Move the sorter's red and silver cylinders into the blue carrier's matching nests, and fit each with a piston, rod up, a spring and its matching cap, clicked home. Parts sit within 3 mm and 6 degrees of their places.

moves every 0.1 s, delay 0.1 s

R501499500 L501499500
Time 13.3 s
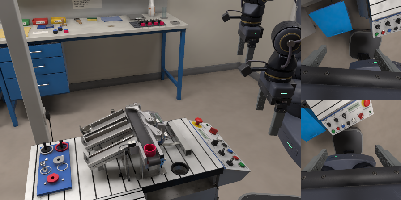C530 R587590478500600500508500600110e652527520 L579603397500600500508500600110e652529374

B500499501
B499495505
R501500501 B498490509
L502499502 B497485514
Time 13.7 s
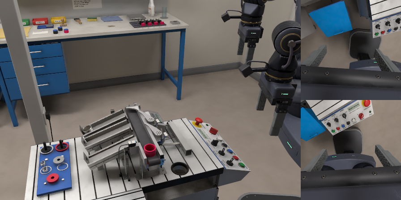C530 R587590478500600500507500600110e652527522 L581603398500600500506500600110e654529376

B496481519
B496476524
B495472528
B494467532
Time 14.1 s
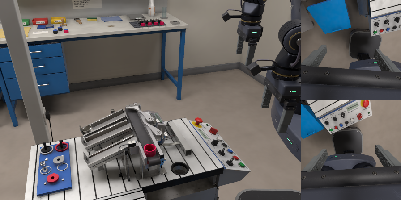C530 R587590482500600500500500600110e649527530 L587603401500600500500500600110e662529384

B493462536
B493458540
B493455544
B493451548
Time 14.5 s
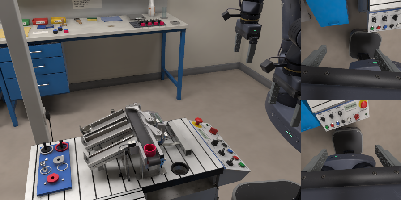C530 R589590488500600500487500599110e644527544 L598603408500600500487500599110e674529401

B492448551
B491443555
B491440558
B491438560
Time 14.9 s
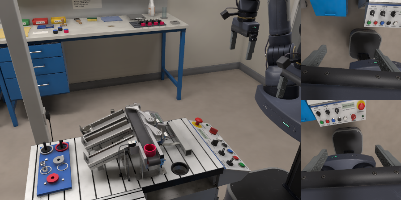C530 R589590498500600500472500596110e634527561 L611603420500600500471500596110e687529424

B490434564
B490433565
B490432566
B490428570
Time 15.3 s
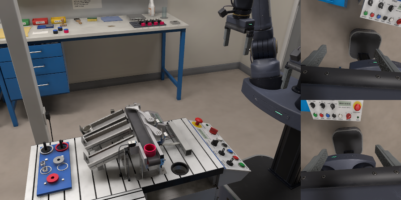C530 R587590508500600500453500588110e618527580 L624603436500600500453500588110e698529457

B490429568
B490426572
B490426572
B490426572
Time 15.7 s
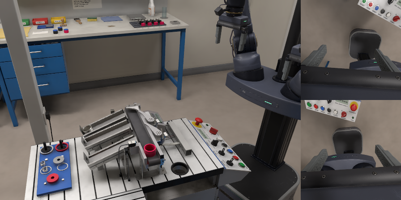C530 R582590519500600500435500576110e598527596 L634603457500600500435500576110e702529492

B490427570
B490425573
B490427571
B490427571
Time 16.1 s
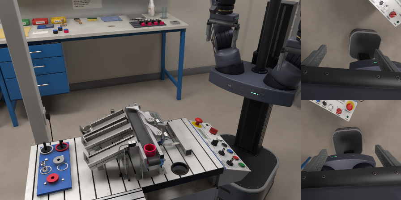C530 R575590529500600500420500560110e574527607 L639603480500600500420500560110e698529529

B490430568
B490429569
B490432566
B490434564
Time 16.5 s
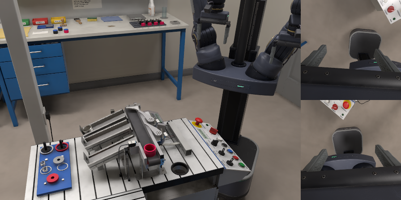C530 R567590537500600500410500543110e550527613 L639603502500600500410500543110e687529562

B491438560
B491440558
B491443555
B492446553
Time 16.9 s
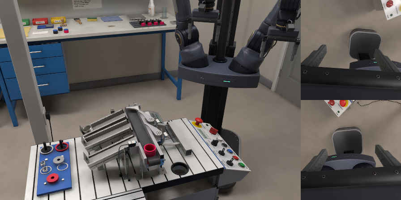C530 R558590542500600500404500526110e528527614 L636603520500600500403500526110e672529587

B492449550
B492454544
B493457541
B494462537
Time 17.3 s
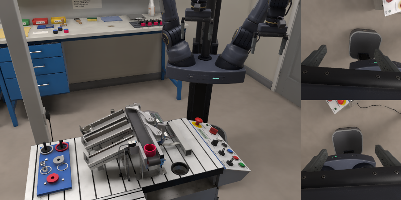C530 R551590545500600500401500512110e511527612 L631603534500600500401500512110e657529606

B494467533
B495470529
B496475524
B496479520
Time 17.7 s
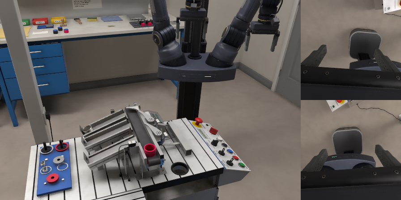C530 R546590546500600500400500504110e500527610 L626603543500600500400500503110e647529616

B497484516
B498490510
B499495505
B500497503
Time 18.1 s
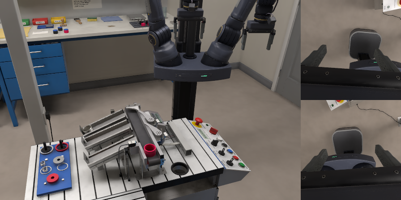C530 R544590546500600500400500500110e496527608 L625603546500600500400500500110e643529620

B503493503
B508486506
B512478510
B516470514
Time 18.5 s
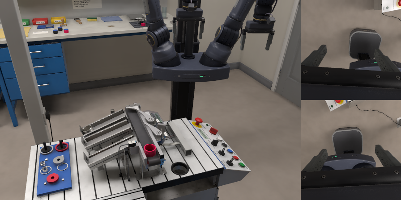C530 R541590543500600500400500498110e491527604 L621603544500600500400500498110e637529619

B520464517
B524457520
B527451523
B529448524
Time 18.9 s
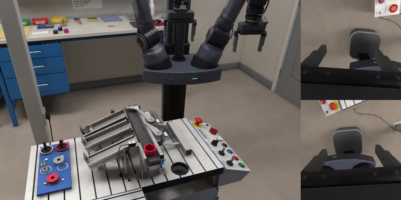C530 R528590532500600500400500492110e475527590 L608603537500600500400500492110e620529613

B531444526
B533441528
B535439529
B534439528
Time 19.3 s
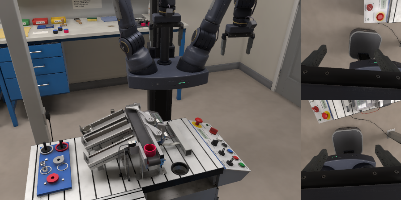C530 R512590515500600500401500484110e455527568 L592603527500600500401500484110e597529603

B534439528
B533442527
B531444526
B528449524
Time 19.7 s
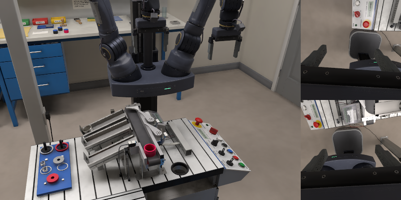C530 R497590496500600500403500476110e436527545 L575603514500600500403500476110e575529591

B527451523
B523459519
B520464517
B517470514
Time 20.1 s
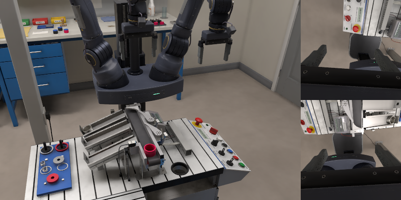C530 R487590481500600500405500470110e423527526 L564603505500600500405500470110e559529582

B511479509
B507486506
R501499503
hold
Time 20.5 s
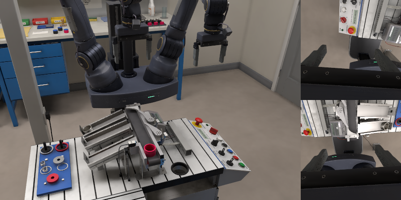C530 R483590476500600500405500468110e419527520 L560603501500600500405500468110e553529578

hold
hold
hold
hold
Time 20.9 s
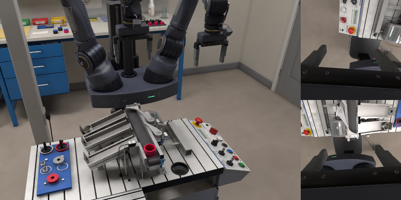C530 R484590477500600500405500468110e419527520 L561603502500600500405500468110e554529578

hold
R494505499500504500460
R486511497500508500460
R478519494500513500460
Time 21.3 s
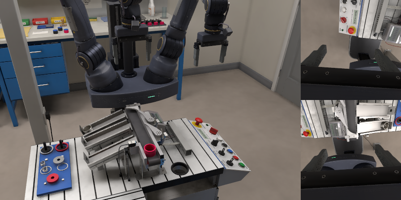C530 R481593476500600500403500474110e417527521 L561603502500600500405500468110e554529578

R472524492500517500500
R468527490500519500460
R468527490500519500460
R469527490499519500460
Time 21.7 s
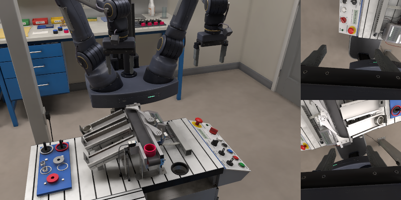C530 R469604471500600501400500500056e413528523 L561603502500600500405500468110e554529578

R468528490499520500466
R468527491500519500500
R468528490500519500500
R470527490500519500500
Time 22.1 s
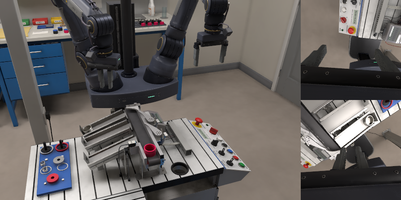C530 R455616467500600500404500529022e410528523 L561603502500600500405500468110e554529578

R469528491500520500500
R468528491499519500500
R468527490499519500500
R470526491500519500500
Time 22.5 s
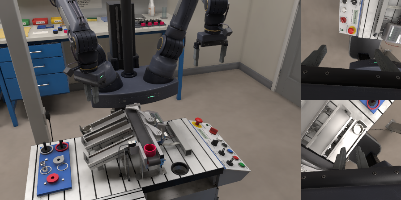C530 R442629462500600500417500555022e410529521 L561603502500600500405500468110e554529578

R469528490500520500500
R468528490499519501500
R468527491499519501500
R470526491500519500500
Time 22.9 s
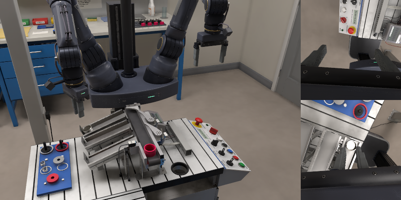C530 R428641457500600500437500577022e413530513 L561603501500600500405500468110e554529578

R470527490500519500500
R468528490499519500500
R470526491499518500500
R477520493500514500500
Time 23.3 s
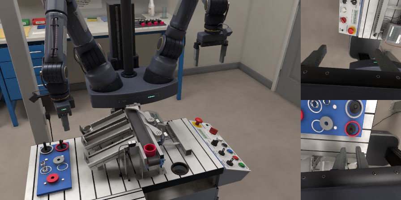C530 R415653453500600500461500592022e415534503 L561603501500600500405500468110e554529578

R484514495500510500500
R492506498
R497501500
hold
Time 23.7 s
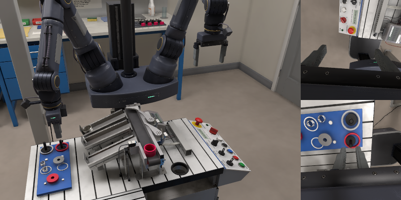C530 R411657451500600500470500595022e415537499 L560603502500600500405500468110e554529578

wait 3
R500499502500501500500
R501499502
hold
R500499501
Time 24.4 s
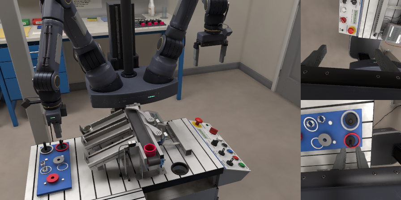C530 R411657451500600500470500595022e415536499 L561603502500600500405500468110e554529578

hold
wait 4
R500503501
R500509501
R500515500
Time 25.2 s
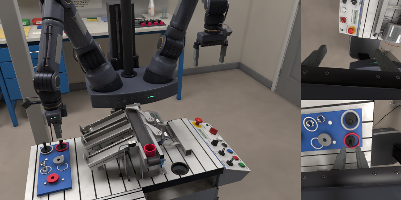C530 R411659451500600500470500595022e415537497 L561603502500600500405500468110e554529578

R500518500
R500518500
R500515501
R499508501
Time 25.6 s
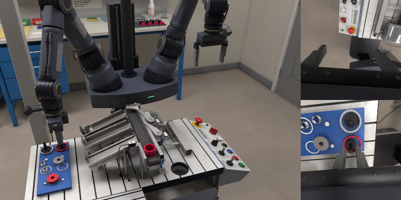C530 R411667451500600500470500595022e416541491 L561603501500600500405500468110e554529578

R500502501
hold
R500499501499500501485
hold
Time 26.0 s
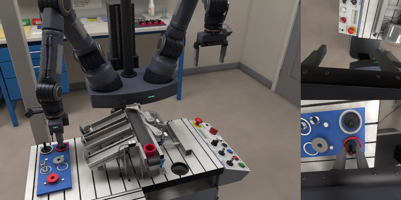C530 R411667451500600500470500595022e416541491 L560603502500600500405500468110e554529578

R500499501500500500500
hold
hold
hold
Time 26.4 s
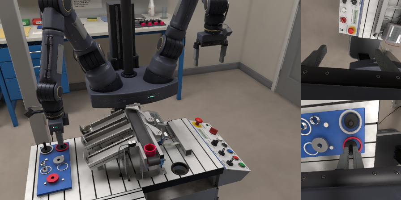C530 R411667451500600500470500595009e416541491 L561603502500600500405500468110e554529578

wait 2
R500492500
R500483501
R500471501
R499465499
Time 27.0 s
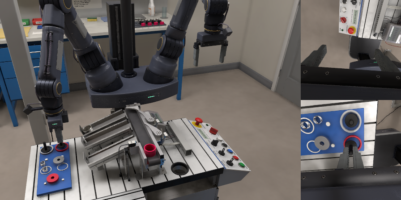C530 R411661451500600500470500595009e416538496 L560603501500600500405500468110e554529578

R494470487
R490482476
R490495476
R492502482
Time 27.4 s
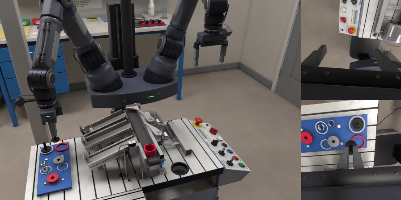C530 R408652443500600500470500595009e415537497 L561603501500600500405500468110e554529578

R496503491
hold
hold
hold
R500508501
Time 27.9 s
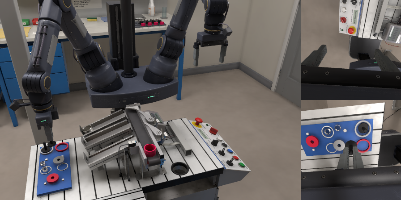C530 R407653440500600500470500595009e415539495 L560603502500600500405500468110e554529578

R500518501
R500525500
R500528501
R500523501
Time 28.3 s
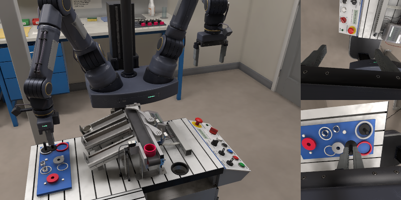C530 R407662440500600500470500595009e416543488 L561603501500600500405500468110e554529578

R499514501
R499506501
hold
hold
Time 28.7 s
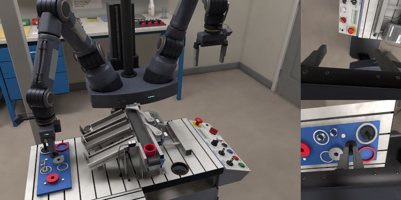C530 R407667440500600500470500595009e416545486 L560603502500600500405500468110e554529578

R501499501500500500513
hold
hold
hold
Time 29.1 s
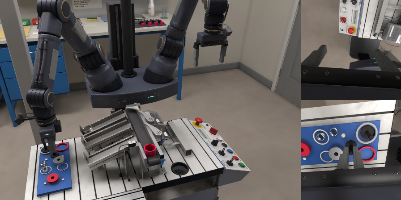C530 R407667440500600500470500595022e416545486 L561603502500600500405500468110e554529578

hold
hold
R499496501
R499492501
R500487501
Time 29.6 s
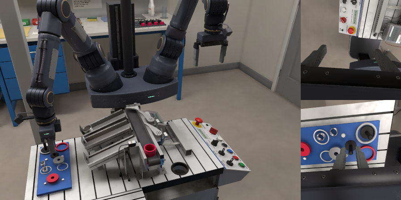C530 R407666440500600500470500595022e416544487 L560603501500600500405500468110e554529578

R498482502
R487479510
R476480518
R475488519
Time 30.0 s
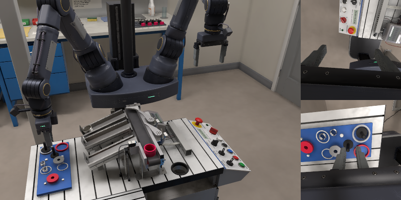C530 R401658444500600500470500595022e413540494 L561603502500600500405500468110e554529578

R480496515
R489500509
hold
hold
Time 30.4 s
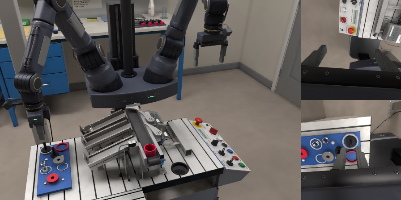C530 R396657448500600500470500595022e410539497 L560603501500600500405500468110e554529578

R500504500
R500509500
R500514501
R500518501
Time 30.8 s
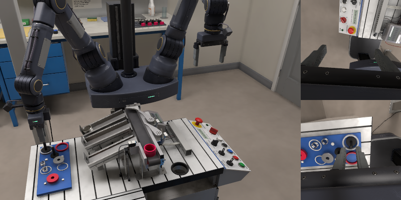C530 R396661448500600500470500595022e410540494 L560603501500600500405500468110e554529578

R500519501
R500516501
R500508501
hold
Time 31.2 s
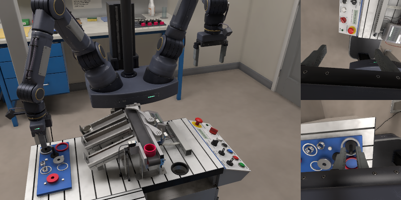C530 R396668448500600500470500596022e410544490 L560603501500600500405500468110e554529578

hold
R500499501500500500485
hold
hold
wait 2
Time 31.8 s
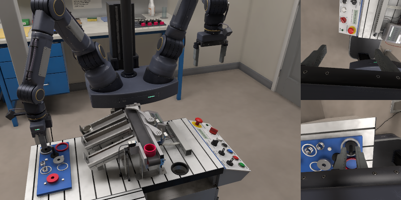C530 R396667448500600500470500596009e410544490 L560603502500600500405500468110e554529578

hold
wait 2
R500492501
R500483501
R500471501
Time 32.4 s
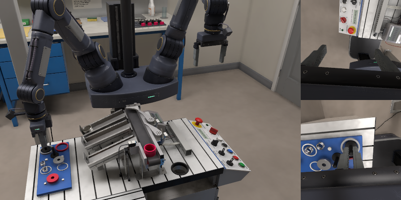C530 R396665448500600500470500595009e410542492 L560603501500600500405500468110e554529578

R502464499
R511467489
R521476477
R527490470
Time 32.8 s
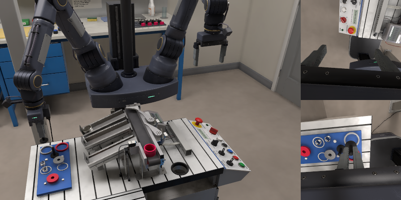C530 R399652445500600500470500595009e413538498 L560603502500600500405500468110e554529578

R530500466
R531503465
R530503467
R530503467
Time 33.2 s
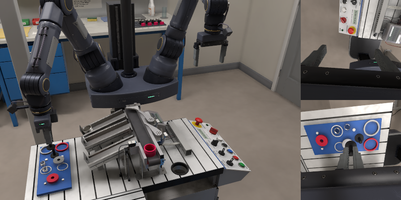C530 R412651430500600500470500595009e420543488 L561603501500600500405500468110e554529578

R527504470
R521503477
R514501485
R506500494
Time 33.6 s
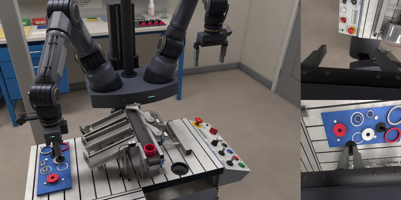C530 R423653418500600501470499596009e426549481 L561603501500600500405500468110e553529578

R502499499
hold
hold
hold
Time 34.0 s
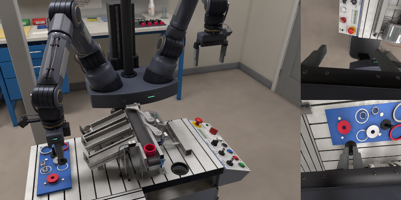C530 R424653417500600500470500595009e426549480 L561603502500600500405500468110e554529578

hold
R499500501
hold
R499499501
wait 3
R500509500
R500518500
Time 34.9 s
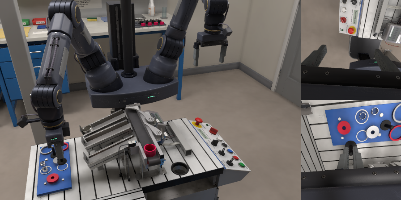C530 R423654416500600500470500595009e426549480 L561603502500600500405500468110e554529578

R500526501
R500528501
R500523501
R500514501
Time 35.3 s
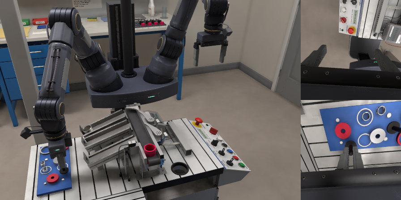C530 R423666416500600500470500595009e427555475 L561603501500600500405500468110e553529578

R500506502
hold
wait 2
R500499500500500500513
hold
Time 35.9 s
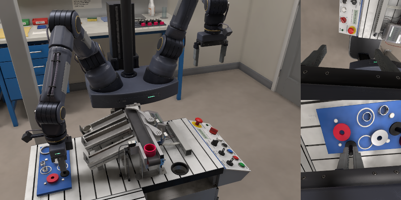C530 R423667417500600500470500595009e427556474 L561603502500600500405500468110e553529578

hold
hold
hold
hold
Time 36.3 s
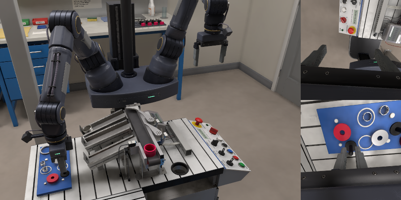C530 R423667416500600500470500596022e427556474 L561603502500600500405500468110e553529578

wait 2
R500496501
R500492501500500500529
R500486501
R502480501
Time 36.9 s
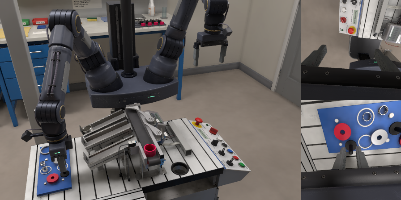C530 R423665416500600500470500595022e427554476 L561603501500600500405500468110e553529578

R512471501
R525463500
R537463500
R542469500500499500500
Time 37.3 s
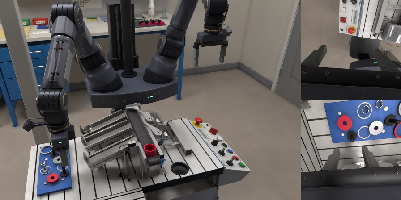C530 R431652416500600500470500596051e431548481 L560603502500600500405500468110e553529578

R546474500
R547477500
R549478500
R549479500
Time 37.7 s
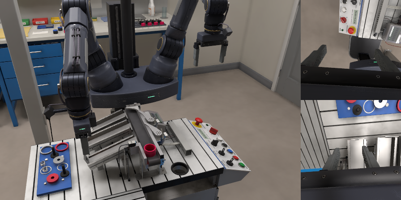C530 R451641416500600500470500595051e439546485 L561603502500600500405500468110e554529578

R550481500
R550484500
R552488500
R552493499
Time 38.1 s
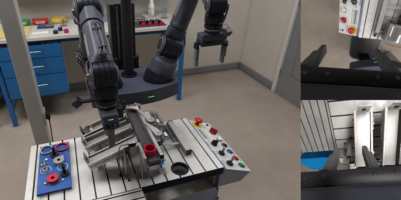C530 R473634416500600500470500595051e450548485 L561603502500600500405500468110e553529578

R551499499
R549503500
R539503500
R525503500
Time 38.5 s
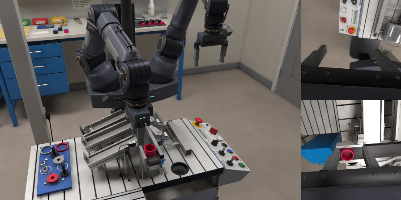C530 R495633415500600500470500595051e462555483 L561603502500600500405500468110e553529578

R511502500
R503500501
hold
hold
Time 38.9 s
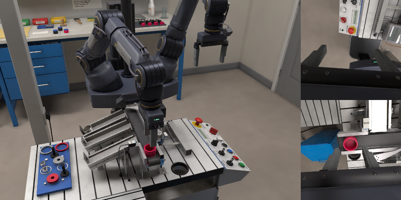C530 R500634415500600500470500595051e463557482 L561603502500600500405500468110e553529578

R499503500
R499509500
R498515501
R498518501
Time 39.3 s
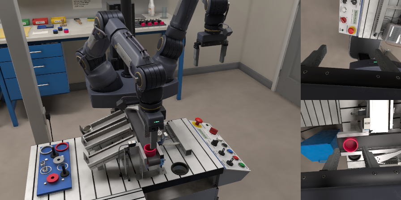C530 R500638415500600500470500595051e464558482 L561603502500600500405500468110e553529578

R498518500
R499515500
R499509501
hold
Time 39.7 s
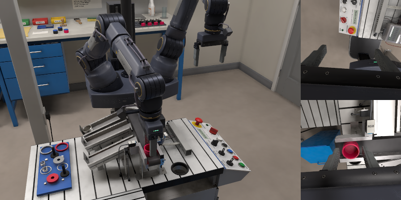C530 R499645415500600500470500595051e465560480 L561603502500600500405500468110e553529578

hold
R500499501499500500478
hold
hold
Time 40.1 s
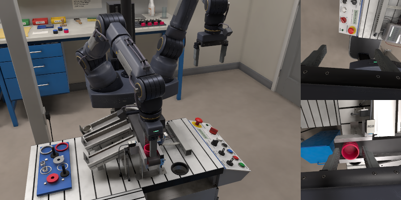C530 R500645415500600499470500595047e465560481 L561603502500600500405500468110e553529578

hold
hold
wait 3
R499495500
R499490500
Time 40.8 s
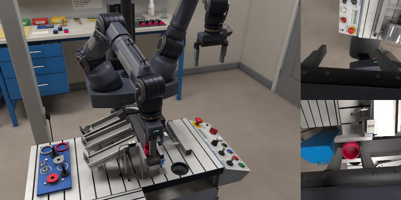C530 R500644415500600500470500595039e465559481 L561603502500600500405500468110e553529578

R499484501
R497478502
R491467504
R483460508
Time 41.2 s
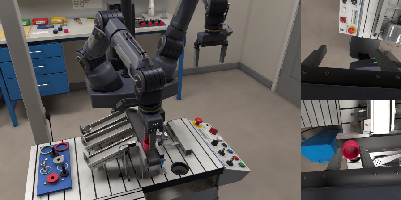C530 R498635415500600499470501595039e462556483 L561603502500600500405500468110e553529578

R469469514
R456487519
R450499521
R449504522
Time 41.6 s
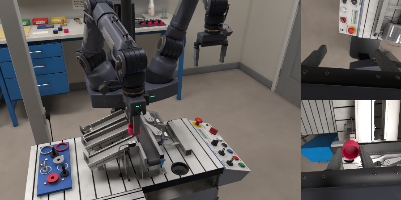C530 R482627422500600499470501595039e451543491 L561603502500600500405500468110e553529578

R450508522
R451511521
R452514520
R452516521
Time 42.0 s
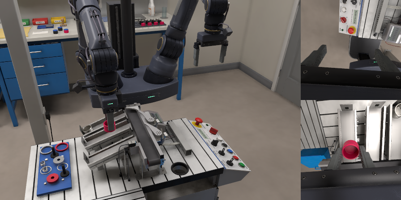C530 R460632431500600499469501595039e438536497 L561603502500600500405500468110e554529578

R453517521
R453517521
R453517520
R453518520
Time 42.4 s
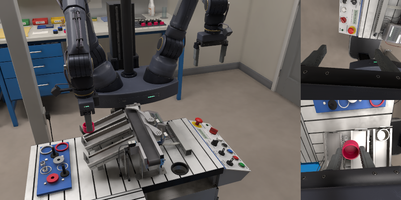C530 R440640440500600499469501595039e427534501 L561603502500600500405500468110e554529578

R455519520
R455522520
R456525519
R460525517
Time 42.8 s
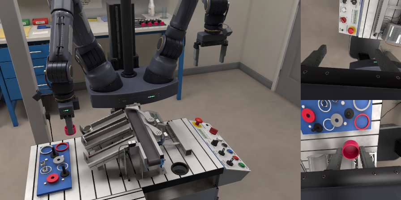C530 R420650448500600500469500595039e420534502 L561603502500600500405500468110e554529578

R470521514
R480515510
R490507505
hold
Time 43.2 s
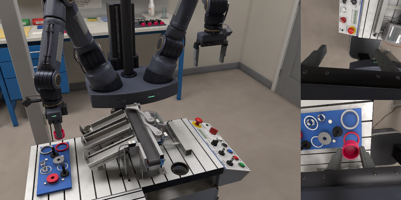C530 R411657452500600500470500595039e416536500 L560603501500600500405500468110e554529578

hold
hold
R500500501
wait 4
R500508501
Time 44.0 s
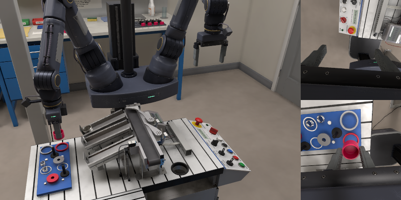C530 R411657452500600500470500595039e416536499 L561603502500600500405500468110e554529578

R500517501
R500525501
R501527501
R500520501500500499500
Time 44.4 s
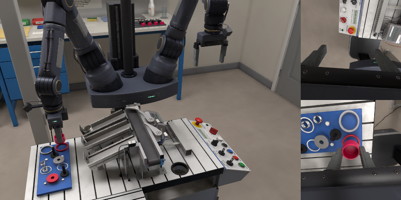C530 R411665452500600500470500595039e418541491 L561603501500600500405500468110e554529578

R500510501
R500506501
R500506501
hold
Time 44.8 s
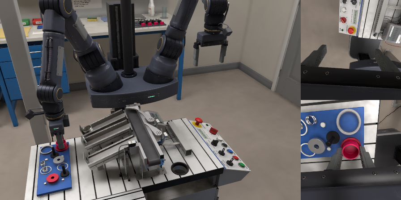C530 R411671452501600500470500595039e417543488 L561603502500600500405500468110e554529578

R500500500
hold
hold
R500500500500500500512
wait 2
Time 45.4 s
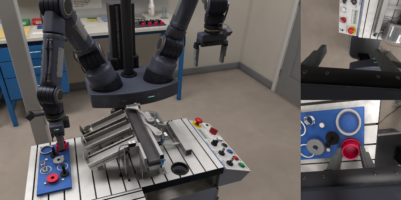C530 R411671452500600500470500595039e417543488 L561603502500600500405500468110e554529578

hold
R500500501
hold
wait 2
R500494501
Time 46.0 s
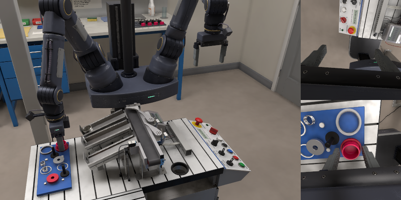C530 R411671452501600500470500595051e417543488 L561603502500600500405500468110e554529578

R499487501
R499479501
R502471502500500499500
R514464506502501493500
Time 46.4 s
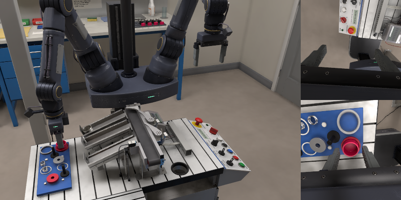C530 R411665452501600500470500595051e417538495 L560603501500600500405500468110e554529578

R527463512505502486500
R536469516506501482500
R540478518505501482500
R535488516504501485500
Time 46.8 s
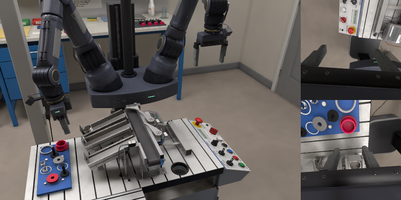C530 R423650457521598506471500596051e411534506 L560603502500600500405500468110e554529578

R526495512504501489500
R514499506
R505500503
hold
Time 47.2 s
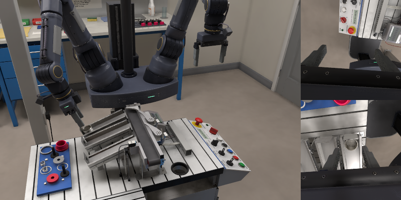C530 R432649461533594510473500596051e411534506 L561603501500600500405500468110e554529578

hold
R501503502
R503508502
R505514502
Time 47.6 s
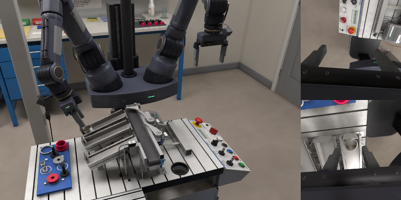C530 R433650462533594510473500596051e411534505 L561603502500600500405500468110e554529578

R507518503
R507518503
R505515503
R502508502
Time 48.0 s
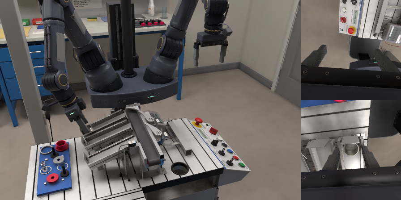C530 R436658462533594510473500596051e412537499 L561603501500600500405500468110e554529578

hold
hold
R500499501500500500478
hold
hold
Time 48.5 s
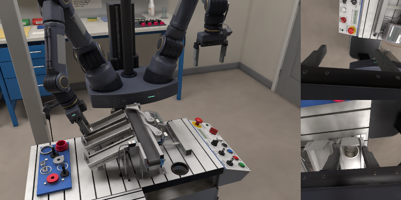C530 R436658462533594510473500596044e412537499 L561603502500600500405500468110e554529578

hold
hold
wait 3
R499493500
R496485500
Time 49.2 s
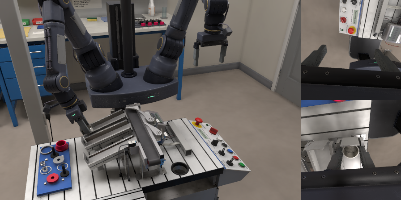C530 R436658462533594510473499596039e412537499 L561603501500600500405500468110e554529578

R492473499
R487467497499500501500
R474473492498500505500
R460485486497500511500
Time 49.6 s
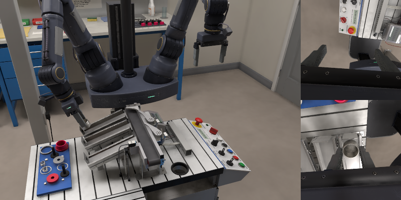C530 R431647461532594508473501596039e410533509 L561603502500600500405500468110e554529578

R453501483497500514500
R452514482496500513500
R450520482496500513500
R452520483496500513500
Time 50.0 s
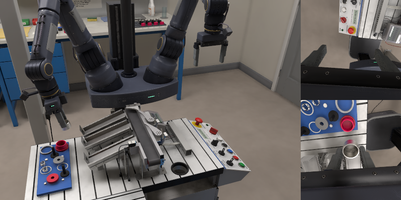C530 R411649453514599504473500596039e411535504 L561603501500600500405500468110e554529578

R462516487497500510500
R476510491498500507500
R487505496
R496501499
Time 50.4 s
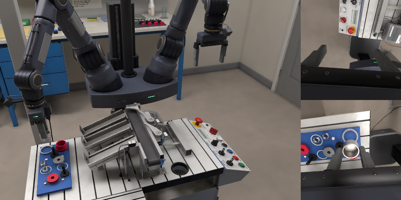C530 R397655448501600500473500596039e411538498 L560603501500600500405500468110e554529578

hold
hold
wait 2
R501500501
hold
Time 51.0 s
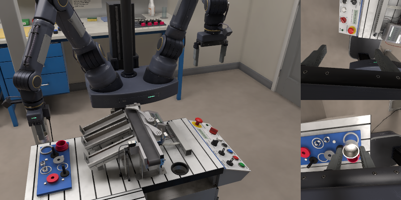C530 R397655448501600500473500596039e411538498 L560603502500600500405500468110e554529578

R501499501
hold
hold
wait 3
R500508501
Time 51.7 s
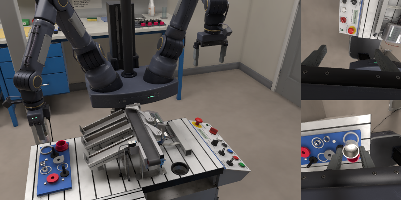C530 R397655448501600500473500596039e412538498 L560603502500600500405500468110e554529578

R500518501
R500525501499500501500
R500526501
R500519501
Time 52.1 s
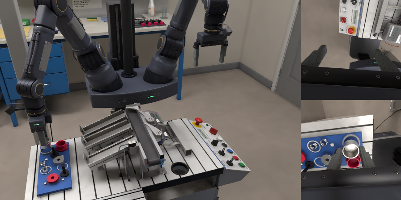C530 R397665448500600500473500596039e412542491 L561603501500600500405500468110e554529578

R500511501
R500507502
R500506501
hold
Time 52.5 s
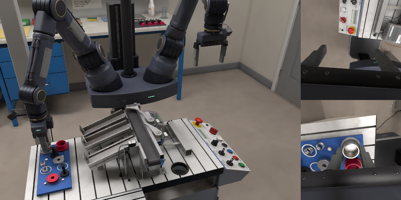C530 R397669448500600499473501596039e411545488 L560603502500600500405500468110e554529578

hold
R500500501500500500513
hold
hold
hold
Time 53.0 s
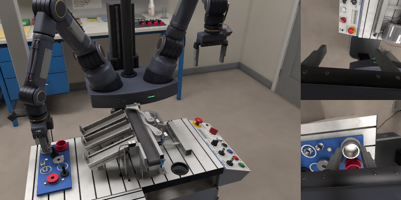C530 R397669448500600500473500596052e411545488 L560603501500600500405500468110e554529578

hold
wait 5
R499495501
R499489501500500500470
R500482501
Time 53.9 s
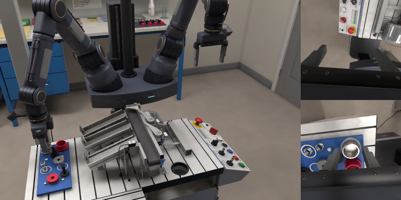C530 R396668448500600500473500596052e411544489 L560603501500600500405500468110e554529578

R503477499
R513476491
R523478484
R524488483
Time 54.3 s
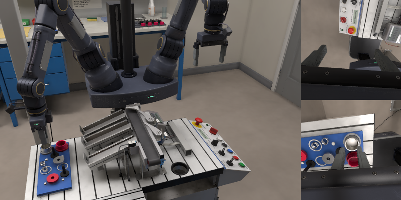C530 R400659445500600499473500596022e415540494 L560603502500600500405500468110e554529578

R518497488
R509500494
hold
hold
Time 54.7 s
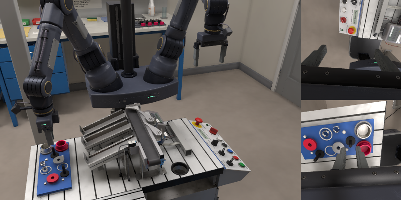C530 R407657440500600500473500596022e417540492 L561603501500600500405500468110e554529578

hold
R500504501
R500509501
R500514501
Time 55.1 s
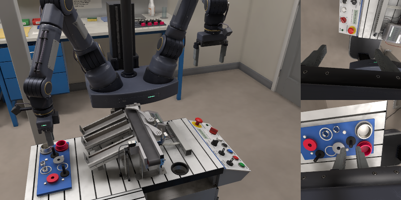C530 R407659440500600500473500596022e417541491 L561603502500600500405500468110e554529578

R500518501
R500519501
R500516501
R500509501
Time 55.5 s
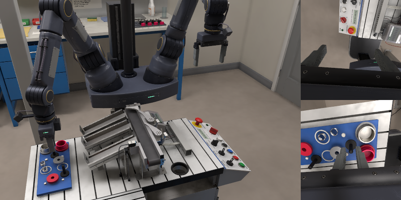C530 R407667440500600500473500596022e418545486 L560603501500600500405500468110e554529578

R500502501
hold
R500499501500500500485
hold
hold
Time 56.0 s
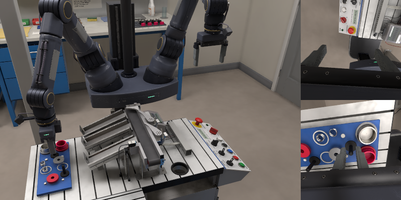C530 R407668440500600500473500596022e417545485 L560603502500600500405500468110e554529578

hold
hold
hold
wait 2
R500492501e496497505
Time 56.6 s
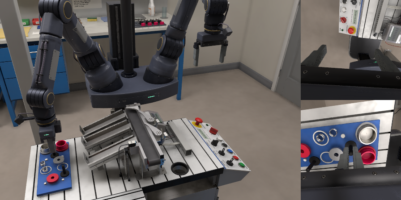C530 R407668440500600500473500596009e417545485 L560603502500600500405500468110e554529578

R500483501
R500471501
R501464503
R505470515
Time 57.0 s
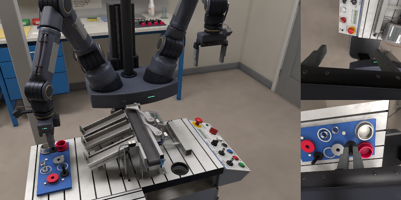C530 R407657441500600500473500596009e416540493 L560603502500600500405500468110e554529578

R509482528
R508495529
R506502521
R503503511
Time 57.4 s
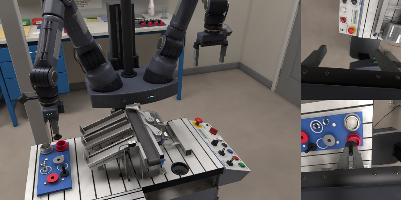C530 R410653451500600500473500596009e415535502 L561603502500600500405500468110e554529578

hold
hold
hold
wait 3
R500504501
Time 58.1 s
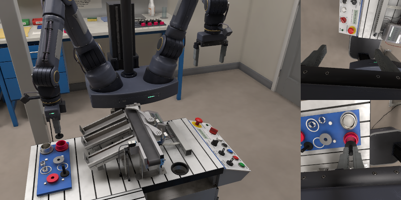C530 R410653452500600500473500596009e415535502 L561603502500600500405500468110e554529578

R500510501
R500516501
R500519500500500499500
R500518501
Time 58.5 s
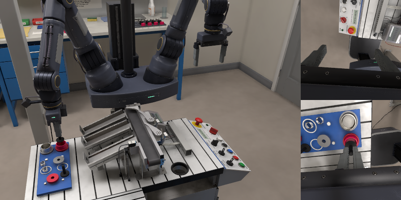C530 R410660452500600500473500596009e416537497 L561603502500600500405500468110e554529578

R500514501
R500512501
R500511501
R500507501
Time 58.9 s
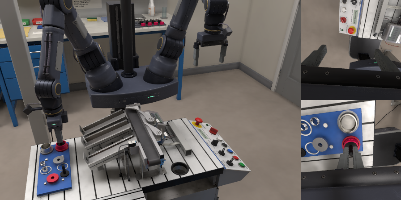C530 R410666452501600500473500596009e416540492 L561603502500600500405500468110e554529578

hold
hold
R500500501500500500513
hold
hold
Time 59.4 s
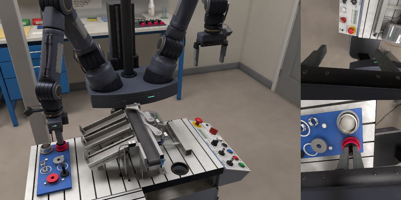C530 R410667452500600500473500596009e417541492 L561603502500600500405500468110e554529578

hold
hold
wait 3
R500489500
R501479497
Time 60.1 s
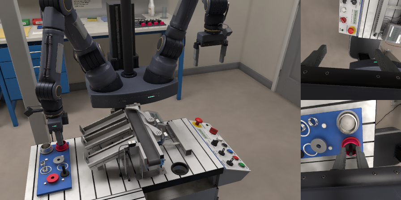C530 R411666452501600500473500596022e416540493 L561603501500600500405500468110e554529578

R506475483
R512478468
R516487457
R518496452
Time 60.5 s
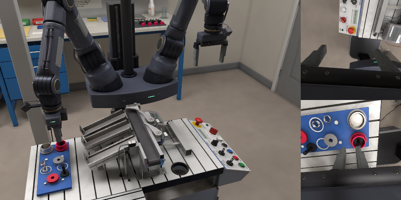C530 R414657442501600500473500596022e420540492 L561603502500600500405500468110e554529578

R518500451
R517501454
R514500463499500500500
R510500475
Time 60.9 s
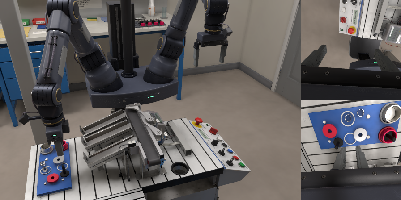C530 R422657421500600501473499596022e426549480 L561603501500600500405500468110e553529578

R504499489
R501499497
hold
hold
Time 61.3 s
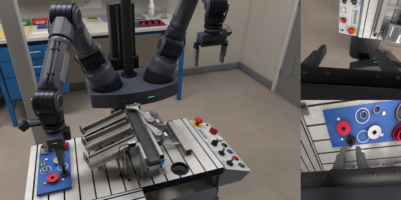C530 R424657416500600500473500596022e427551479 L560603502500600500405500468110e553529578

R499504501
R499509501
R499515501
R500518501
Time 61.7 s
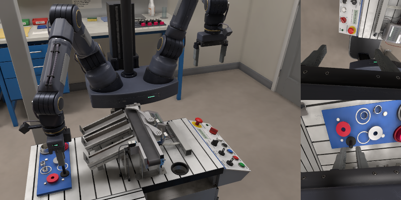C530 R423661416500600500473500596022e427552477 L561603502500600500405500468110e554529578

R500518501
R500515501
R500509501
hold
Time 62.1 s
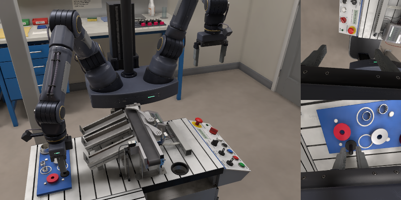C530 R424668416500600500473500596022e427556474 L561603501500600500405500468110e554529578

hold
R500498500500500500485
hold
hold
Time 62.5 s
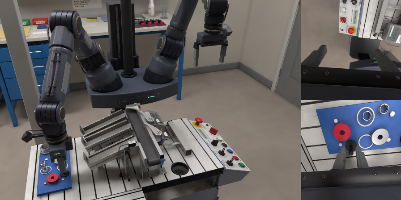C530 R424667416500600500473500596022e427556474 L561603502500600500405500468110e554529578

hold
hold
hold
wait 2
R499492501
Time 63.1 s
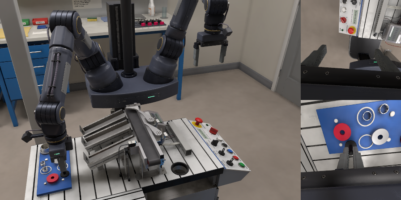C530 R424667416500600500473500596009e428556474 L561603502500600500405500468110e553529578

R499483501
R500471501
R499464503
R490467513
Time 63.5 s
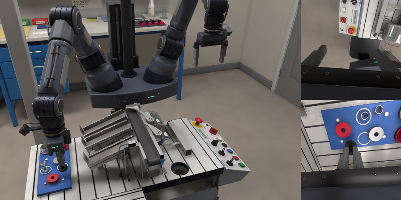C530 R423656416500600500473500596009e427550479 L561603502500600500405500468110e553529578

R479476525
R473489532
R472499535
R471504535
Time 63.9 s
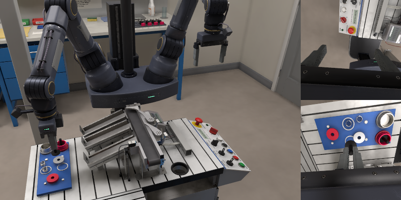C530 R413651429500600500473500596009e420542489 L560603502500600500405500468110e554529578

R470504536
R471503535
R473503533
R480502525
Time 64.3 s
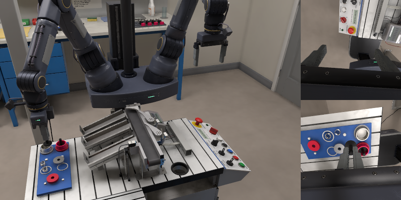C530 R400653444500600500473500596009e413538497 L560603502500600500405500468110e554529578

R487501516
R493500508
hold
hold
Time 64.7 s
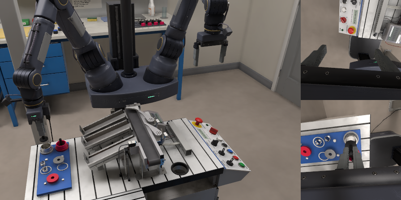C530 R397653448500600500473500596009e411537499 L560603501500600500405500468110e554529578

hold
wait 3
R500505501
R500511501
R500516501
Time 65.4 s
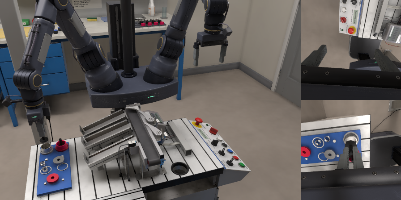C530 R397655448500600500473500596009e412538497 L560603502500600500405500468110e554529578

R500518501
R500517501
R500515501
R500513501
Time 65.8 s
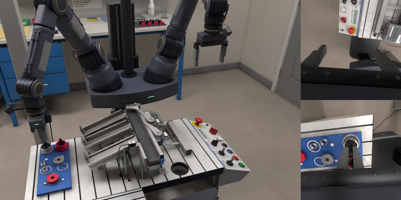C530 R397663448500600500473500596009e411542492 L560603501500600500405500468110e554529578

R500511501
R500506501
R500502501
hold
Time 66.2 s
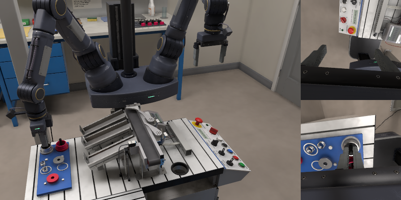C530 R397666448500600500473500596009e411543490 L560603502500600500405500468110e554529578

hold
R500500501500500500513
hold
hold
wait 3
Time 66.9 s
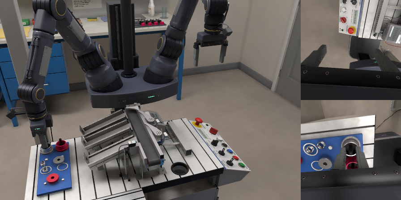C530 R397667448500600500473500596022e411543490 L560603502500600500405500468110e554529578

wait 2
R500489501499500500505
R501480499499501500500
R502478493500508500500
R502482486500515500500
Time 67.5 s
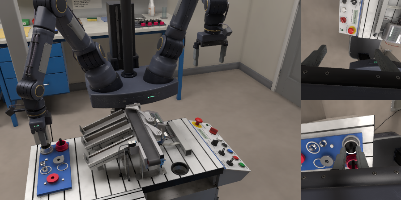C530 R397661447500600499475501597027e412541493 L560603502500600500405500468110e554529578

R503490479500518500500
R504497474500519500500
R504501472500518500500
R504503474500517500500
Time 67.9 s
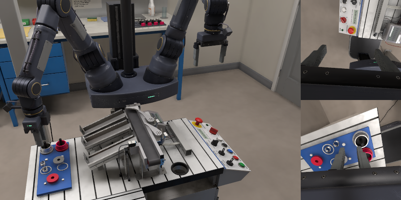C530 R399658437500600500501500600027e417544488 L561603501500600500405500468110e554529578

R503503479500514500500
R502502486500509500500
R501501494
R501500499499501500500
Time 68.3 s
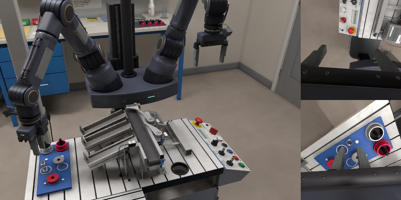C530 R400659429500600500519500598027e420548483 L560603501500600500405500468110e554529578

hold
hold
R500505501
R499513501
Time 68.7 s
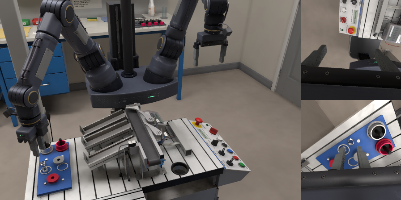C530 R400659429500600499520500598027e420548482 L560603502500600500405500468110e554529578

R499521501
R499525501
R500522501
R500517501
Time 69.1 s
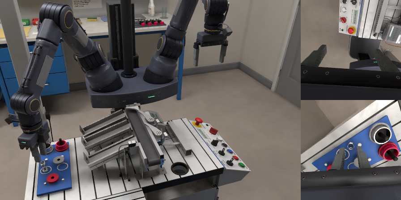C530 R400669429500600500520500598027e419553477 L560603501500600500405500468110e554529578

R500508500
hold
hold
R500499501500501501486
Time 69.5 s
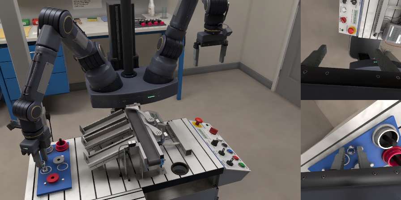C530 R400672428500600500519500598027e419554476 L560603502500600500405500468110e554529578

hold
R500499501500500500500
hold
hold
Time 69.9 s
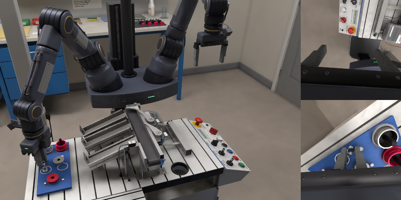C530 R400672428500600500520500598017e419554476 L560603502500600500405500468110e554529578

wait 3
R500492501
R500483501
R500472501
R502464504
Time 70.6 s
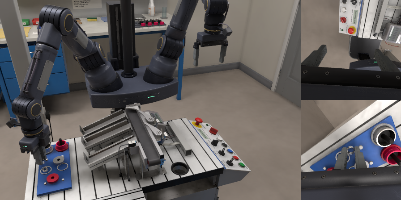C530 R400668428500600500520500598017e420551480 L560603501500600500405500468110e554529578

R508467519
R516479534e500474531
R520492543e500478529
R521502544
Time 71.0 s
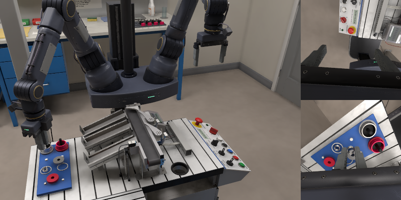C530 R404656438500600499520501598017e420540492 L560603502500600500405500468110e554529578

R517505536
R511504525
R505502512
R501500504
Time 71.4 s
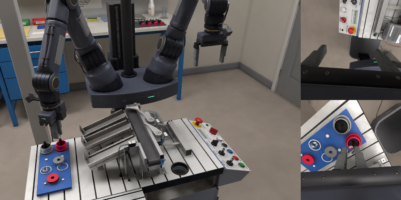C530 R411658452500600500520500598017e421536497 L561603502500600500405500468110e554529578

hold
hold
R500503501
R500507501
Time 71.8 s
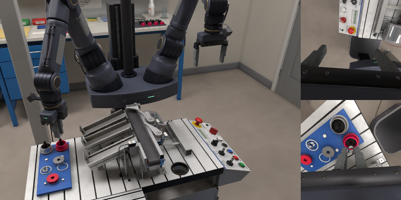C530 R411659452500600500520500598017e421537497 L561603502500600500405500468110e554529578

R500513501
R500517500
R500518501
R500515501
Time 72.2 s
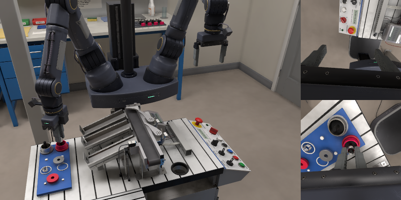C530 R411666452500600500520500598017e421540491 L561603501500600500405500468110e554529578

R500508501
hold
R500500501
hold
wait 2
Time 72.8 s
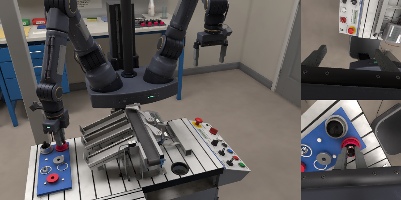C530 R411668452500600500520500598017e421541490 L561603502500600500405500468110e554529578

R500499501500500500510
hold
hold
hold
hold
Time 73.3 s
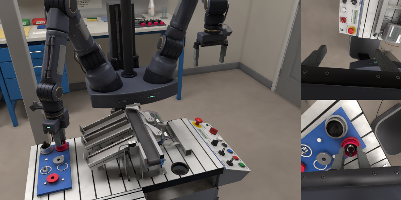C530 R411668452500600500520500598027e421541490 L561603502500600500405500468110e554529578

hold
R500496501
R500491501
R500485501
R499481498
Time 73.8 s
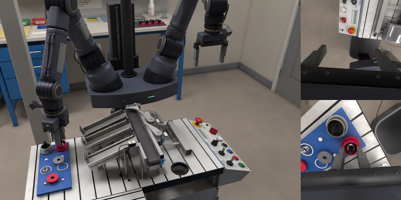C530 R411664452500600500520500598027e421539492 L561603502500600500405500468110e554529578

R496479485
R493481471
R491490461
R491500458
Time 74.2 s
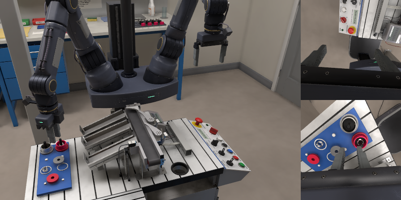C530 R408657441500600500520500598027e422540491 L561603502500600500405500468110e554529578

R491504457
R491504460
R492502470
R495501480
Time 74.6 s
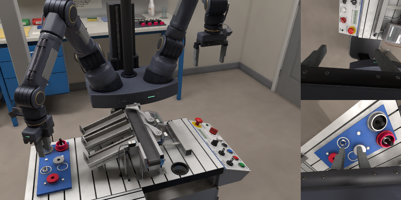C530 R405659424500600501520500598027e422549481 L560603501500600500405500468110e554529578

R498500491
hold
hold
hold
R500505501
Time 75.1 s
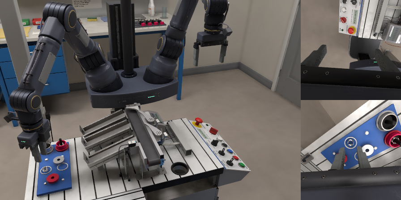C530 R404659421500600500520500598027e422551479 L560603502500600500405500468110e554529578

R500513500
R501521500
R501524500
R500523501
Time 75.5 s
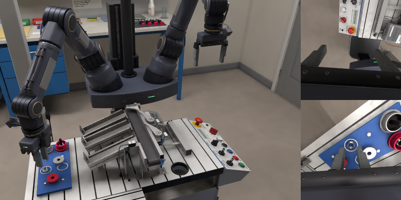C530 R404668421500600500520500598027e422555475 L561603501500600500405500468110e554529578

R500516501
R500508501
hold
hold
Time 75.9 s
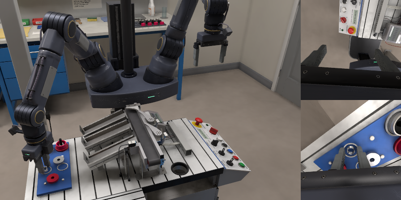C530 R404672421500600500520500598027e422558473 L560603502500600500405500468110e553529578

R500499501500500500486
hold
hold
hold
hold
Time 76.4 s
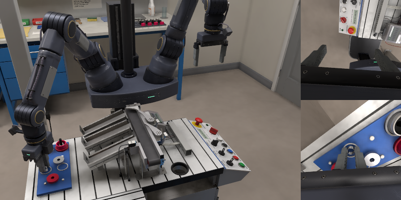C530 R404672421500600500520500598016e422558473 L560603502500600500405500468110e553529578

hold
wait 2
R500492500
R500483500
R500471501
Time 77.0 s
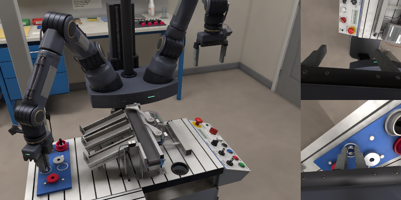C530 R404670421500600500520500598016e422556475 L560603501500600500405500468110e554529578

R499464505
R494469521
R489478538
R487492548
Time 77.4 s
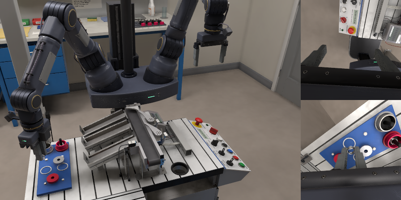C530 R403657427500600500520500598016e420545485 L561603501500600500405500468110e554529578

R487502550
R489505541
R492504528
R496502515
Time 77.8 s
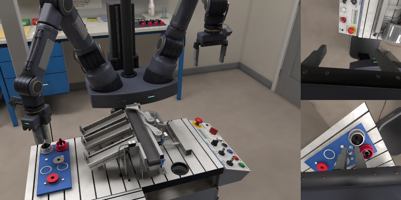C530 R397658446500600500520500598016e416539494 L560603502500600500405500468110e554529578

hold
hold
hold
R500502500
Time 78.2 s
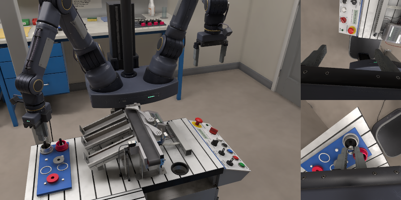C530 R397658448500600500520500598016e416539494 L561603501500600500405500468110e554529578

R500507500
R500513501
R500517501
R499517501
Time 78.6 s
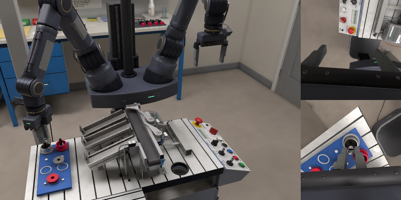C530 R397662448500600500520500598016e416542490 L561603501500600500405500468110e554529578

R500515501
R500509501
hold
hold
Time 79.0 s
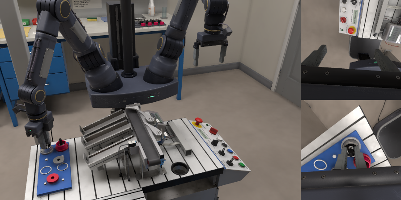C530 R397668448500600500520500598016e415544487 L560603502500600500405500468110e554529578

R500499501500500500511
hold
hold
hold
hold
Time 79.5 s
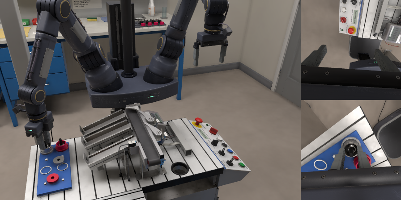C530 R397668448500600500520500598027e415544487 L560603502500600500405500468110e554529578

hold
R500496501
R500491501500500500522
R500485501
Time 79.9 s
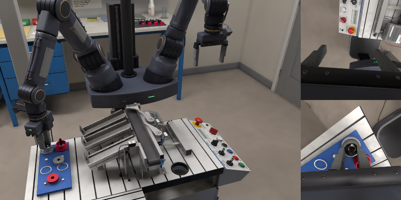C530 R397666448500600500520500598027e416543488 L560603501500600500405500468110e554529578

R501481498
R507479487
R514480473
R518488463
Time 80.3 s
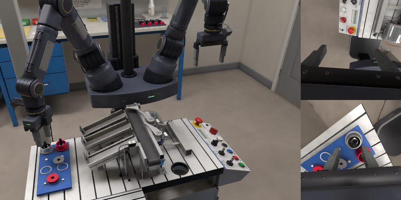C530 R400658441500600500520500598049e418541491 L560603502500600500405500468110e554529578

R519498460
R520503459
R521503459
R519503461
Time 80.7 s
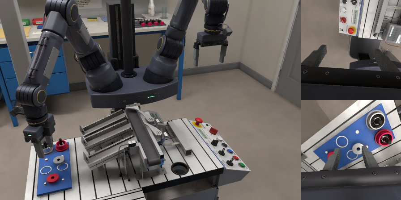C530 R408658423500600501520499598049e425549481 L561603501500600500405500468110e554529578

R519502462499500499500
R514502471
R509501481
R504500492
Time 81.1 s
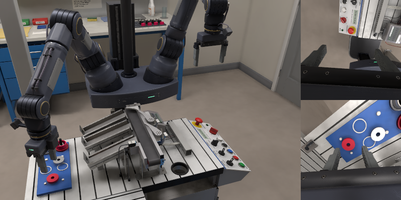C530 R415659410500600500520499598049e428556474 L561603501500600500405500468110e554529578

hold
hold
hold
R500505501
R500512501
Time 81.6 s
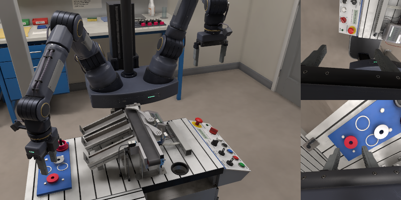C530 R415659410500600500520500598049e429557473 L561603502500600500405500468110e554529578

R500521501
R500525501
R500523501
R499516501
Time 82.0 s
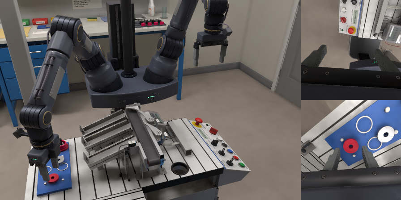C530 R415669410500600500520500598049e429562469 L561603501500600500405500468110e554529578

R500509501
hold
hold
R500499501500500500473
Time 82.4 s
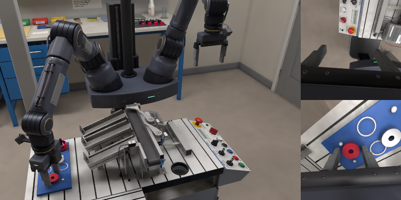C530 R415672410500600500520500598049e429564468 L561603502500600500405500468110e554529578

hold
hold
hold
hold
hold
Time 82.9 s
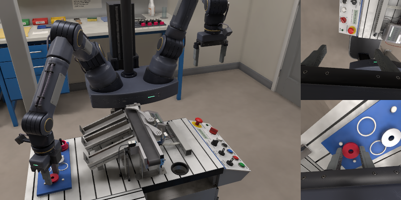C530 R415672410500600500520500598038e429564468 L561603502500600500405500468110e554529578

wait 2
R500492501
R500483501
R500471501
R499464504
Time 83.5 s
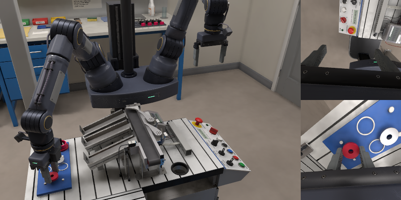C530 R415668410500600500520500598038e429560471 L560603501500600500405500468110e554529578

R498467517
R497476532
R495489542
R495499547
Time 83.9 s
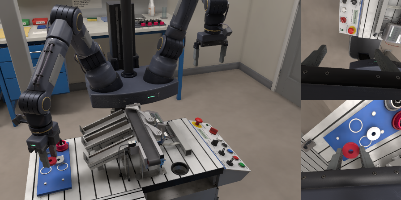C530 R414656419500600500520500598038e427548481 L561603502500600500405500468110e553529578

R495503548
R495503548e489481524
R495503547
R495503544
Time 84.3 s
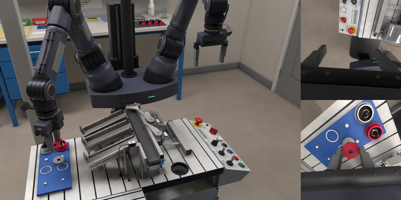C530 R412657439500600500520500598038e423539492 L561603501500600500405500468110e554529578

R496503533
R498502522
R499500512
hold
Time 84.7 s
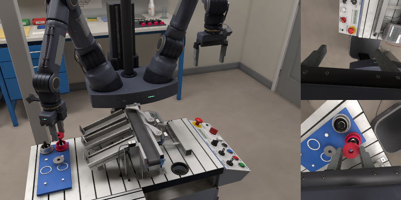C530 R411658452500600500520500598038e421536497 L561603502500600500405500468110e554529578

hold
R500500500
hold
hold
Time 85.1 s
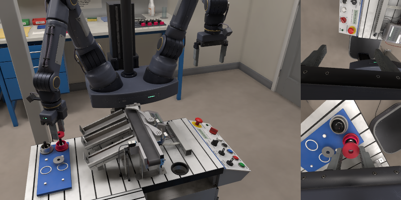C530 R411658452500600500520500598038e421536497 L561603501500600500405500468110e554529578

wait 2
R500502501
R500506501
R500509501
R500511501
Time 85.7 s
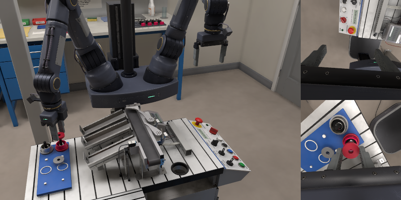C530 R411660452500600500520500598038e421538495 L561603502500600500405500468110e554529578

R500512501
R500511501
R500510501
R500510501
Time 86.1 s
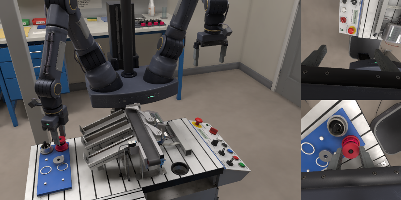C530 R411665452500600500520500598038e421540491 L561603501500600500405500468110e554529578

R500510501
R499509501
hold
R500508501500500501500
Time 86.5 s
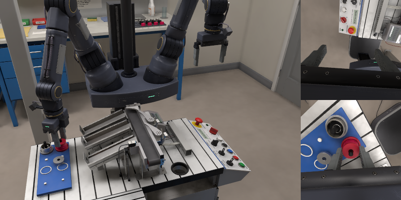C530 R411667452500600500520500598038e421541490 L561603502500600500405500468110e554529578

hold
hold
R499505501
R499501501
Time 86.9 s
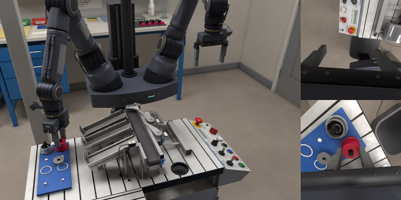C530 R411667452500600500520500598038e422541490 L561603502500600500405500468110e554529578

R499498501
R500495501
R500495501
hold
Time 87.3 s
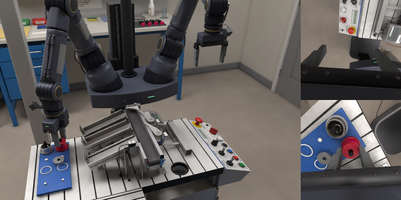C530 R411666452500600500520500598038e422540491 L561603501500600500405500468110e554529578

hold
hold
R500502501
R500505501
hold
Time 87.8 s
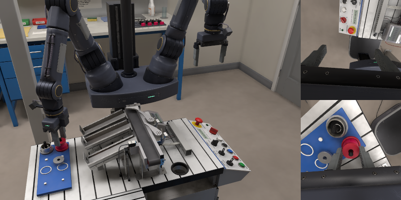C530 R411667452500600500520500598038e422541490 L561603502500600500405500468110e554529578

hold
hold
R500501501500500500511
hold
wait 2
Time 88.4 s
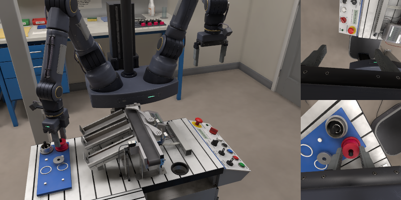C530 R411668452500600500520500598049e422541490 L561603502500600500405500468110e554529578

hold
hold
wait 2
R500496501
R500491501
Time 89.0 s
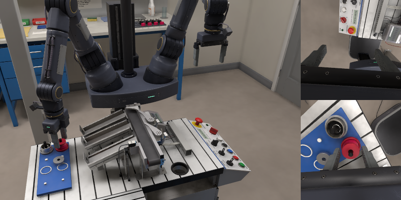C530 R411667452500600500520500598049e422541490 L561603501500600500405500468110e554529578

R500486501
R500482498
R502480485
R504481471
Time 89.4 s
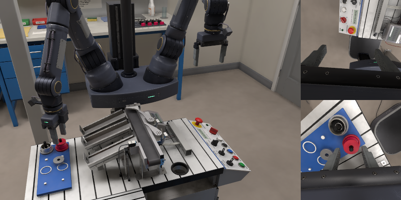C530 R411660449500600500520500598049e422538494 L560603502500600500405500468110e554529578

R506492464
R506502464
R504504472
R502502482
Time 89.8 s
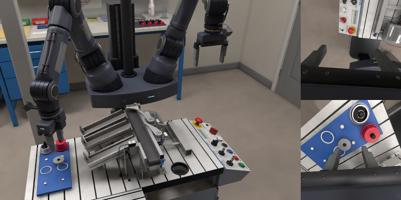C530 R413659434499600500520500598049e426543487 L561603501500600500405500468110e554529578

R502501491
hold
hold
hold
R499505501
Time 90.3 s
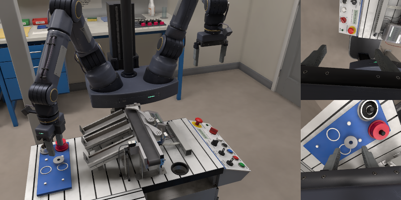C530 R414659432500600500520500598049e426544485 L561603502500600500405500468110e554529578

R499513501
R500521501
R500525501
R500522501
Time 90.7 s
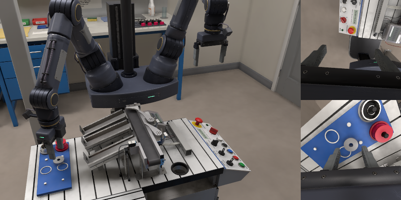C530 R414666432499600500520500598049e427549480 L561603502500600500405500468110e554529578

R500517501
R500508501
R500502501
hold
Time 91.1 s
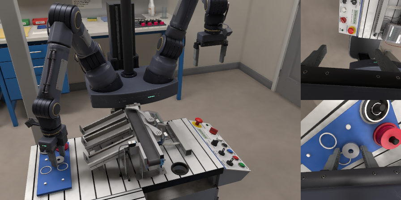C530 R414672432499600500520500598049e427551478 L561603502500600500405500468110e554529578

R500499501500500499473
hold
hold
hold
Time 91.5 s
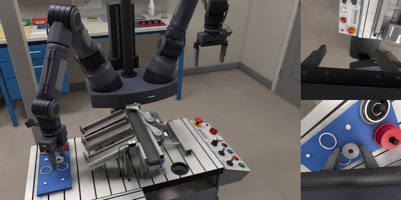C530 R414672432500600500520500598049e426551478 L560603502500600500405500468110e554529578

hold
hold
hold
hold
R500492501
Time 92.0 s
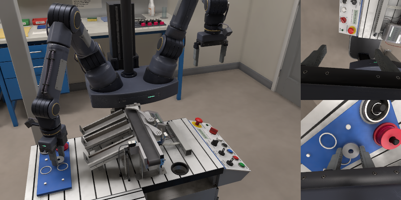C530 R414672432500600500520500598039e426551478 L561603502500600500405500468110e554529578

R500483501
R500472501
R498465503
R487468512
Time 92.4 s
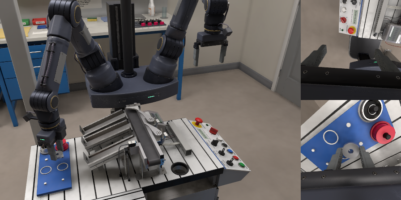C530 R413662432500600500520500598039e426545484 L561603501500600500405500468110e554529578

R475478524
R468491530
R469502530
R475506524
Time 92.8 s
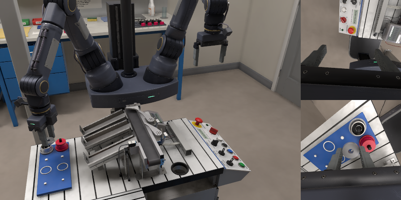C530 R401657443501600500520500598039e418540493 L560603502500600500405500468110e554529578

R483504516
R492501509
R497500504
hold
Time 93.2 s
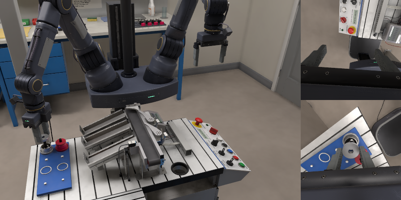C530 R397658448500600500520500598039e416539494 L561603502500600500405500468110e554529578

hold
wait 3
R500502501
R500506501
R501510501
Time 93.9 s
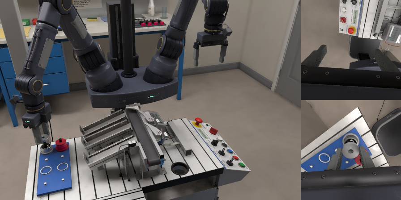C530 R397660448500600500520500598039e416540493 L560603502500600500405500468110e554529578

R500511500
R499511501
R500511501
R501511501
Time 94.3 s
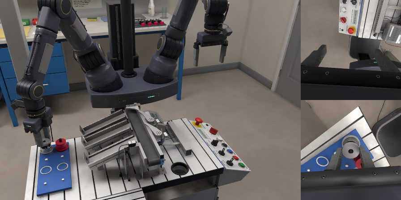C530 R397665448500600500520500598039e416543489 L560603502500600500405500468110e554529578

R500510501
R500509501
R500508501
R500509501
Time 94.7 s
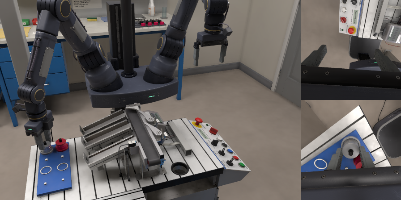C530 R397667448500600500520500598039e416544487 L561603502500600500405500468110e554529578

hold
hold
R500505501
R500502501
R500498501
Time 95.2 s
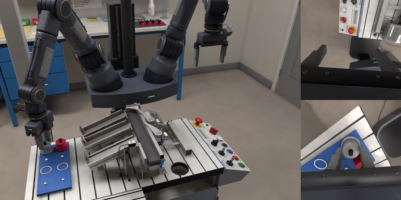C530 R397667448500600500520500598039e416544488 L561603502500600500405500468110e554529578

R500495501
hold
hold
hold
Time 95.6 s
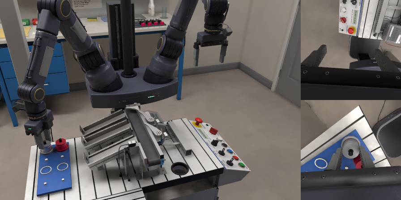C530 R397666448500600500520500598039e416543488 L560603501500600500405500468110e554529578

hold
R499501500
R499504500
hold
R500501500499500501500
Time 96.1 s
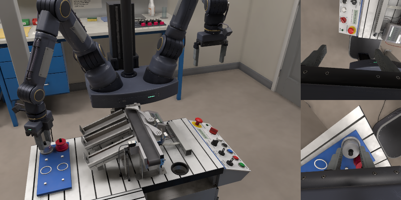C530 R397667448500600500520500598039e416544487 L561603502500600500405500468110e554529578

hold
hold
R500501500500500500510
hold
hold
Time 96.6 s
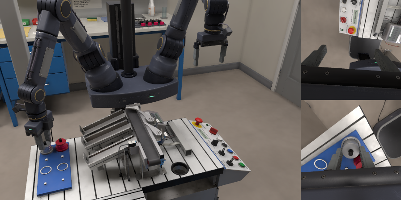C530 R397667448500600500520500598043e416544487 L561603502500600500405500468110e554529578

hold
hold
R500499502
hold
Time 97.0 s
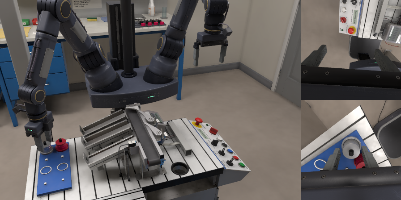C530 R397668447500600500520500598049e416544487 L560603502500600500405500468110e554529578

hold
hold
R500495501
R500490501
R500483501
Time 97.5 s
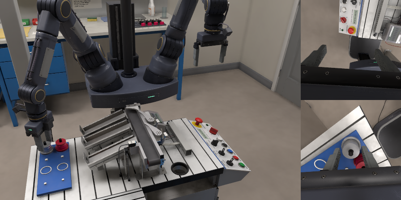C530 R397666448500600500520500598049e416543489 L560603501500600500405500468110e554529578

R500476501
R499465503
R498457506e494481534
R496456511e491481539
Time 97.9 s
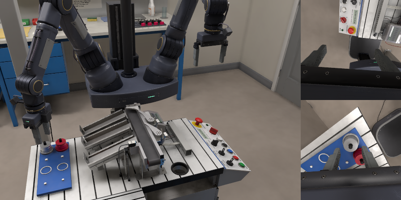C530 R397654448500600500520500598049e415536500 L561603501500600500405500468110e554529578

R495460516
R496470515
R497482511
R498491507
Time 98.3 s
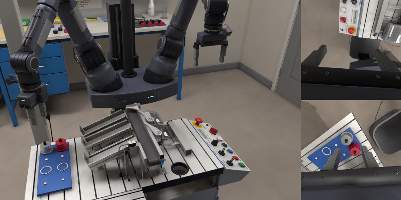C530 R395639454500600499520501598049e411531513 L560603502500600500405500468110e554529578

hold
hold
hold
hold
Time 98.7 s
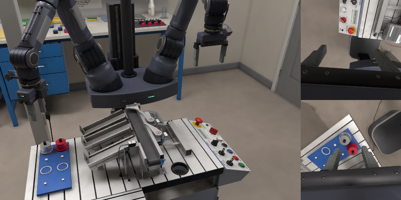C530 R394638455500600500520500598049e411531514 L561603501500600500405500468110e554529578

hold
hold
hold
hold
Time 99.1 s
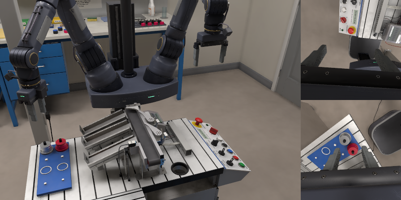C530 R394638455500600500520500598049e411531514 L561603501500600500405500468110e554529578

hold
hold
hold
hold
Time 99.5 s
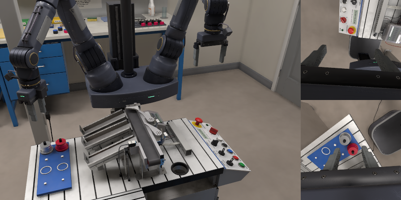C530 R394638455500600500520500598049e411531514 L560603502500600500405500468110e554529578

done
